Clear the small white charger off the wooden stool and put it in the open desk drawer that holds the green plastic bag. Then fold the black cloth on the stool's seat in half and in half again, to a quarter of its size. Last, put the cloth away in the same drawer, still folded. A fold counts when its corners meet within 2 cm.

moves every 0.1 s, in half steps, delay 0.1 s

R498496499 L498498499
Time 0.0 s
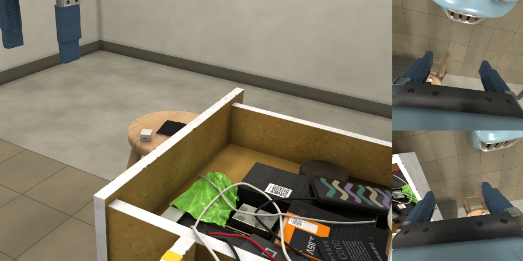C527 R451545393500600500411500547094e402521341 L385545442500600500411500546094e313518431

R498500506 L496498505
R500506517501498498497 L493496513
R505516538503496500500 L488496523
R510528561504494498495 L483498537
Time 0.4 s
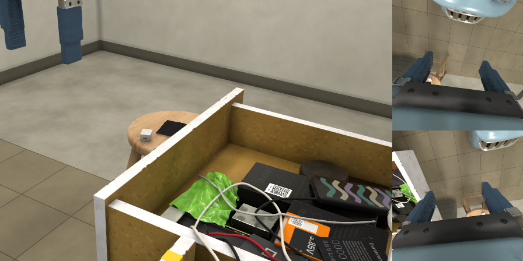C527 R452547396500600500411500546091e402521342 L384545444500600500411500547094e312519431

R516540583504492498500 L478498551
R518546597507492497497 L472496559
R520550606510492497500 L466496564
R519552610510490497496 L462498566
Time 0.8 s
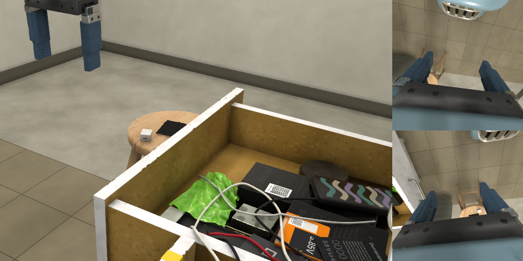C527 R455554411501600503409500542085e409520348 L381545453500600500411500546094e310519434

R519552610508490496500 L459498564
R519552610508490496497 L457498560
R519552610510490497500 L459496554
R522552610510490497497 L462496546
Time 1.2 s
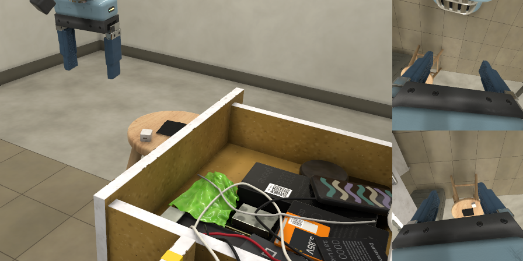C527 R459566434502600508406500535078e420521360 L373545466500600500411500546094e306519436

R522552610510490497500 L470496535
R521554611508490496497 L478498524
R521552611508490496500 L487498511
R522552610510490497497
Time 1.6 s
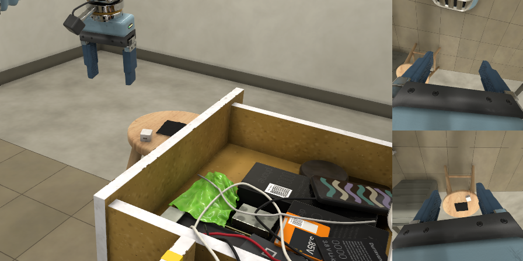C527 R464579459503599513404499527072e430526376 L366545474500600500411500546094e303519438

R520552608510490497500
R522552610508490496497 L498498499
R521552611508490496500
R521554611510490497497
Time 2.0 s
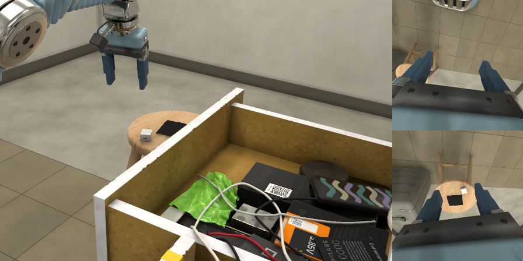C527 R468590482503598518402500520066e438535394 L366545474500600500411500546094e303519438

R521558607510490497500 L498496499
R522564600508490496500
R522576590507492497500
R521588580
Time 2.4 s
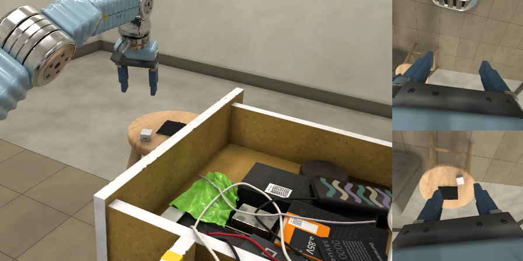C527 R472604504503597523401500513063e441549413 L366545474500600500411500546094e303519438

R521592560
R517588542
R512568524501500498500
R508546513
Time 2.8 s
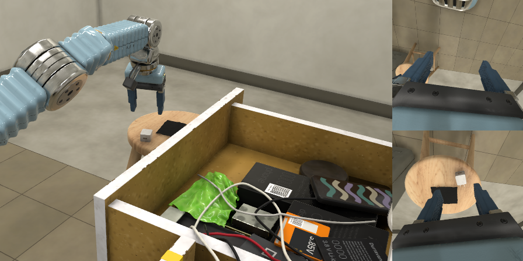C527 R476623515503597524401500512063e442566427 L366545474500600500411500546094e303519438

R505522506
R502508501
hold
hold
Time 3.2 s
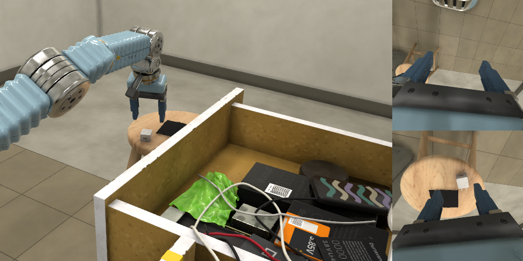C527 R477628517503597524401500512063e442570429 L366545474500600500411500546094e303519438

hold
hold
R498494499
R498492499 L497496498
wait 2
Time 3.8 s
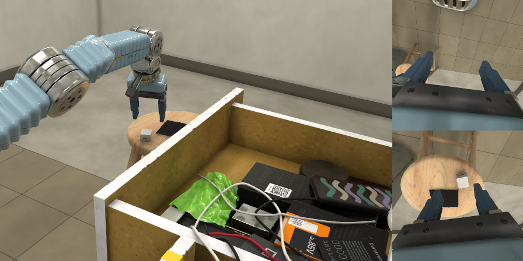C527 R477627517503597524401500512063e442570429 L366545474500600500411500546094e303519438

hold
R496508502500500500497
R491524509
R489542515500500500494
R489552519
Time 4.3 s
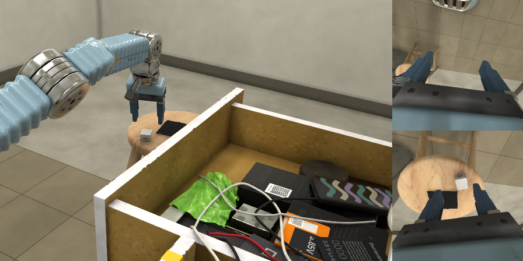C527 R476631518503597524401500512057e442571430 L365545474500600500411500546094e302519438

R490550517
R493542513
R499532509
R500526507
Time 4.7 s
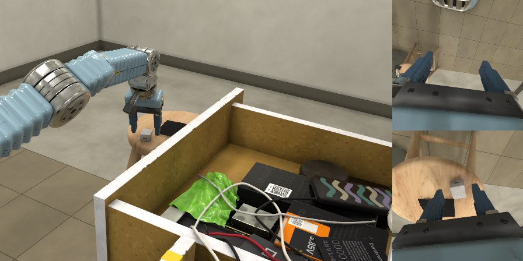C527 R474641521503597524401500512057e441577433 L365545474500600500411500546094e302519438

hold
R498502499
hold
R498498499500500500460
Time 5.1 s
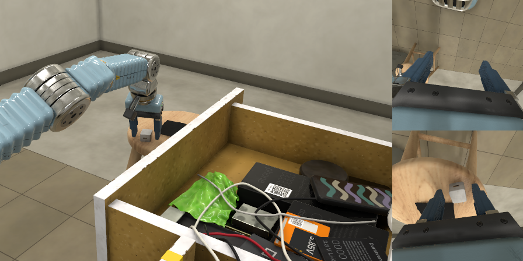C527 R474644522503597524401500512057e441580435 L365545474500600500411500546094e302519438

R500496500500500500460
R498496499500500500460
R498496499500500500462
hold
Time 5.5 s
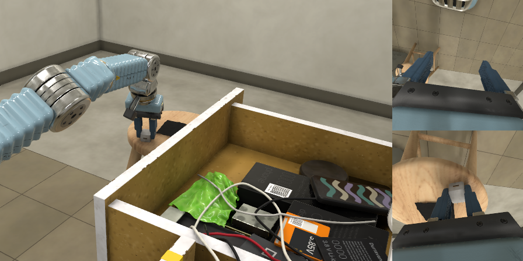C527 R474644522503597524401500512029e441580435 L365545474500600500411500546094e302519438

hold
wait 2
R500484497
R500468497501500498500
R499440494504500498500
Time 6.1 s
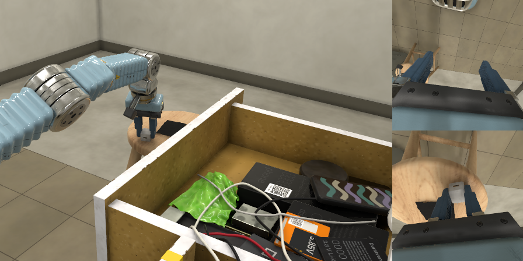C527 R474642522503597524401500512029e441580435 L366545474500600500411500546094e302519438

R500422490504500498500
R504410474504502498500e512446469
R507410456501504498500
R514410429500506500500
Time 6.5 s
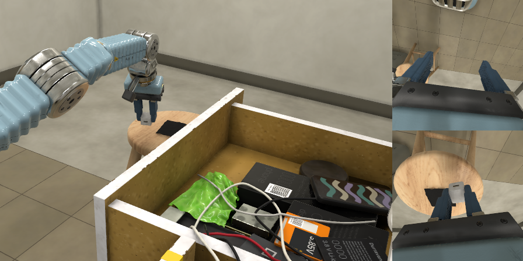C527 R475627519505596527401501513029e442571430 L365545474500600500411500546094e302519438

R517416411499508502500
R521420402499508502500
R521422399499508502500
R522422398499510502500
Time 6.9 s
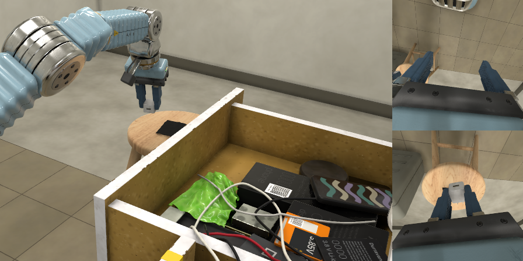C527 R479610501506596526402501518029e445553414 L365545474500600500411500546094e302519438

R521422399499510502500
R521422399496508502500
R521422399496508502500
R521420399497510500500
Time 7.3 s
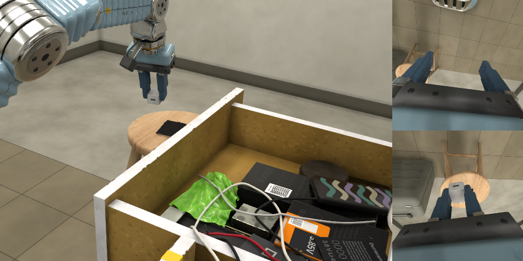C527 R484595480507596525403501525029e444540396 L366545474500600500411500546094e303519438

R521422399499510502500 L498496499
R519422398499510502500
R521424396499510502500
R522428395497510500500
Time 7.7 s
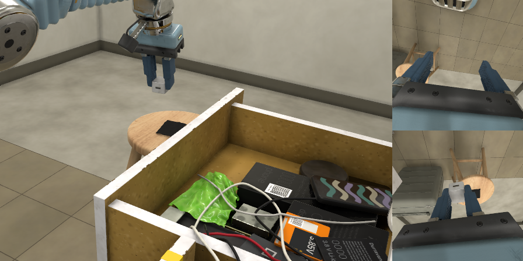C527 R489579459509597524405500532029e439532381 L366545474500600500411500546094e303519438

R524436392497508500500
R526444386499508502500
R526454383499508502500
R526466378499506502500
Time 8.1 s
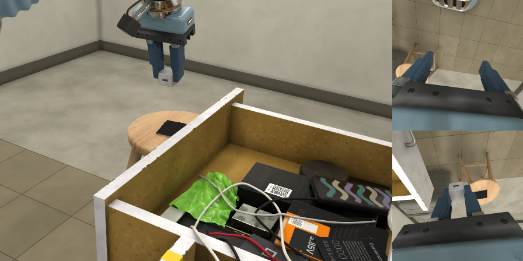C527 R494567437509597523407500537029e433527370 L366545474500600500411500546094e303519438

R525476380497504500500
R525486377498504499500
R526494376500506500500
R526498376
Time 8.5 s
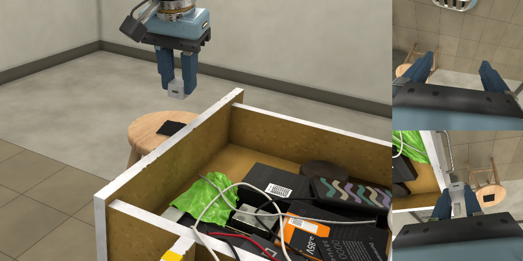C527 R500563411510597522409500540029e426524361 L366545474500600500411500546094e303519438

R526502376500504500500
R525502377498504499500
R525502377498504499500
R525502377498504499500
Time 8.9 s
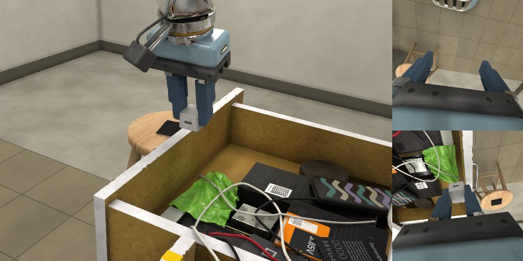C527 R506564386511597522410500543029e423523356 L366545474500600500411500546094e303519438

R525502377500504500500
R524502389500504500500
R519502405497504500500
R512500432
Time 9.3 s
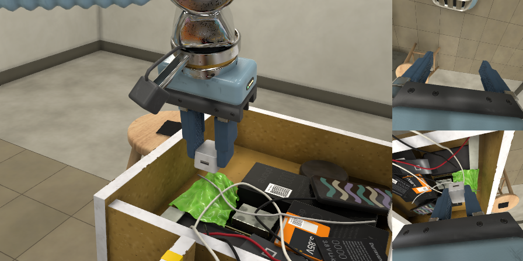C527 R511566362511597522411500545029e426525354 L366545474500600500411500546094e303519438

R507498456498502499500
R502498480
hold
R498496499
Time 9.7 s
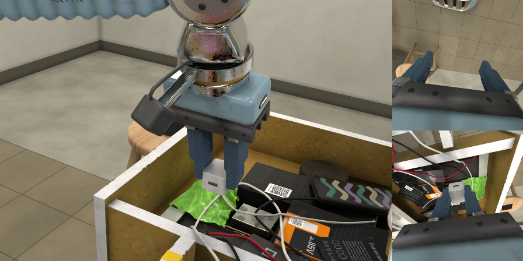C527 R513566354511597521411500546029e429526354 L366545474500600500411500546094e303519438

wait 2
R505496511501500498500
R511496525502500497500
R524498549502500494500
R536498570503500490500
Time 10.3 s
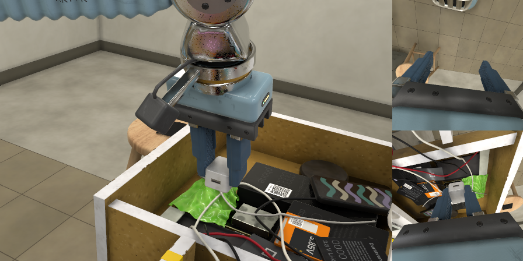C527 R514566356512597522411501546029e430527354 L366545474500600500411500546094e303519438

R547498588502500487500
R555498601505500484500
R557498608505500484500
R556496610506500485500
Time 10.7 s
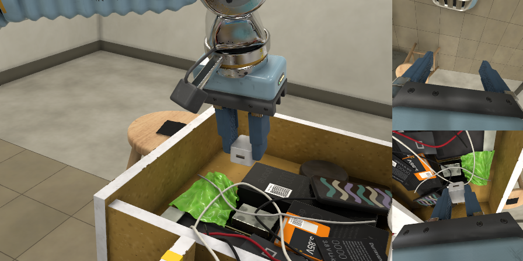C527 R524567374520595523412507546029e434528358 L366545474500600500411500546094e303519438

R557498608506500485500
R557498605505500484500
R553496597505500484500
R543496583505500486500
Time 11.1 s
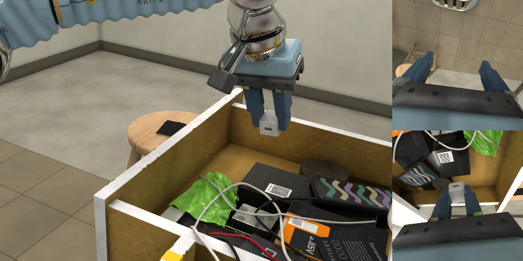C527 R536567396529592526413515547029e442533366 L366545474500600500411500546094e303519438

R529496558504500491500
R519496536502500494500
R508496516501500496500
hold
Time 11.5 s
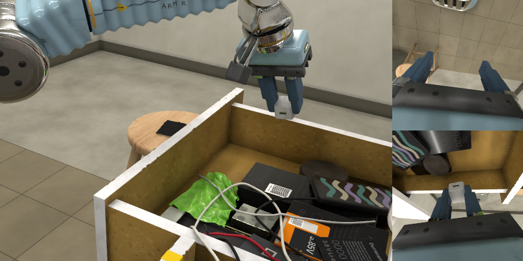C527 R542567409535589528414519547029e448538372 L366545474500600500411500546094e303519438

hold
hold
hold
R497506500499500504500
R499520502499500509500
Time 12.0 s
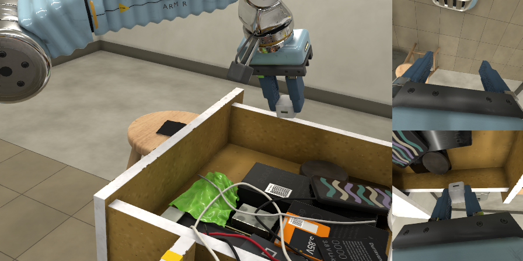C527 R543567411536589528414520547029e448538372 L366545474500600500411500546094e303519438

R500544503495500516500
R499558504494500523500
R499562504494500523500
R499560502494500518500
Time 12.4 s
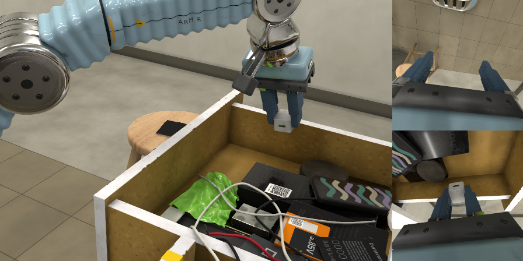C527 R543576411526593526412512547029e454544376 L366545474500600500411500546094e303519438

R498558499497500515500
R498554499497500515500
R498542499497500510500
R497528500497500508500
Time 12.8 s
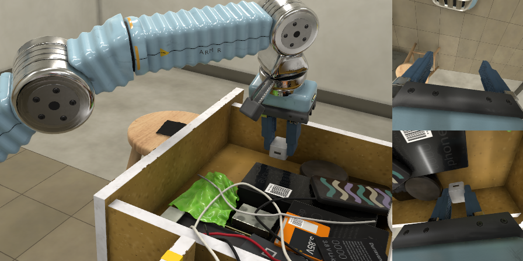C527 R544589411515596523411503546029e460551378 L366545474500600500411500546094e303519438

R496512499
hold
hold
hold
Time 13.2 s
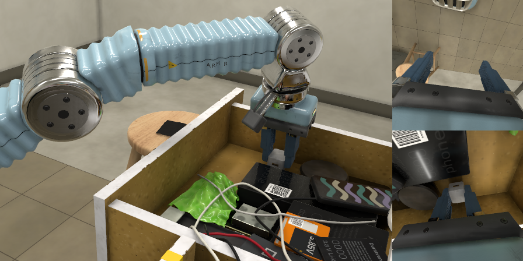C527 R544593411511597521411500546029e461553379 L366545474500600500411500546094e303519438

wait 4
R497494500
hold
hold
hold
R498498499
R498504499
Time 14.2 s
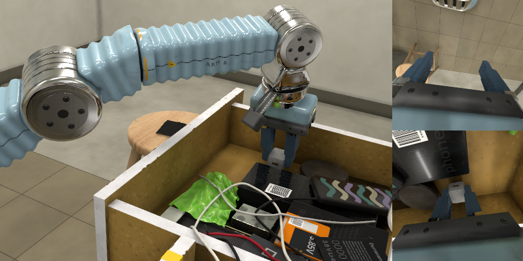C527 R543593412511597521411500546029e461553379 L366545474500600500411500546094e303519438

R498506499
R497506498
R497506498
R498506499
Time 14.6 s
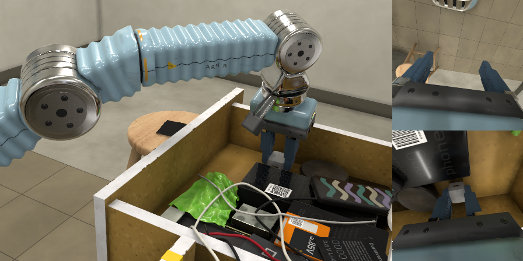C527 R544595411511597521411500546029e461552379 L366545474500600500411500546094e303519438

R497508500
R497496500
hold
hold
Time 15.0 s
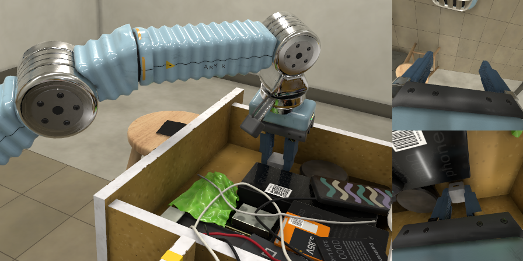C527 R543595411512597521411500546029e460552378 L366545474500600500411500546094e303519438

hold
hold
hold
R498496499500500500513
hold
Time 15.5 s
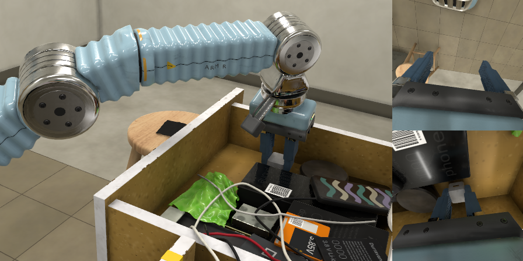C527 R543595411511597521411500546029e461552379 L366545474500600500411500546094e303519438

hold
R497496500
R497490500501500498500
R497476500501500496500
R498456499501500491500
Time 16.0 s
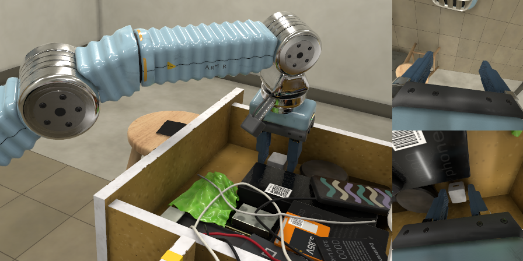C527 R543595412511597522411500546042e460552378 L366545474500600500411500546094e303519438

R498436499503500485500
R498416499506500477500
R497394500508500471500
R490388520513504472500
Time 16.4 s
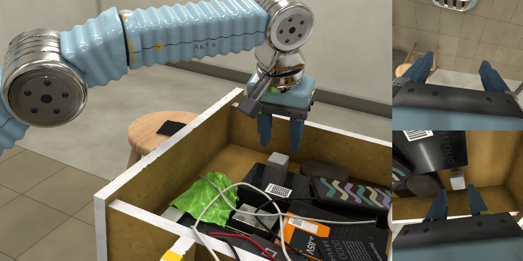C527 R544583411521595524412508546042e456546377 L366545474500600500411500546094e303519438

R478402551518508478500
R466432584524512490500
R458464606528516503500
R456488616527518510497
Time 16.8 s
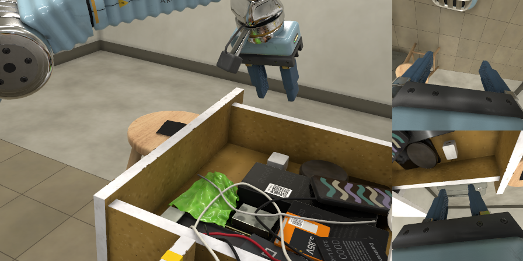C527 R540564421536587534416515553042e447537375 L366545474500600500411500546094e303519438

R453496619527516514500
R452496621528516516500
R452496621529516514500
R452500621529516514500
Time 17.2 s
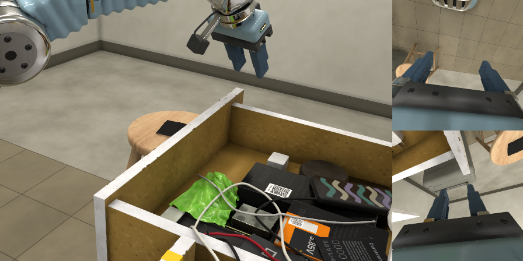C527 R530563446533583546423496564039e444535380 L366545474500600500411500546094e303519438

R453508619528518516500
R454518615527518517497
R455526613526520519500
R456538609522524521494
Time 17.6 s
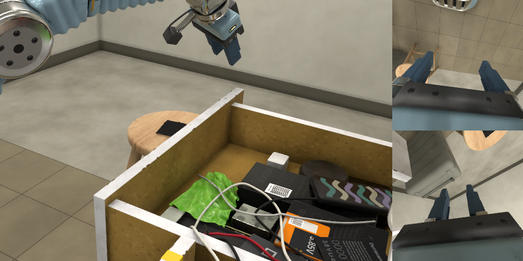C527 R521566471531576557434474570036e442535387 L366545474500600500411500546094e303519438

R455550603518528526500
R455562596513530529494
R459572591512530531500
R458576588512530531495
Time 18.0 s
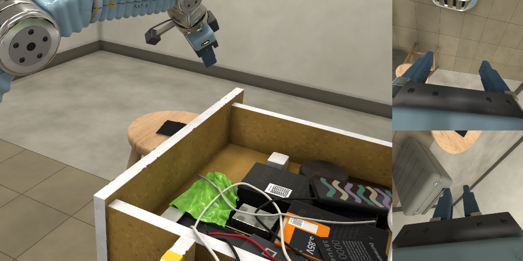C527 R512576493529574561455454577024e441539397 L366545474500600500411500546094e303519438

R461580585512530531500
R460580582511530530494
R463580582511530530500
R462578583512530531496
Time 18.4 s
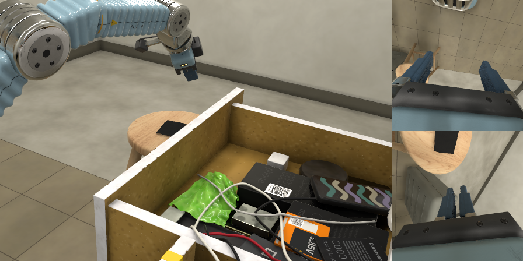C527 R503593511525575561484441579013e440546411 L366545474500600500411500546094e303519438

R462582583512530531500
R469588577510528527500
R477594570509522521500
R488594558508514513492
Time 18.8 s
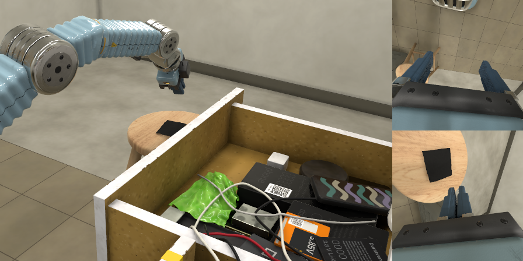C527 R496612528521576561515436575008e439560425 L366545474500600500411500546094e303519438

R497592545
R503572530
R505548516
R503524507
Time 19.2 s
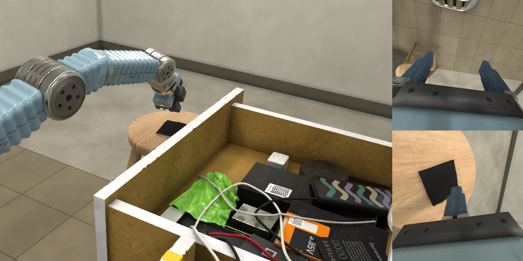C527 R494629538520576562524435572000e439576434 L366545474500600500411500546094e302519438

R500508503
hold
R500498497
hold
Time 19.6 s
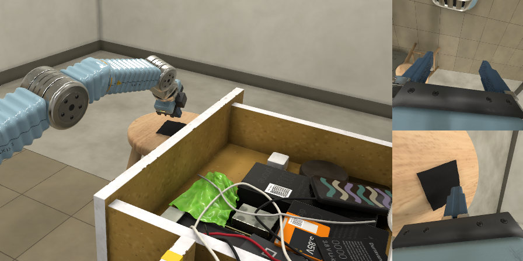C527 R495634539521575563523434572000e440580436 L366545474500600500411500546094e302519438

hold
R498504499500502500500
R500516500
R499532502500504500500
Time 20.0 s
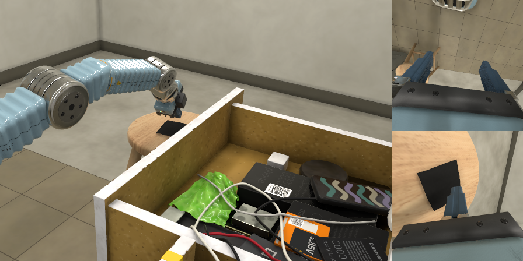C527 R495635539521575562524434572000e440580436 L366545474500600500411500546094e303519438

R499540502500504500500
R497536500500504500500
R500524500
R500512500
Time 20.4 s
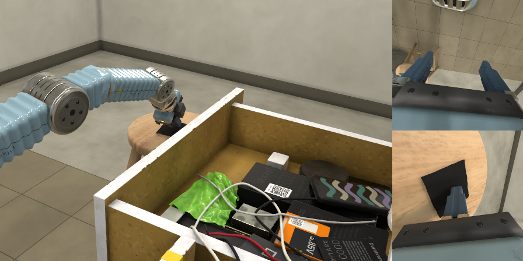C527 R495643540522576562526434571000e440584437 L366545474500600500411500546094e303519438

hold
hold
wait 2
R498498499
R498500499
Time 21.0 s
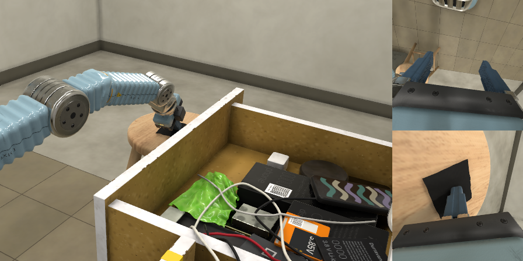C527 R495645540522575562526434571000e440585437 L366545474500600500411500546094e303519438

R498502499
R496502492500502500500
R490502483500504500500
R483502473500506500500
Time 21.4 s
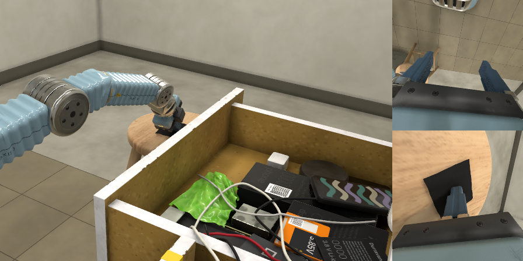C527 R495645539523575562527434571000e440584437 L366545474500600500411500546094e303519438

R477502464500506500500
R473502458498508499500
R472502457497508500500
R472502457497508500500
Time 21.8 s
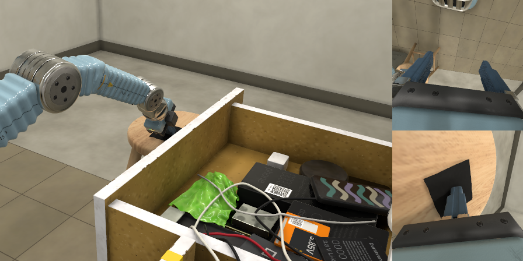C527 R490645532527575561530434569000e438571434 L365545474500600500411500546094e303519438

R473500456499508502500
R473502456499508502500
R474502457497510500500
R473502458497510500500
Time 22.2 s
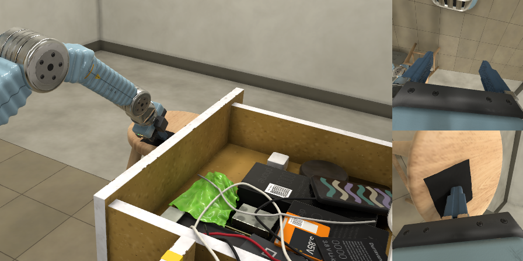C527 R485645523530575559534433567000e434560430 L365545474500600500411500546094e303519438

R472502457497508500500
R475500460499508502500
R479500468499506502500
R486502478497504500500
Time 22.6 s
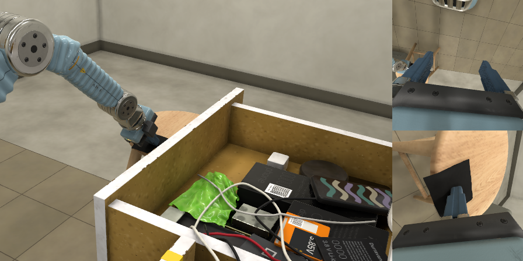C527 R480645515533575557538434564000e428553428 L365545474500600500411500546094e303519438

hold
hold
hold
hold
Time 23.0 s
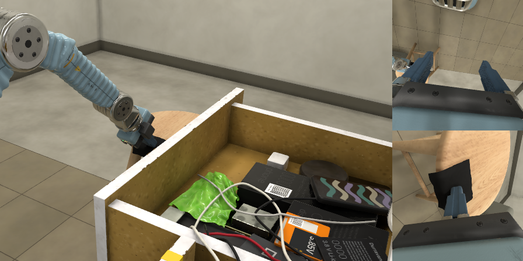C527 R479646514534575556539434564000e426551427 L365545474500600500411500546094e303519438

hold
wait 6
R500500503
R503500507
R506502509
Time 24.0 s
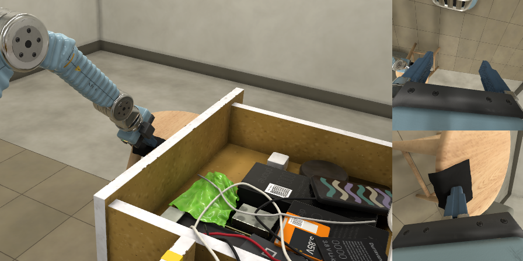C527 R479646514534575556539434565000e426551428 L365545474500600500411500546094e303519438

R504500508
hold
R500500503
hold
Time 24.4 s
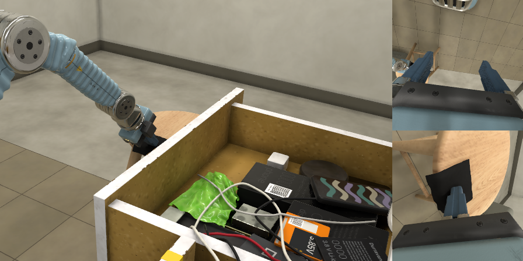C527 R480646515534575556539434565000e426552428 L365545474500600500411500546094e303519438

hold
R498490496504500498500
R494482491512500494510
R486476478522500486509
R477480464531500481511
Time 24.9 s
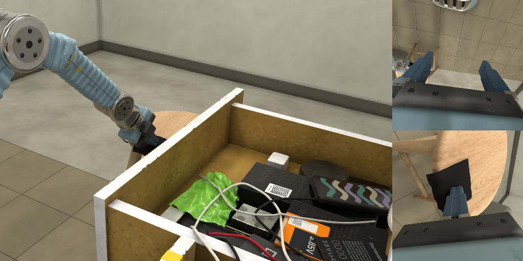C527 R480644514535573559538431562007e427550427 L366545474500600500411500546094e303519438

R473486456536500477500
R473494456539500477521
R476506465539500477500
R482516474538500478506e521544530
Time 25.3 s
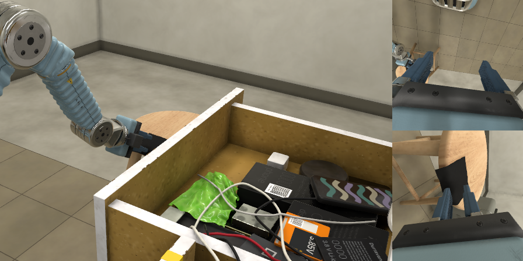C527 R475642506545550574526414543030e431546420 L365545474500600500411500546094e303519438

R487520483531498481500
R493516490523498485500
R496508495513500492500
hold
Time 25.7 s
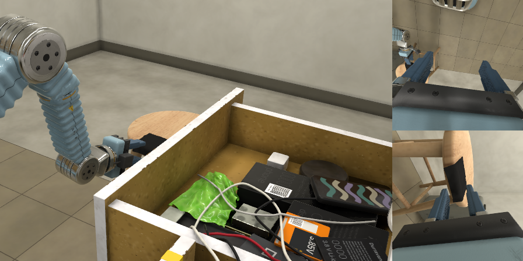C527 R472645502550527583513404523036e434555426 L366545474500600500411500546094e303519438

hold
hold
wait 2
R500500500
R502500501
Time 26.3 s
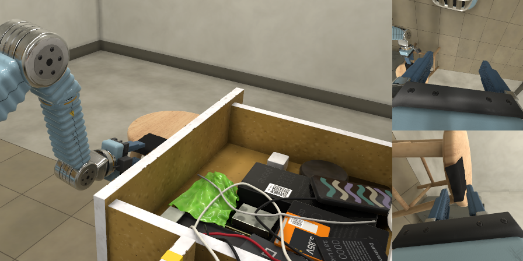C527 R472646502550524583513403521036e435556426 L366545474500600500411500546094e303519438

hold
hold
hold
R500502503509500494503
R504504508517500490506
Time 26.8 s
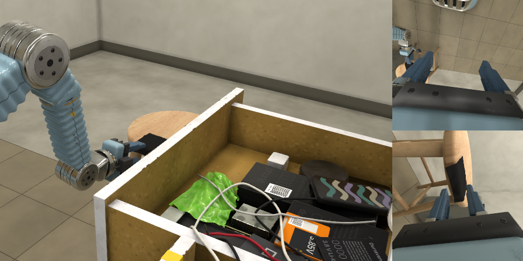C527 R472646502550524583513403521036e435557427 L366545474500600500411500546094e303519438

R508506513519500487500
R508504516518500488500
R507502515513500492500
R509498514508500496500
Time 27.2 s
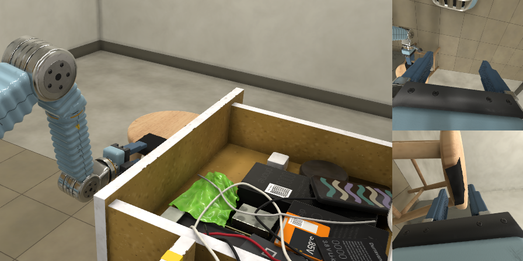C527 R474648505551510585505401509042e437565431 L366545474500600500411500546094e303519438

R508496513505500496500
R506496512
R503498507
hold
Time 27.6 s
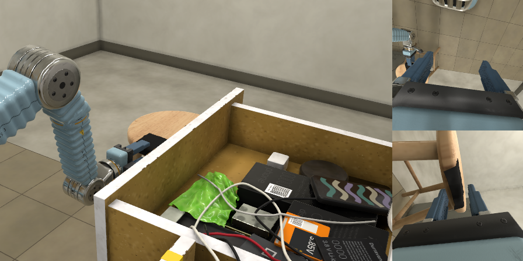C527 R476648507552505585503400505042e437569433 L366545474500600500411500546094e302519438

R500496500
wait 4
R500496497
hold
hold
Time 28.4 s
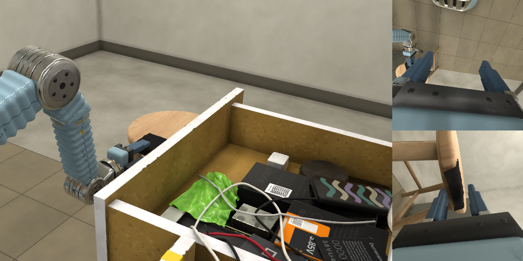C527 R476648508552506585503400505042e437569433 L366545474500600500411500546094e303519438

hold
R499496502500500500492
R499494502500500500481
hold
R500496500
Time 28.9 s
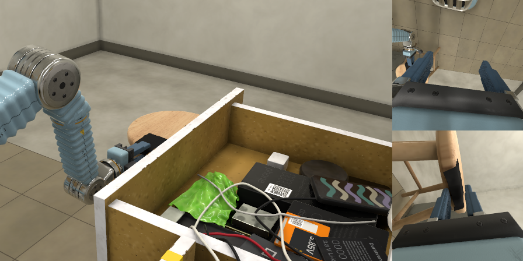C527 R476648508552506585503400505024e437569433 L366545474500600500411500546094e303519438

hold
R500498500501500498488
hold
R498496499500500500500
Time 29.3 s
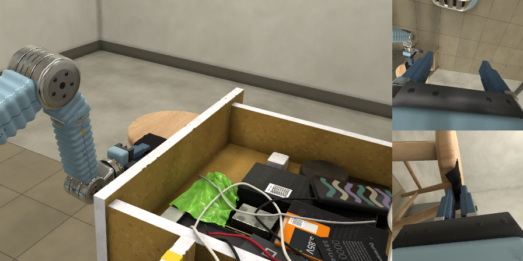C527 R476648508552505585502400505011e437569433 L366545474500600500411500546094e303519438

hold
R498496499500500500495
R500496500500500500495
hold
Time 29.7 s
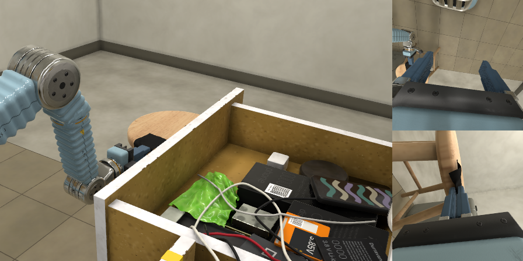C527 R476648508552505585502400505003e437569433 L366545474500600500411500546094e303519438

hold
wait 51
R500498500500500500497
hold
hold
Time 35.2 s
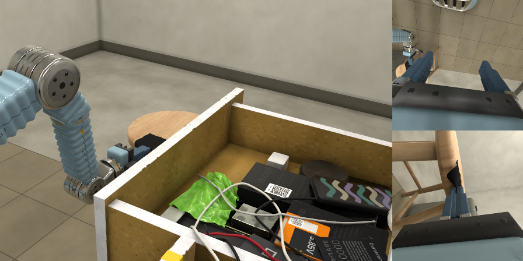C527 R476648508552505585503400505002e437569433 L366545474500600500411500546094e303519438

R500496500500500500504
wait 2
R502492501491500506500
R503484502479500512500
R504476505469500519500e481428469
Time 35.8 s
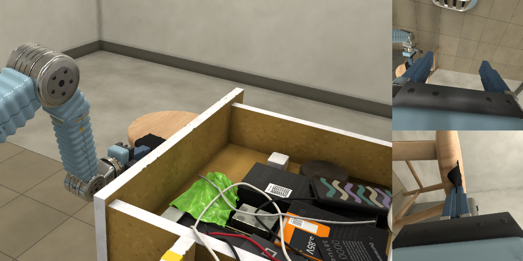C527 R476648508552511585505401509002e437568432 L366545474500600500411500546094e303519438

R503474507460500525500e475422462
R504472508458500527500e475428460
R505474506457500526500
R507478510456500527500
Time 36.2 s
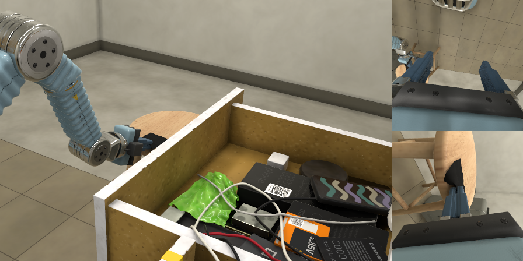C527 R477643510547542578521409536002e433553425 L365545474500600500411500546094e303519438

R510478517456500527500
R512482521456500527500
R511484523457500528500
R511488523460500525500
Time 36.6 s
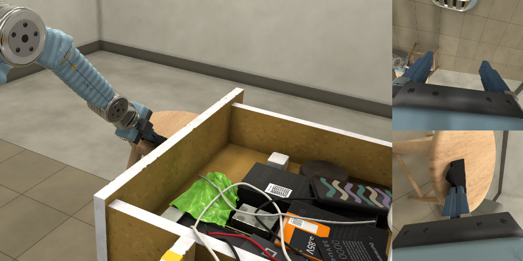C527 R480639514536571560537430561002e426547424 L366545474500600500411500546094e303519438

R514494525462500522500
R514500528466500520500
R517506527473500517500
R517508525481500513500
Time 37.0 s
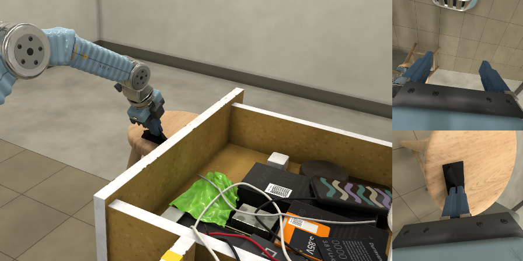C527 R483639519524589539546455576002e424558434 L366545474500600500411500546094e303519438

R513508519486500509500
hold
R500498503
R498496499500500500500
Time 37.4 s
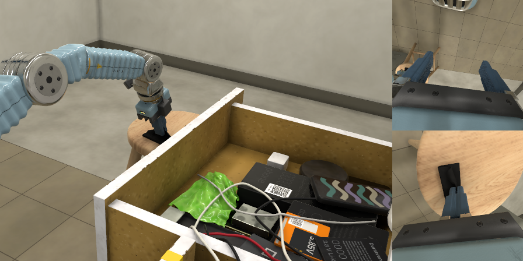C527 R485641523519593531548464580002e429573439 L366545474500600500411500546094e302519438

hold
hold
hold
R498500499500506500500
R498506499499512502500
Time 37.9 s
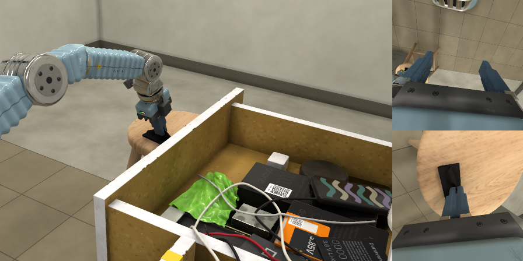C527 R485641523519593530549464580002e429573439 L366545474500600500411500546094e303519438

R499512502499514502500
R500514500497514500500
R502512501
R500508503
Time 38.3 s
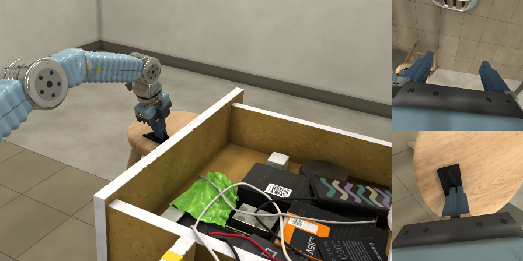C527 R485644523521594527556466575002e429576441 L366545474500600500411500546094e303519438

hold
hold
hold
hold
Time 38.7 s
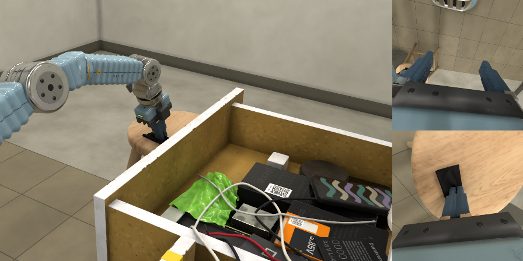C527 R485645524521594527556466575002e429578442 L366545474500600500411500546094e303519438

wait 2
R498488496
R494478491
R488470486500502500500
R484470481
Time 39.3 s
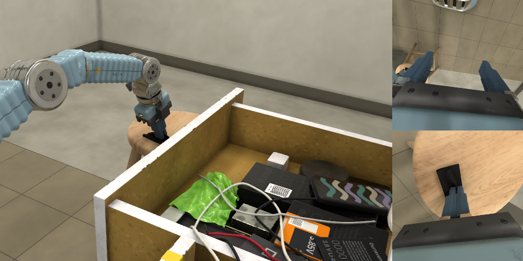C527 R485643523521594527556466575002e428576441 L366545474500600500411500546094e303519438

R482474474
R479482470500500500500
R477492471
R480504473
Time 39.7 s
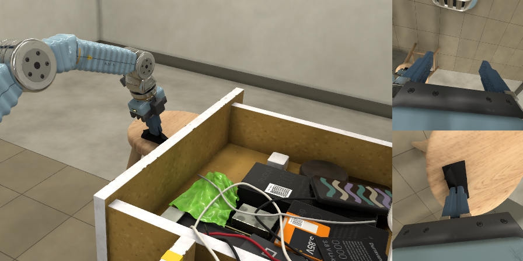C527 R481639518521594527557465575002e424565438 L365545474500600500411500546094e303519438

R482508477
R486508482
R491502489
hold
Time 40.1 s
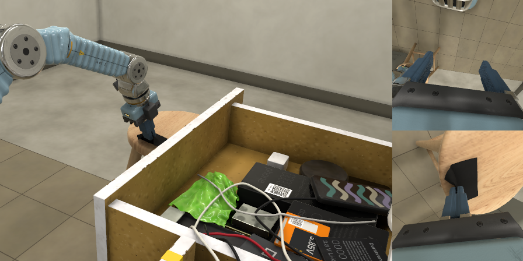C527 R477641514521594527557466575002e421559436 L365545474500600500411500546094e303519438

R498496499
hold
hold
R505494506
R509492514500502500500
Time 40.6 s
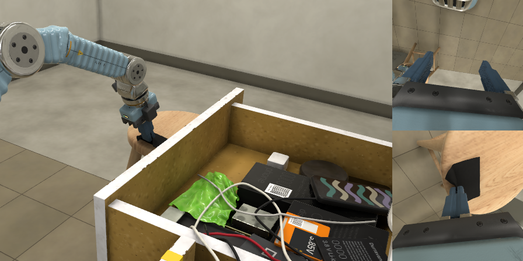C527 R477641513521594527557466575002e421558436 L366545474500600500411500546094e303519438

R515492521
R518494523
R518498523
R516504522
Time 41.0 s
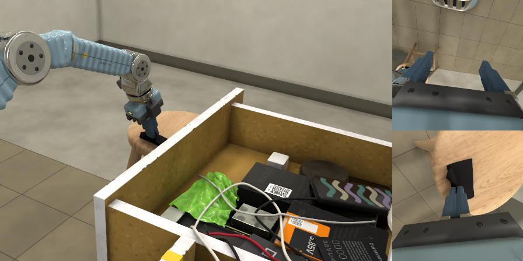C527 R480640516521594527558466574002e423564438 L365545474500600500411500546094e303519438

R514508518
R511508513
R505504506
hold
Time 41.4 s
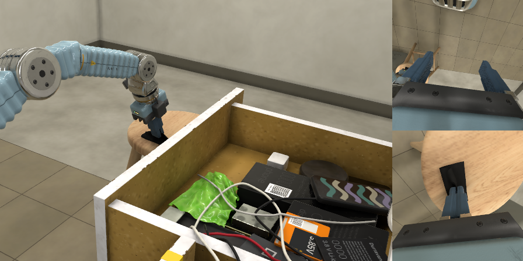C527 R483642521521594527558466574002e426571440 L366545474500600500411500546094e303519438

hold
hold
R502500501
R502504504
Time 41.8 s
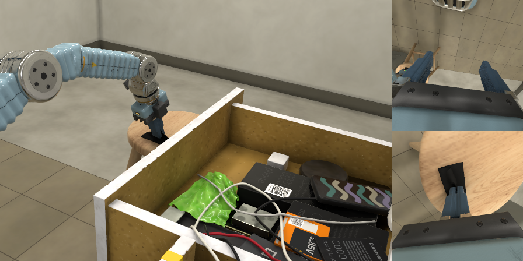C527 R483642521521594527558466574002e427572440 L365545474500600500411500546094e303519438

R502506504
R502506504500500500514
hold
hold
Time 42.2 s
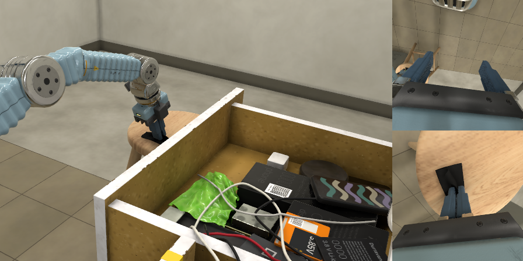C527 R484644523521594527558466574014e428575441 L366545474500600500411500546094e303519438

hold
R500494500502500501505
R503486502503500500500
R507478507504498495504
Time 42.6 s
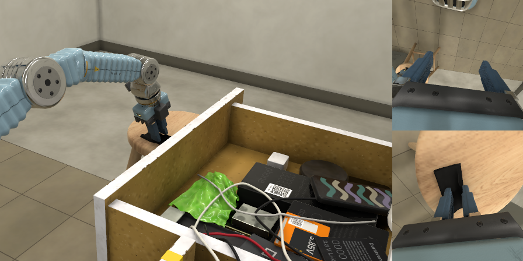C527 R484644523521594527558466574021e428575441 L366545474500600500411500546094e303519438

R505474506500482490500
R502474504492460487503
R498478499486438482500
R495484496482424480503
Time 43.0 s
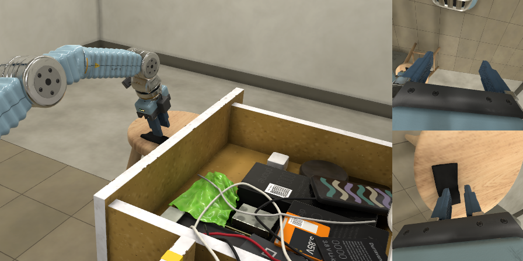C527 R485640524522593529540464584028e428575441 L365545474500600500411500546094e303519438

R494484495478416479500
R495484494478416479503
R495484494479416478500
R493484493479416478500
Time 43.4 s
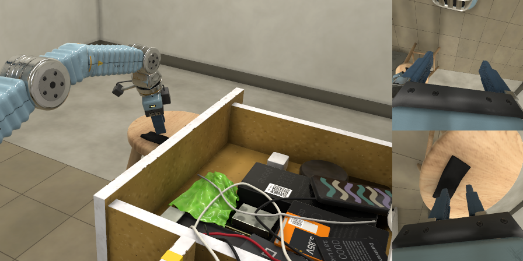C527 R484637523520594528487475596034e430574439 L366545474500600500411500546094e303519438

R493484493478418479500
R495486494480424480504
R496490495486444485500
R497492498490462490500
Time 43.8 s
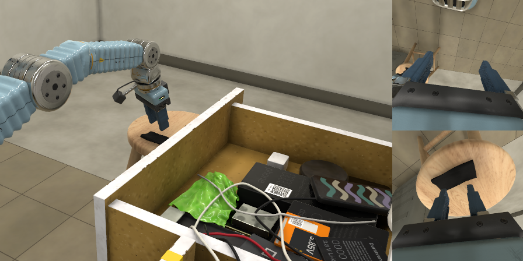C527 R483635522519595525429496571038e432574439 L366545474500600500411500546094e303519438

R498494496494482495500
R497496498498494499500
R498496499
hold
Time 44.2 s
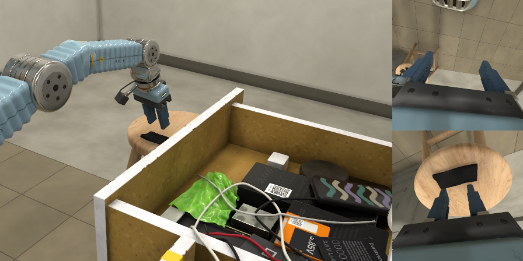C527 R483634522519595524421500561038e432574439 L366545474500600500411500546094e303519438

hold
R498508499500496500500
R501522498499492502500
R501536498499490502500
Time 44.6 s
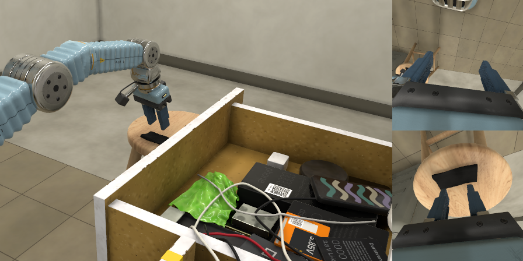C527 R483636522518595524420500560038e432574438 L365545474500600500411500546094e303519438

R501544498499490502500
R501538498498492499500
R501528498
R498512499
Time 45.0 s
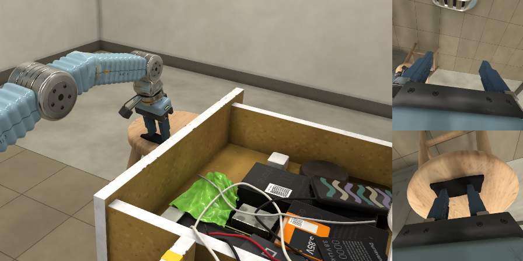C527 R484644522516596524416501555038e434578439 L366545474500600500411500546094e303519438

R498502499
hold
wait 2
R500498500
R500500500
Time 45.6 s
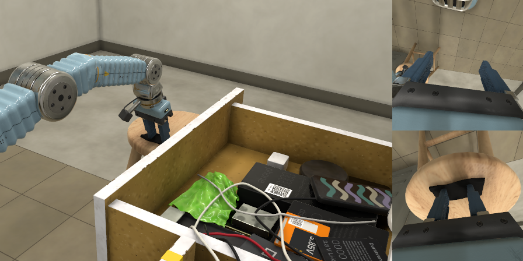C527 R484646522517596524416501555038e434579439 L366545474500600500411500546094e303519438

R500502500
R500504500
R497504493498500503500
R493504485494500505500
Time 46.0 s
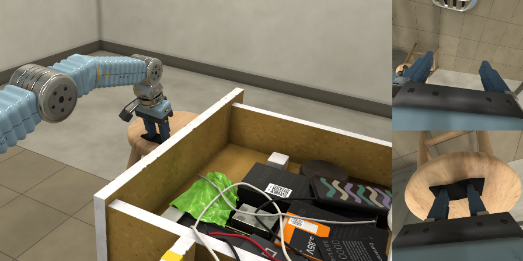C527 R484646522517596524416501555038e434580440 L365545474500600500411500546094e303519438

R488506479490500507500
R484508474487500508500
R482510470486500509500
R482510467485500511500
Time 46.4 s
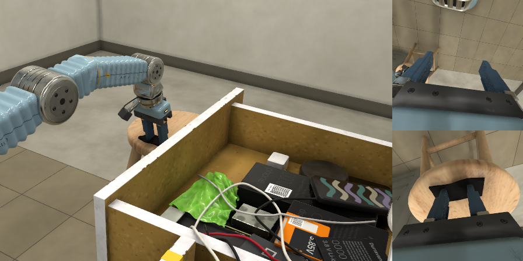C527 R482646519512597519416500555038e434581440 L365545474500600500411500546094e303519438

R483510468485500511500
R484508471486500509500
R489508477488500506500
hold
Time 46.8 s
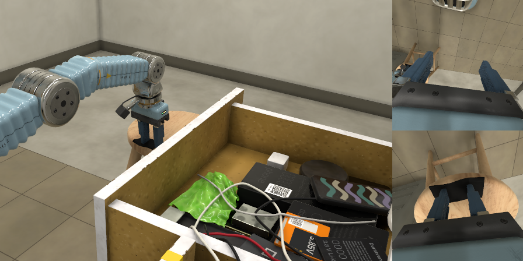C527 R479647514506599510416500555038e435582440 L365545474500600500411500546094e303519438

R497506493496502502493
hold
R498504496500500500493
hold
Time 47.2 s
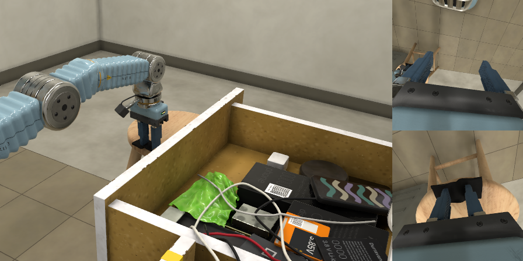C527 R478647513504600506417500555032e435584440 L365545474500600500411500546094e303519438

R500504497500500500493
hold
R500504497500500500493
hold
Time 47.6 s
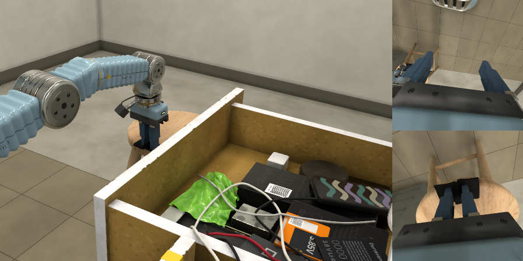C527 R478647512504600507417500555020e435583440 L365545474500600500411500546094e303519438

R500504497500500500495
hold
R500504497500500500497
hold
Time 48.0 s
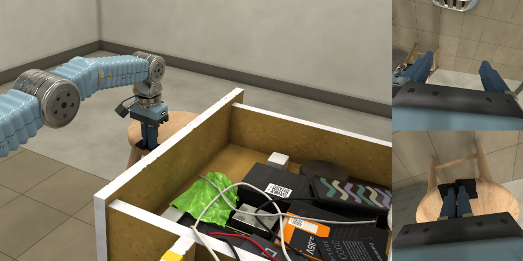C527 R478647512504600507417500555008e435583440 L365545474500600500411500546094e303519438

hold
hold
R498504499500500500497
hold
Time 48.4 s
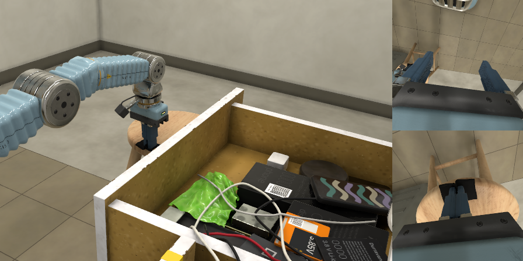C527 R478647512504600507417500555004e435582440 L365545474500600500411500546094e303519438

hold
R502492501507510497504
R502478504516520495500
R505464506527530490500
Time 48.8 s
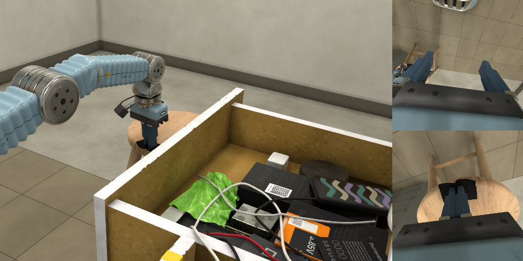C527 R478646513506599510419499559004e435580439 L366545474500600500411500546094e303519438

R506458509535538489500
R506468512544542497500
R502482514550540509500
R502490514555538515500
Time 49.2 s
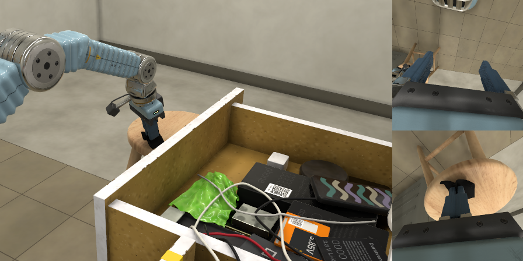C527 R480640515515593533437483576004e431561432 L365545474500600500411500546094e303519438

R502490514557538517500
R505490514557540517500
R505492514557538517500
R506494512558538515500
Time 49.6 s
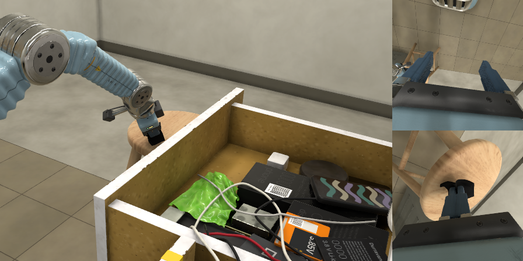C527 R480639518518576563464446576004e437553422 L365545474500600500411500546094e303519438

R509492511557538514500
R510490510555538515500
R511488508557538517500e579574459
R513488509558538515500e564582477
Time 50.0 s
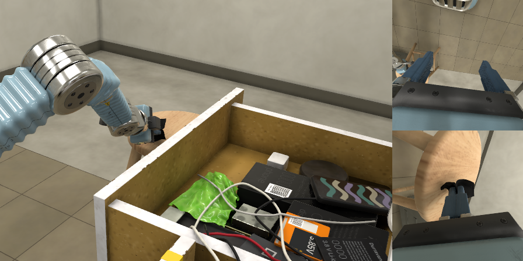C527 R482638520531550581490417555004e452559410 L366545474500600500411500546094e303519438

R511490508557536514500
R509492504546530511500
R508494503534522507500
R504496501519514504500
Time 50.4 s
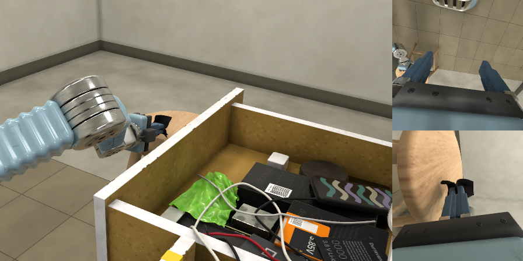C527 R484637522547525584508403524004e462573407 L366545474500600500411500546094e302519438

hold
hold
R500498500
hold
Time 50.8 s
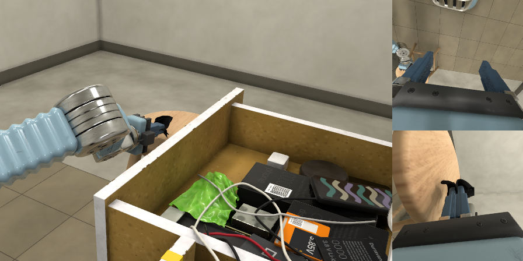C527 R484637522551521584511402518004e463577408 L366545474500600500411500546094e303519438

hold
R497504498
R496512495
R494518491
R494518488499500502500
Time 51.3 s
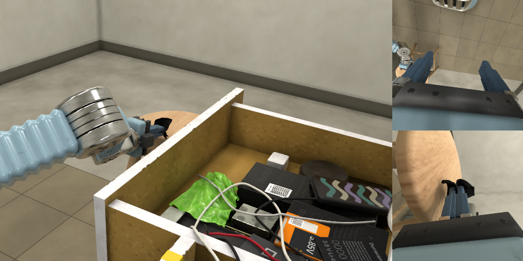C527 R484639521551521584511402518004e464578408 L366545474500600500411500546094e302519438

R489516485492500504500
R488514482484500508500
R491510486474500516500
R494508491465500521500
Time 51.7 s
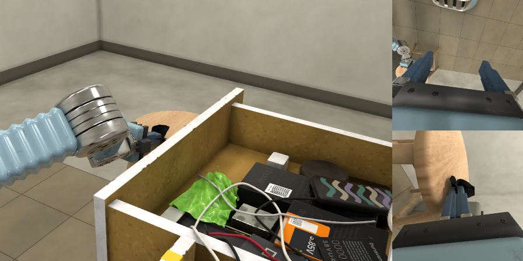C527 R482643518550527582513404523004e464577408 L366545474500600500411500546094e303519438

R495506494458500527500
R495504494456500527500
R495502494465500521500
R495502494475502517500
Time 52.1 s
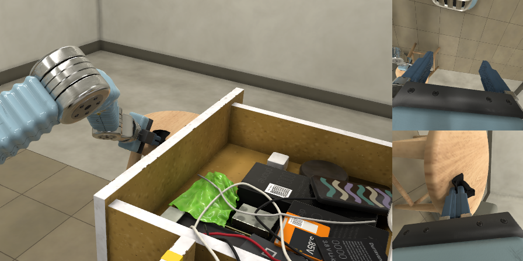C527 R481645517541559569530420551004e455563411 L365545474500600500411500546094e303519438

R498500496481502513500e443466538
R499498494480502510500e451476534
R500496497480502510500
R500496497479500512500
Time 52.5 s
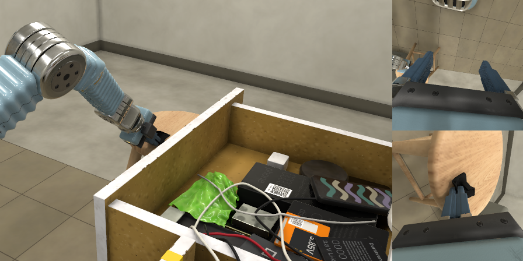C527 R481645516537572559537431562004e444556418 L366545474500600500411500546094e303519438

R495500496479498515500
R494500495487498511500
R497498498495500504500
R498496499
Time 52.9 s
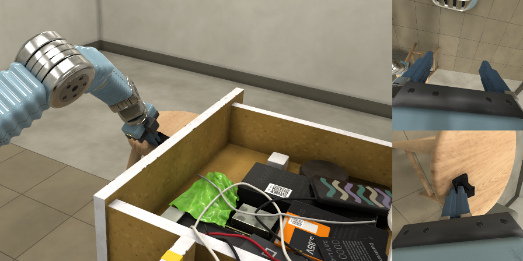C527 R481645516530581551541441569004e448559417 L366545474500600500411500546094e302519438

hold
hold
R498498499500500500512
hold
hold
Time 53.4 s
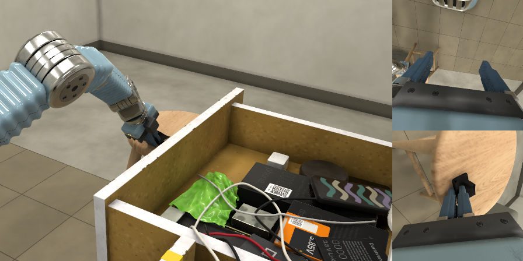C527 R481645516531581551541441569014e447559417 L366545474500600500411500546094e303519438

hold
R498500496499500502503
R494492491496500502500
R489484485492500504505
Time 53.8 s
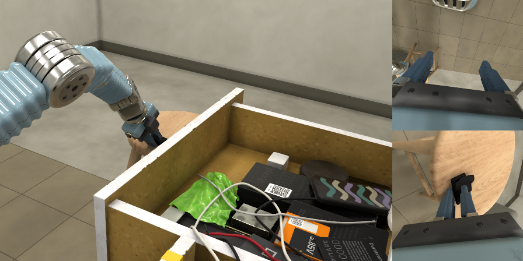C527 R481645516530581551542441569017e448559417 L366545474500600500411500546094e303519438

R490472483487500508500
R494468488479500512503
R498468499467500518500
R503472507460500525500
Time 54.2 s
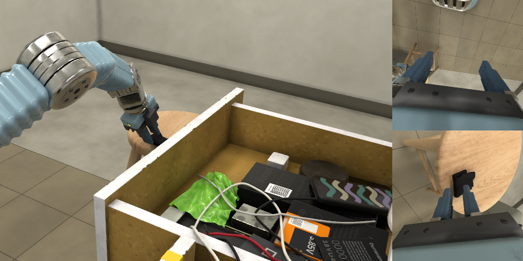C527 R479640513525588540545453576024e449559415 L366545474500600500411500546094e303519438

R501476508461500526500
R501480506468500521500
R499486502479500512500
hold
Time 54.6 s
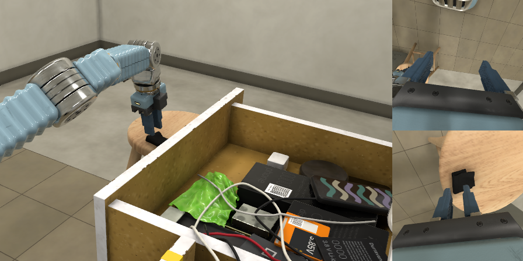C527 R480635515509598517551481584024e445574429 L366545474500600500411500547094e302519438

hold
R498498499
hold
hold
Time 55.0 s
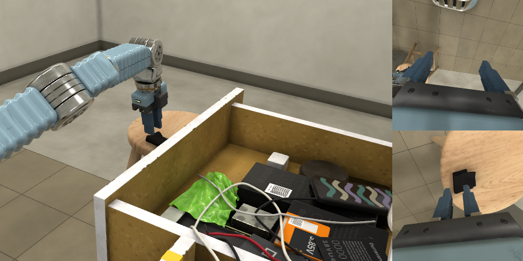C527 R480635515509599514551483584024e443578433 L366545474500600500411500546094e302519438

R499504502501500498500
R499512504504500498500
R497524508504500498500
R497528508505500496500
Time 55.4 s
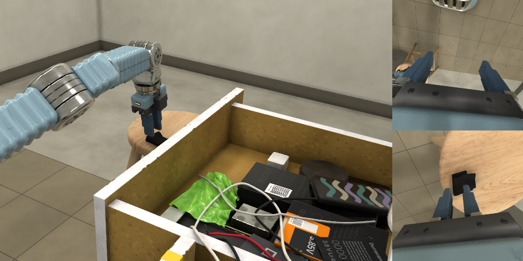C527 R480638516510598516551481584024e444578432 L366545474500600500411500546094e302519438

R496530505504500498500
R497524498
R495518496
R496512495
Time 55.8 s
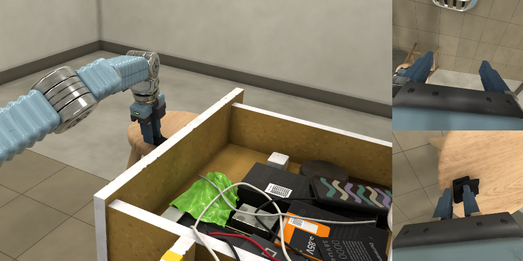C527 R479644516511598518550479584024e445579431 L366545474500600500411500546094e302519438

R498506496
hold
hold
R498496499500500500493
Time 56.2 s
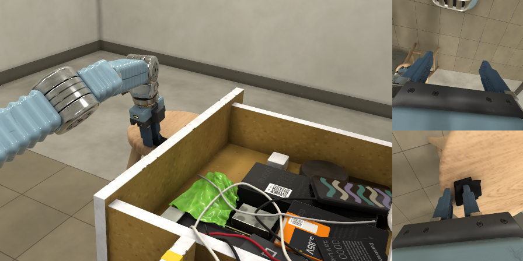C527 R479646516511598518550479584024e446579430 L366545474500600500411500546094e302519438

hold
R498496499500500500493
hold
R498496499500500500497
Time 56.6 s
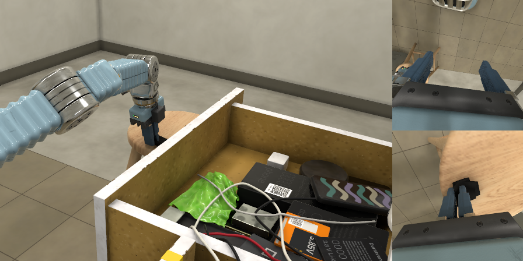C527 R479646516511598518550479584011e446579430 L366545474500600500411500546094e302519438

hold
R500498500500500500497
hold
hold
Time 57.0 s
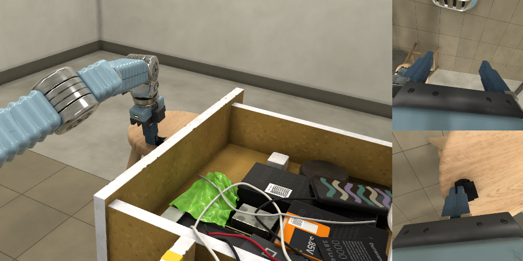C527 R479646516511598518550479584003e446579431 L366545474500600500411500546094e302519438

hold
R498484499
R500468497500500500504
R501442496
R503422490501500498500
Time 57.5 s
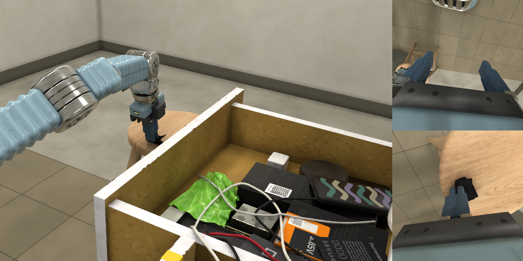C527 R479642516511598518550480584003e446578430 L366545474500600500411500546094e302519438

R509410477504500498500e499446474
R517404463507500497500
R526402447509498494500
R531402433510498493500
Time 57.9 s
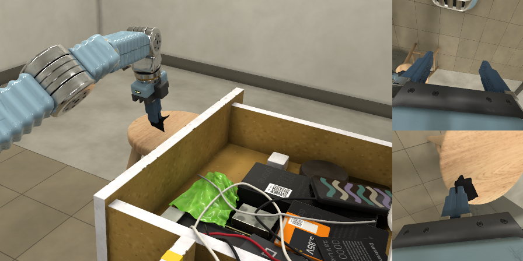C527 R482624510512597521550475583003e446567425 L366545474500600500411500546094e303519438

R534404426513498492500
R535404424513498492500
R537404425512498494500
R536404427512498494500
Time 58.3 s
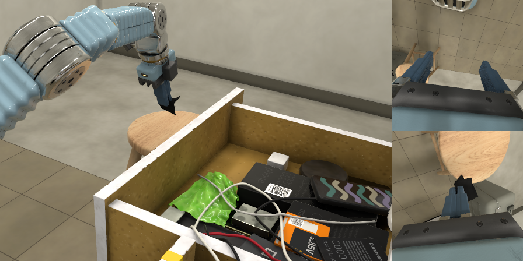C527 R489604495518594530547465581003e449551405 L366545474500600500411500546094e303519438

R536404427512498494500
R534404426512498494500
R535404424513498492500
R535406424513498492500
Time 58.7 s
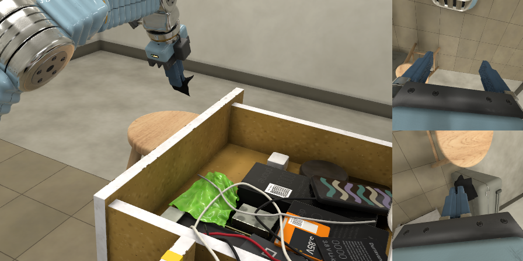C527 R497585480522589539544455578003e448541389 L366545474500600500411500546094e303519438

R539412419513498492500
R542420414513498492500
R545432407512498494500
R548446399511500495500e482486443
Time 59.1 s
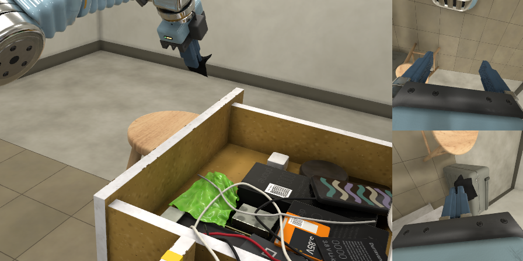C527 R506568463526584548540446574003e443534374 L366545474500600500411500546094e303519438

R550464393509500494500e490494439
R551480391508498496500e497502439
R552490390505498496500e502506442
R552498390505500496500e509514440
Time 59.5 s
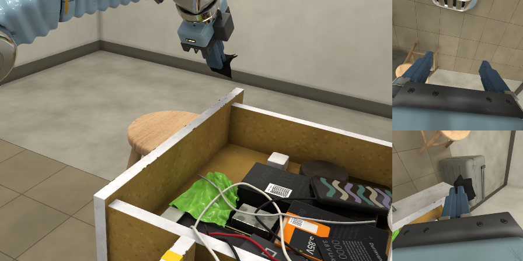C527 R517561441528580554537440571003e440532362 L366545474500600500411500546094e303520438

R548502399505500496500e512520442
R543504410505500496500e519526447
R529500437504500498500e520526458
R518500461e517522470
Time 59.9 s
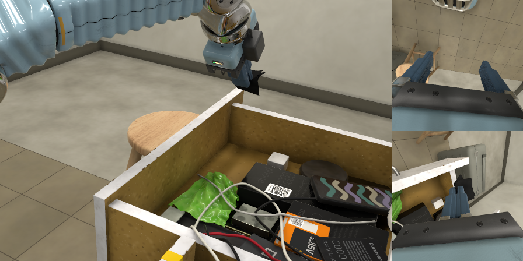C527 R527562422530577556535436568003e442535350 L366545474500600500411500546094e303519438

R508498481e511512485
hold
hold
hold
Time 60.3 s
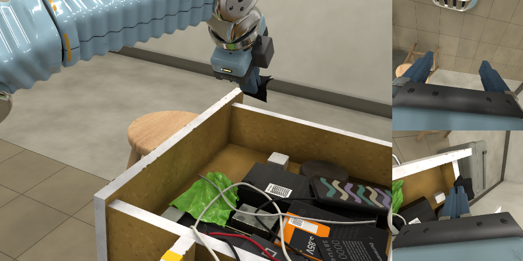C527 R529563418530577557535436568003e444538346 L366545474500600500411500546094e303519438

R498496499
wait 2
R497508500e504508491
R497526500e507516480
R497552500e513524468
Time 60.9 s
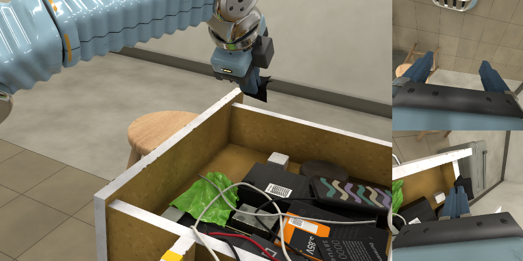C527 R529563418530577557535436568003e445538345 L366545474500600500411500546094e303519438

R499570502e518534461
R499580502e523542458
R498578499e524544460
R496562495e514532471
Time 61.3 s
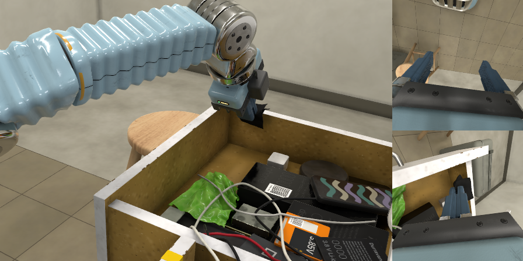C527 R529578419530577557536436568003e448545338 L366545474500600500411500546094e303519438

R493544490499500502500e504518481
R489530485496500502500
R487524481493500503500
R485522477487500508500
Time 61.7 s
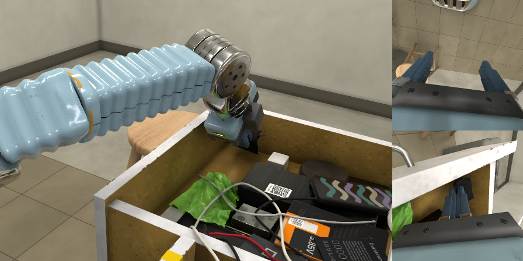C527 R528589417529578556536437569003e450549333 L366545474500600500411500546094e303520438

R486522475476500512500
R488518479467500518500
R489514485459500522500
R492508487454500523500
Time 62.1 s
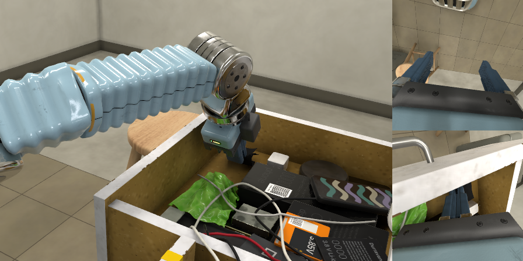C527 R525594413522587543541451577003e450548337 L366545474500600500411500546094e303520438

R494504488454500523500
R493502493460500521500
R494500495469500515500
R497498498481500509500
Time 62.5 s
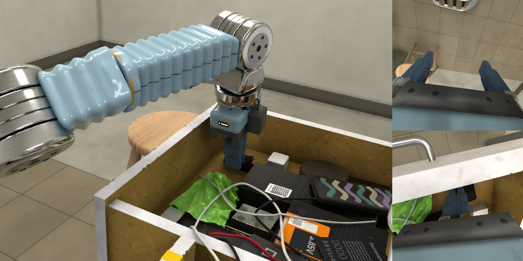C527 R524596410507599515546484587003e458551352 L366545474500600500411500547094e303520438

hold
R498498499497500500500
hold
hold
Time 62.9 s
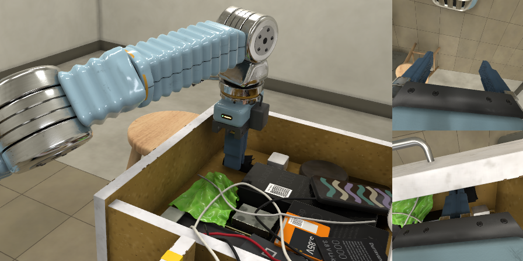C527 R524596410503600506546493588003e461552357 L366545474500600500411500546094e303520438

hold
hold
R496496499
hold
hold
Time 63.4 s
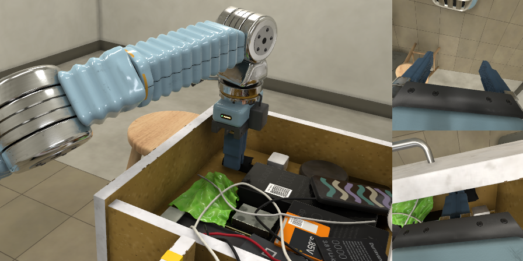C527 R524596410503600506546493589003e461552357 L366545474500600500411500546094e303520438

hold
hold
R498498499
hold
R498500499
R498500499500500500524
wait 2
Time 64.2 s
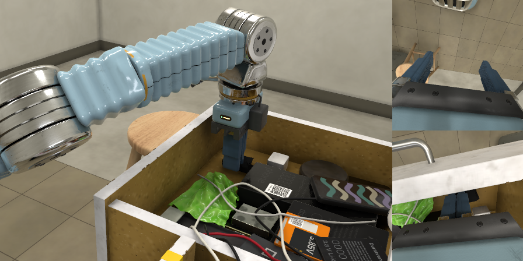C527 R524597410503600506546493588013e461552357 L366545474500600500411500546094e303520438

hold
R497494500
R498492499
R498492499
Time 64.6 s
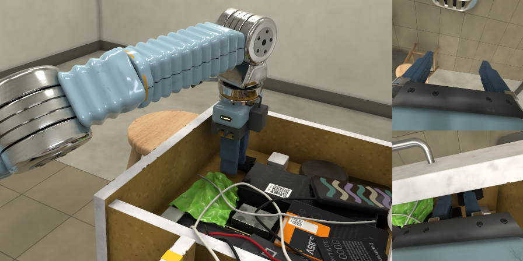C527 R524597410503600506546493588027e461552357 L366545474500600500411500546094e303520438

hold
hold
R497484500
R499472502500500500504
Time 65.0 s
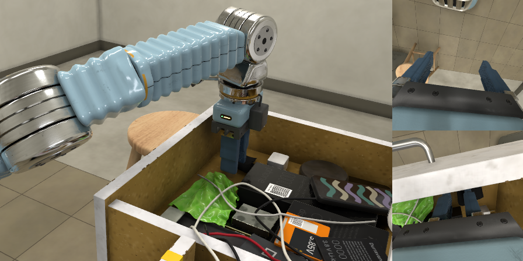C527 R524596410503600506546493588027e461552357 L366545474500600500411500546094e303520438

R499460502501500498500
R500452497504500498521
R500432490509500494500
R503414485515500489531
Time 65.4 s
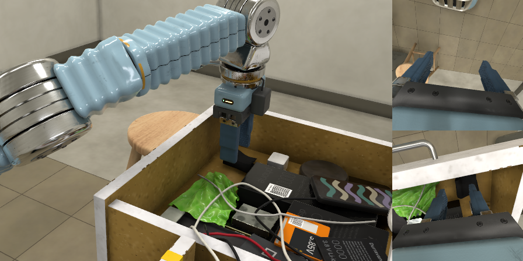C527 R524588410504600508546491588052e460551359 L366545474500600500411500546094e303520438

R514406478519500484500
R524410473520500482518
R524432478515500486500
R515456486510500490500
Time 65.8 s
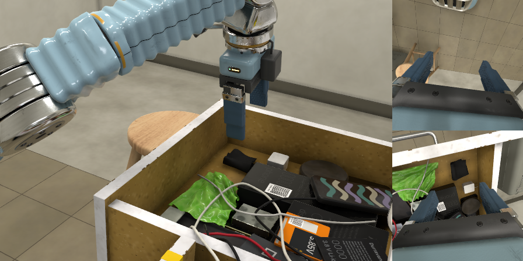C527 R528570405514597521544475586084e456547357 L366545474500600500411500546094e303520438

R506478495
hold
hold
hold
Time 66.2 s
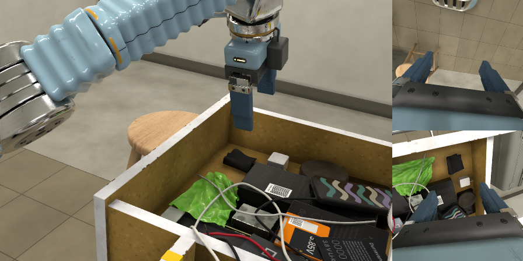C527 R529566404517596524543471585084e456546358 L366545474500600500411500546094e303520438

hold
hold
hold
hold
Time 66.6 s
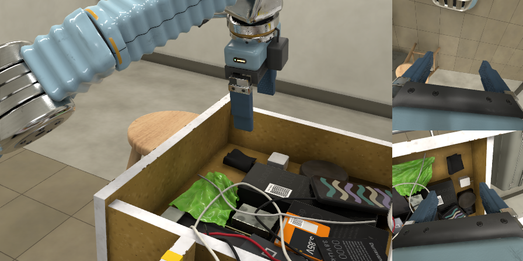C527 R529567404517596524543471585084e456546358 L366545474500600500411500546094e303520438

R498496499
hold
hold
hold
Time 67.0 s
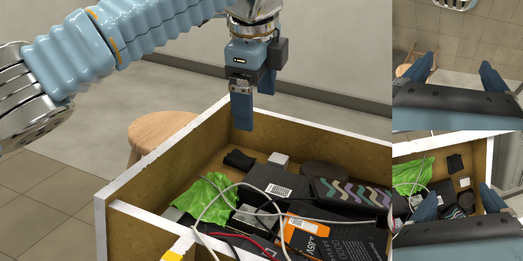C527 R529567404517596524543471585084e456546358 L366545474500600500411500546094e303520438

done
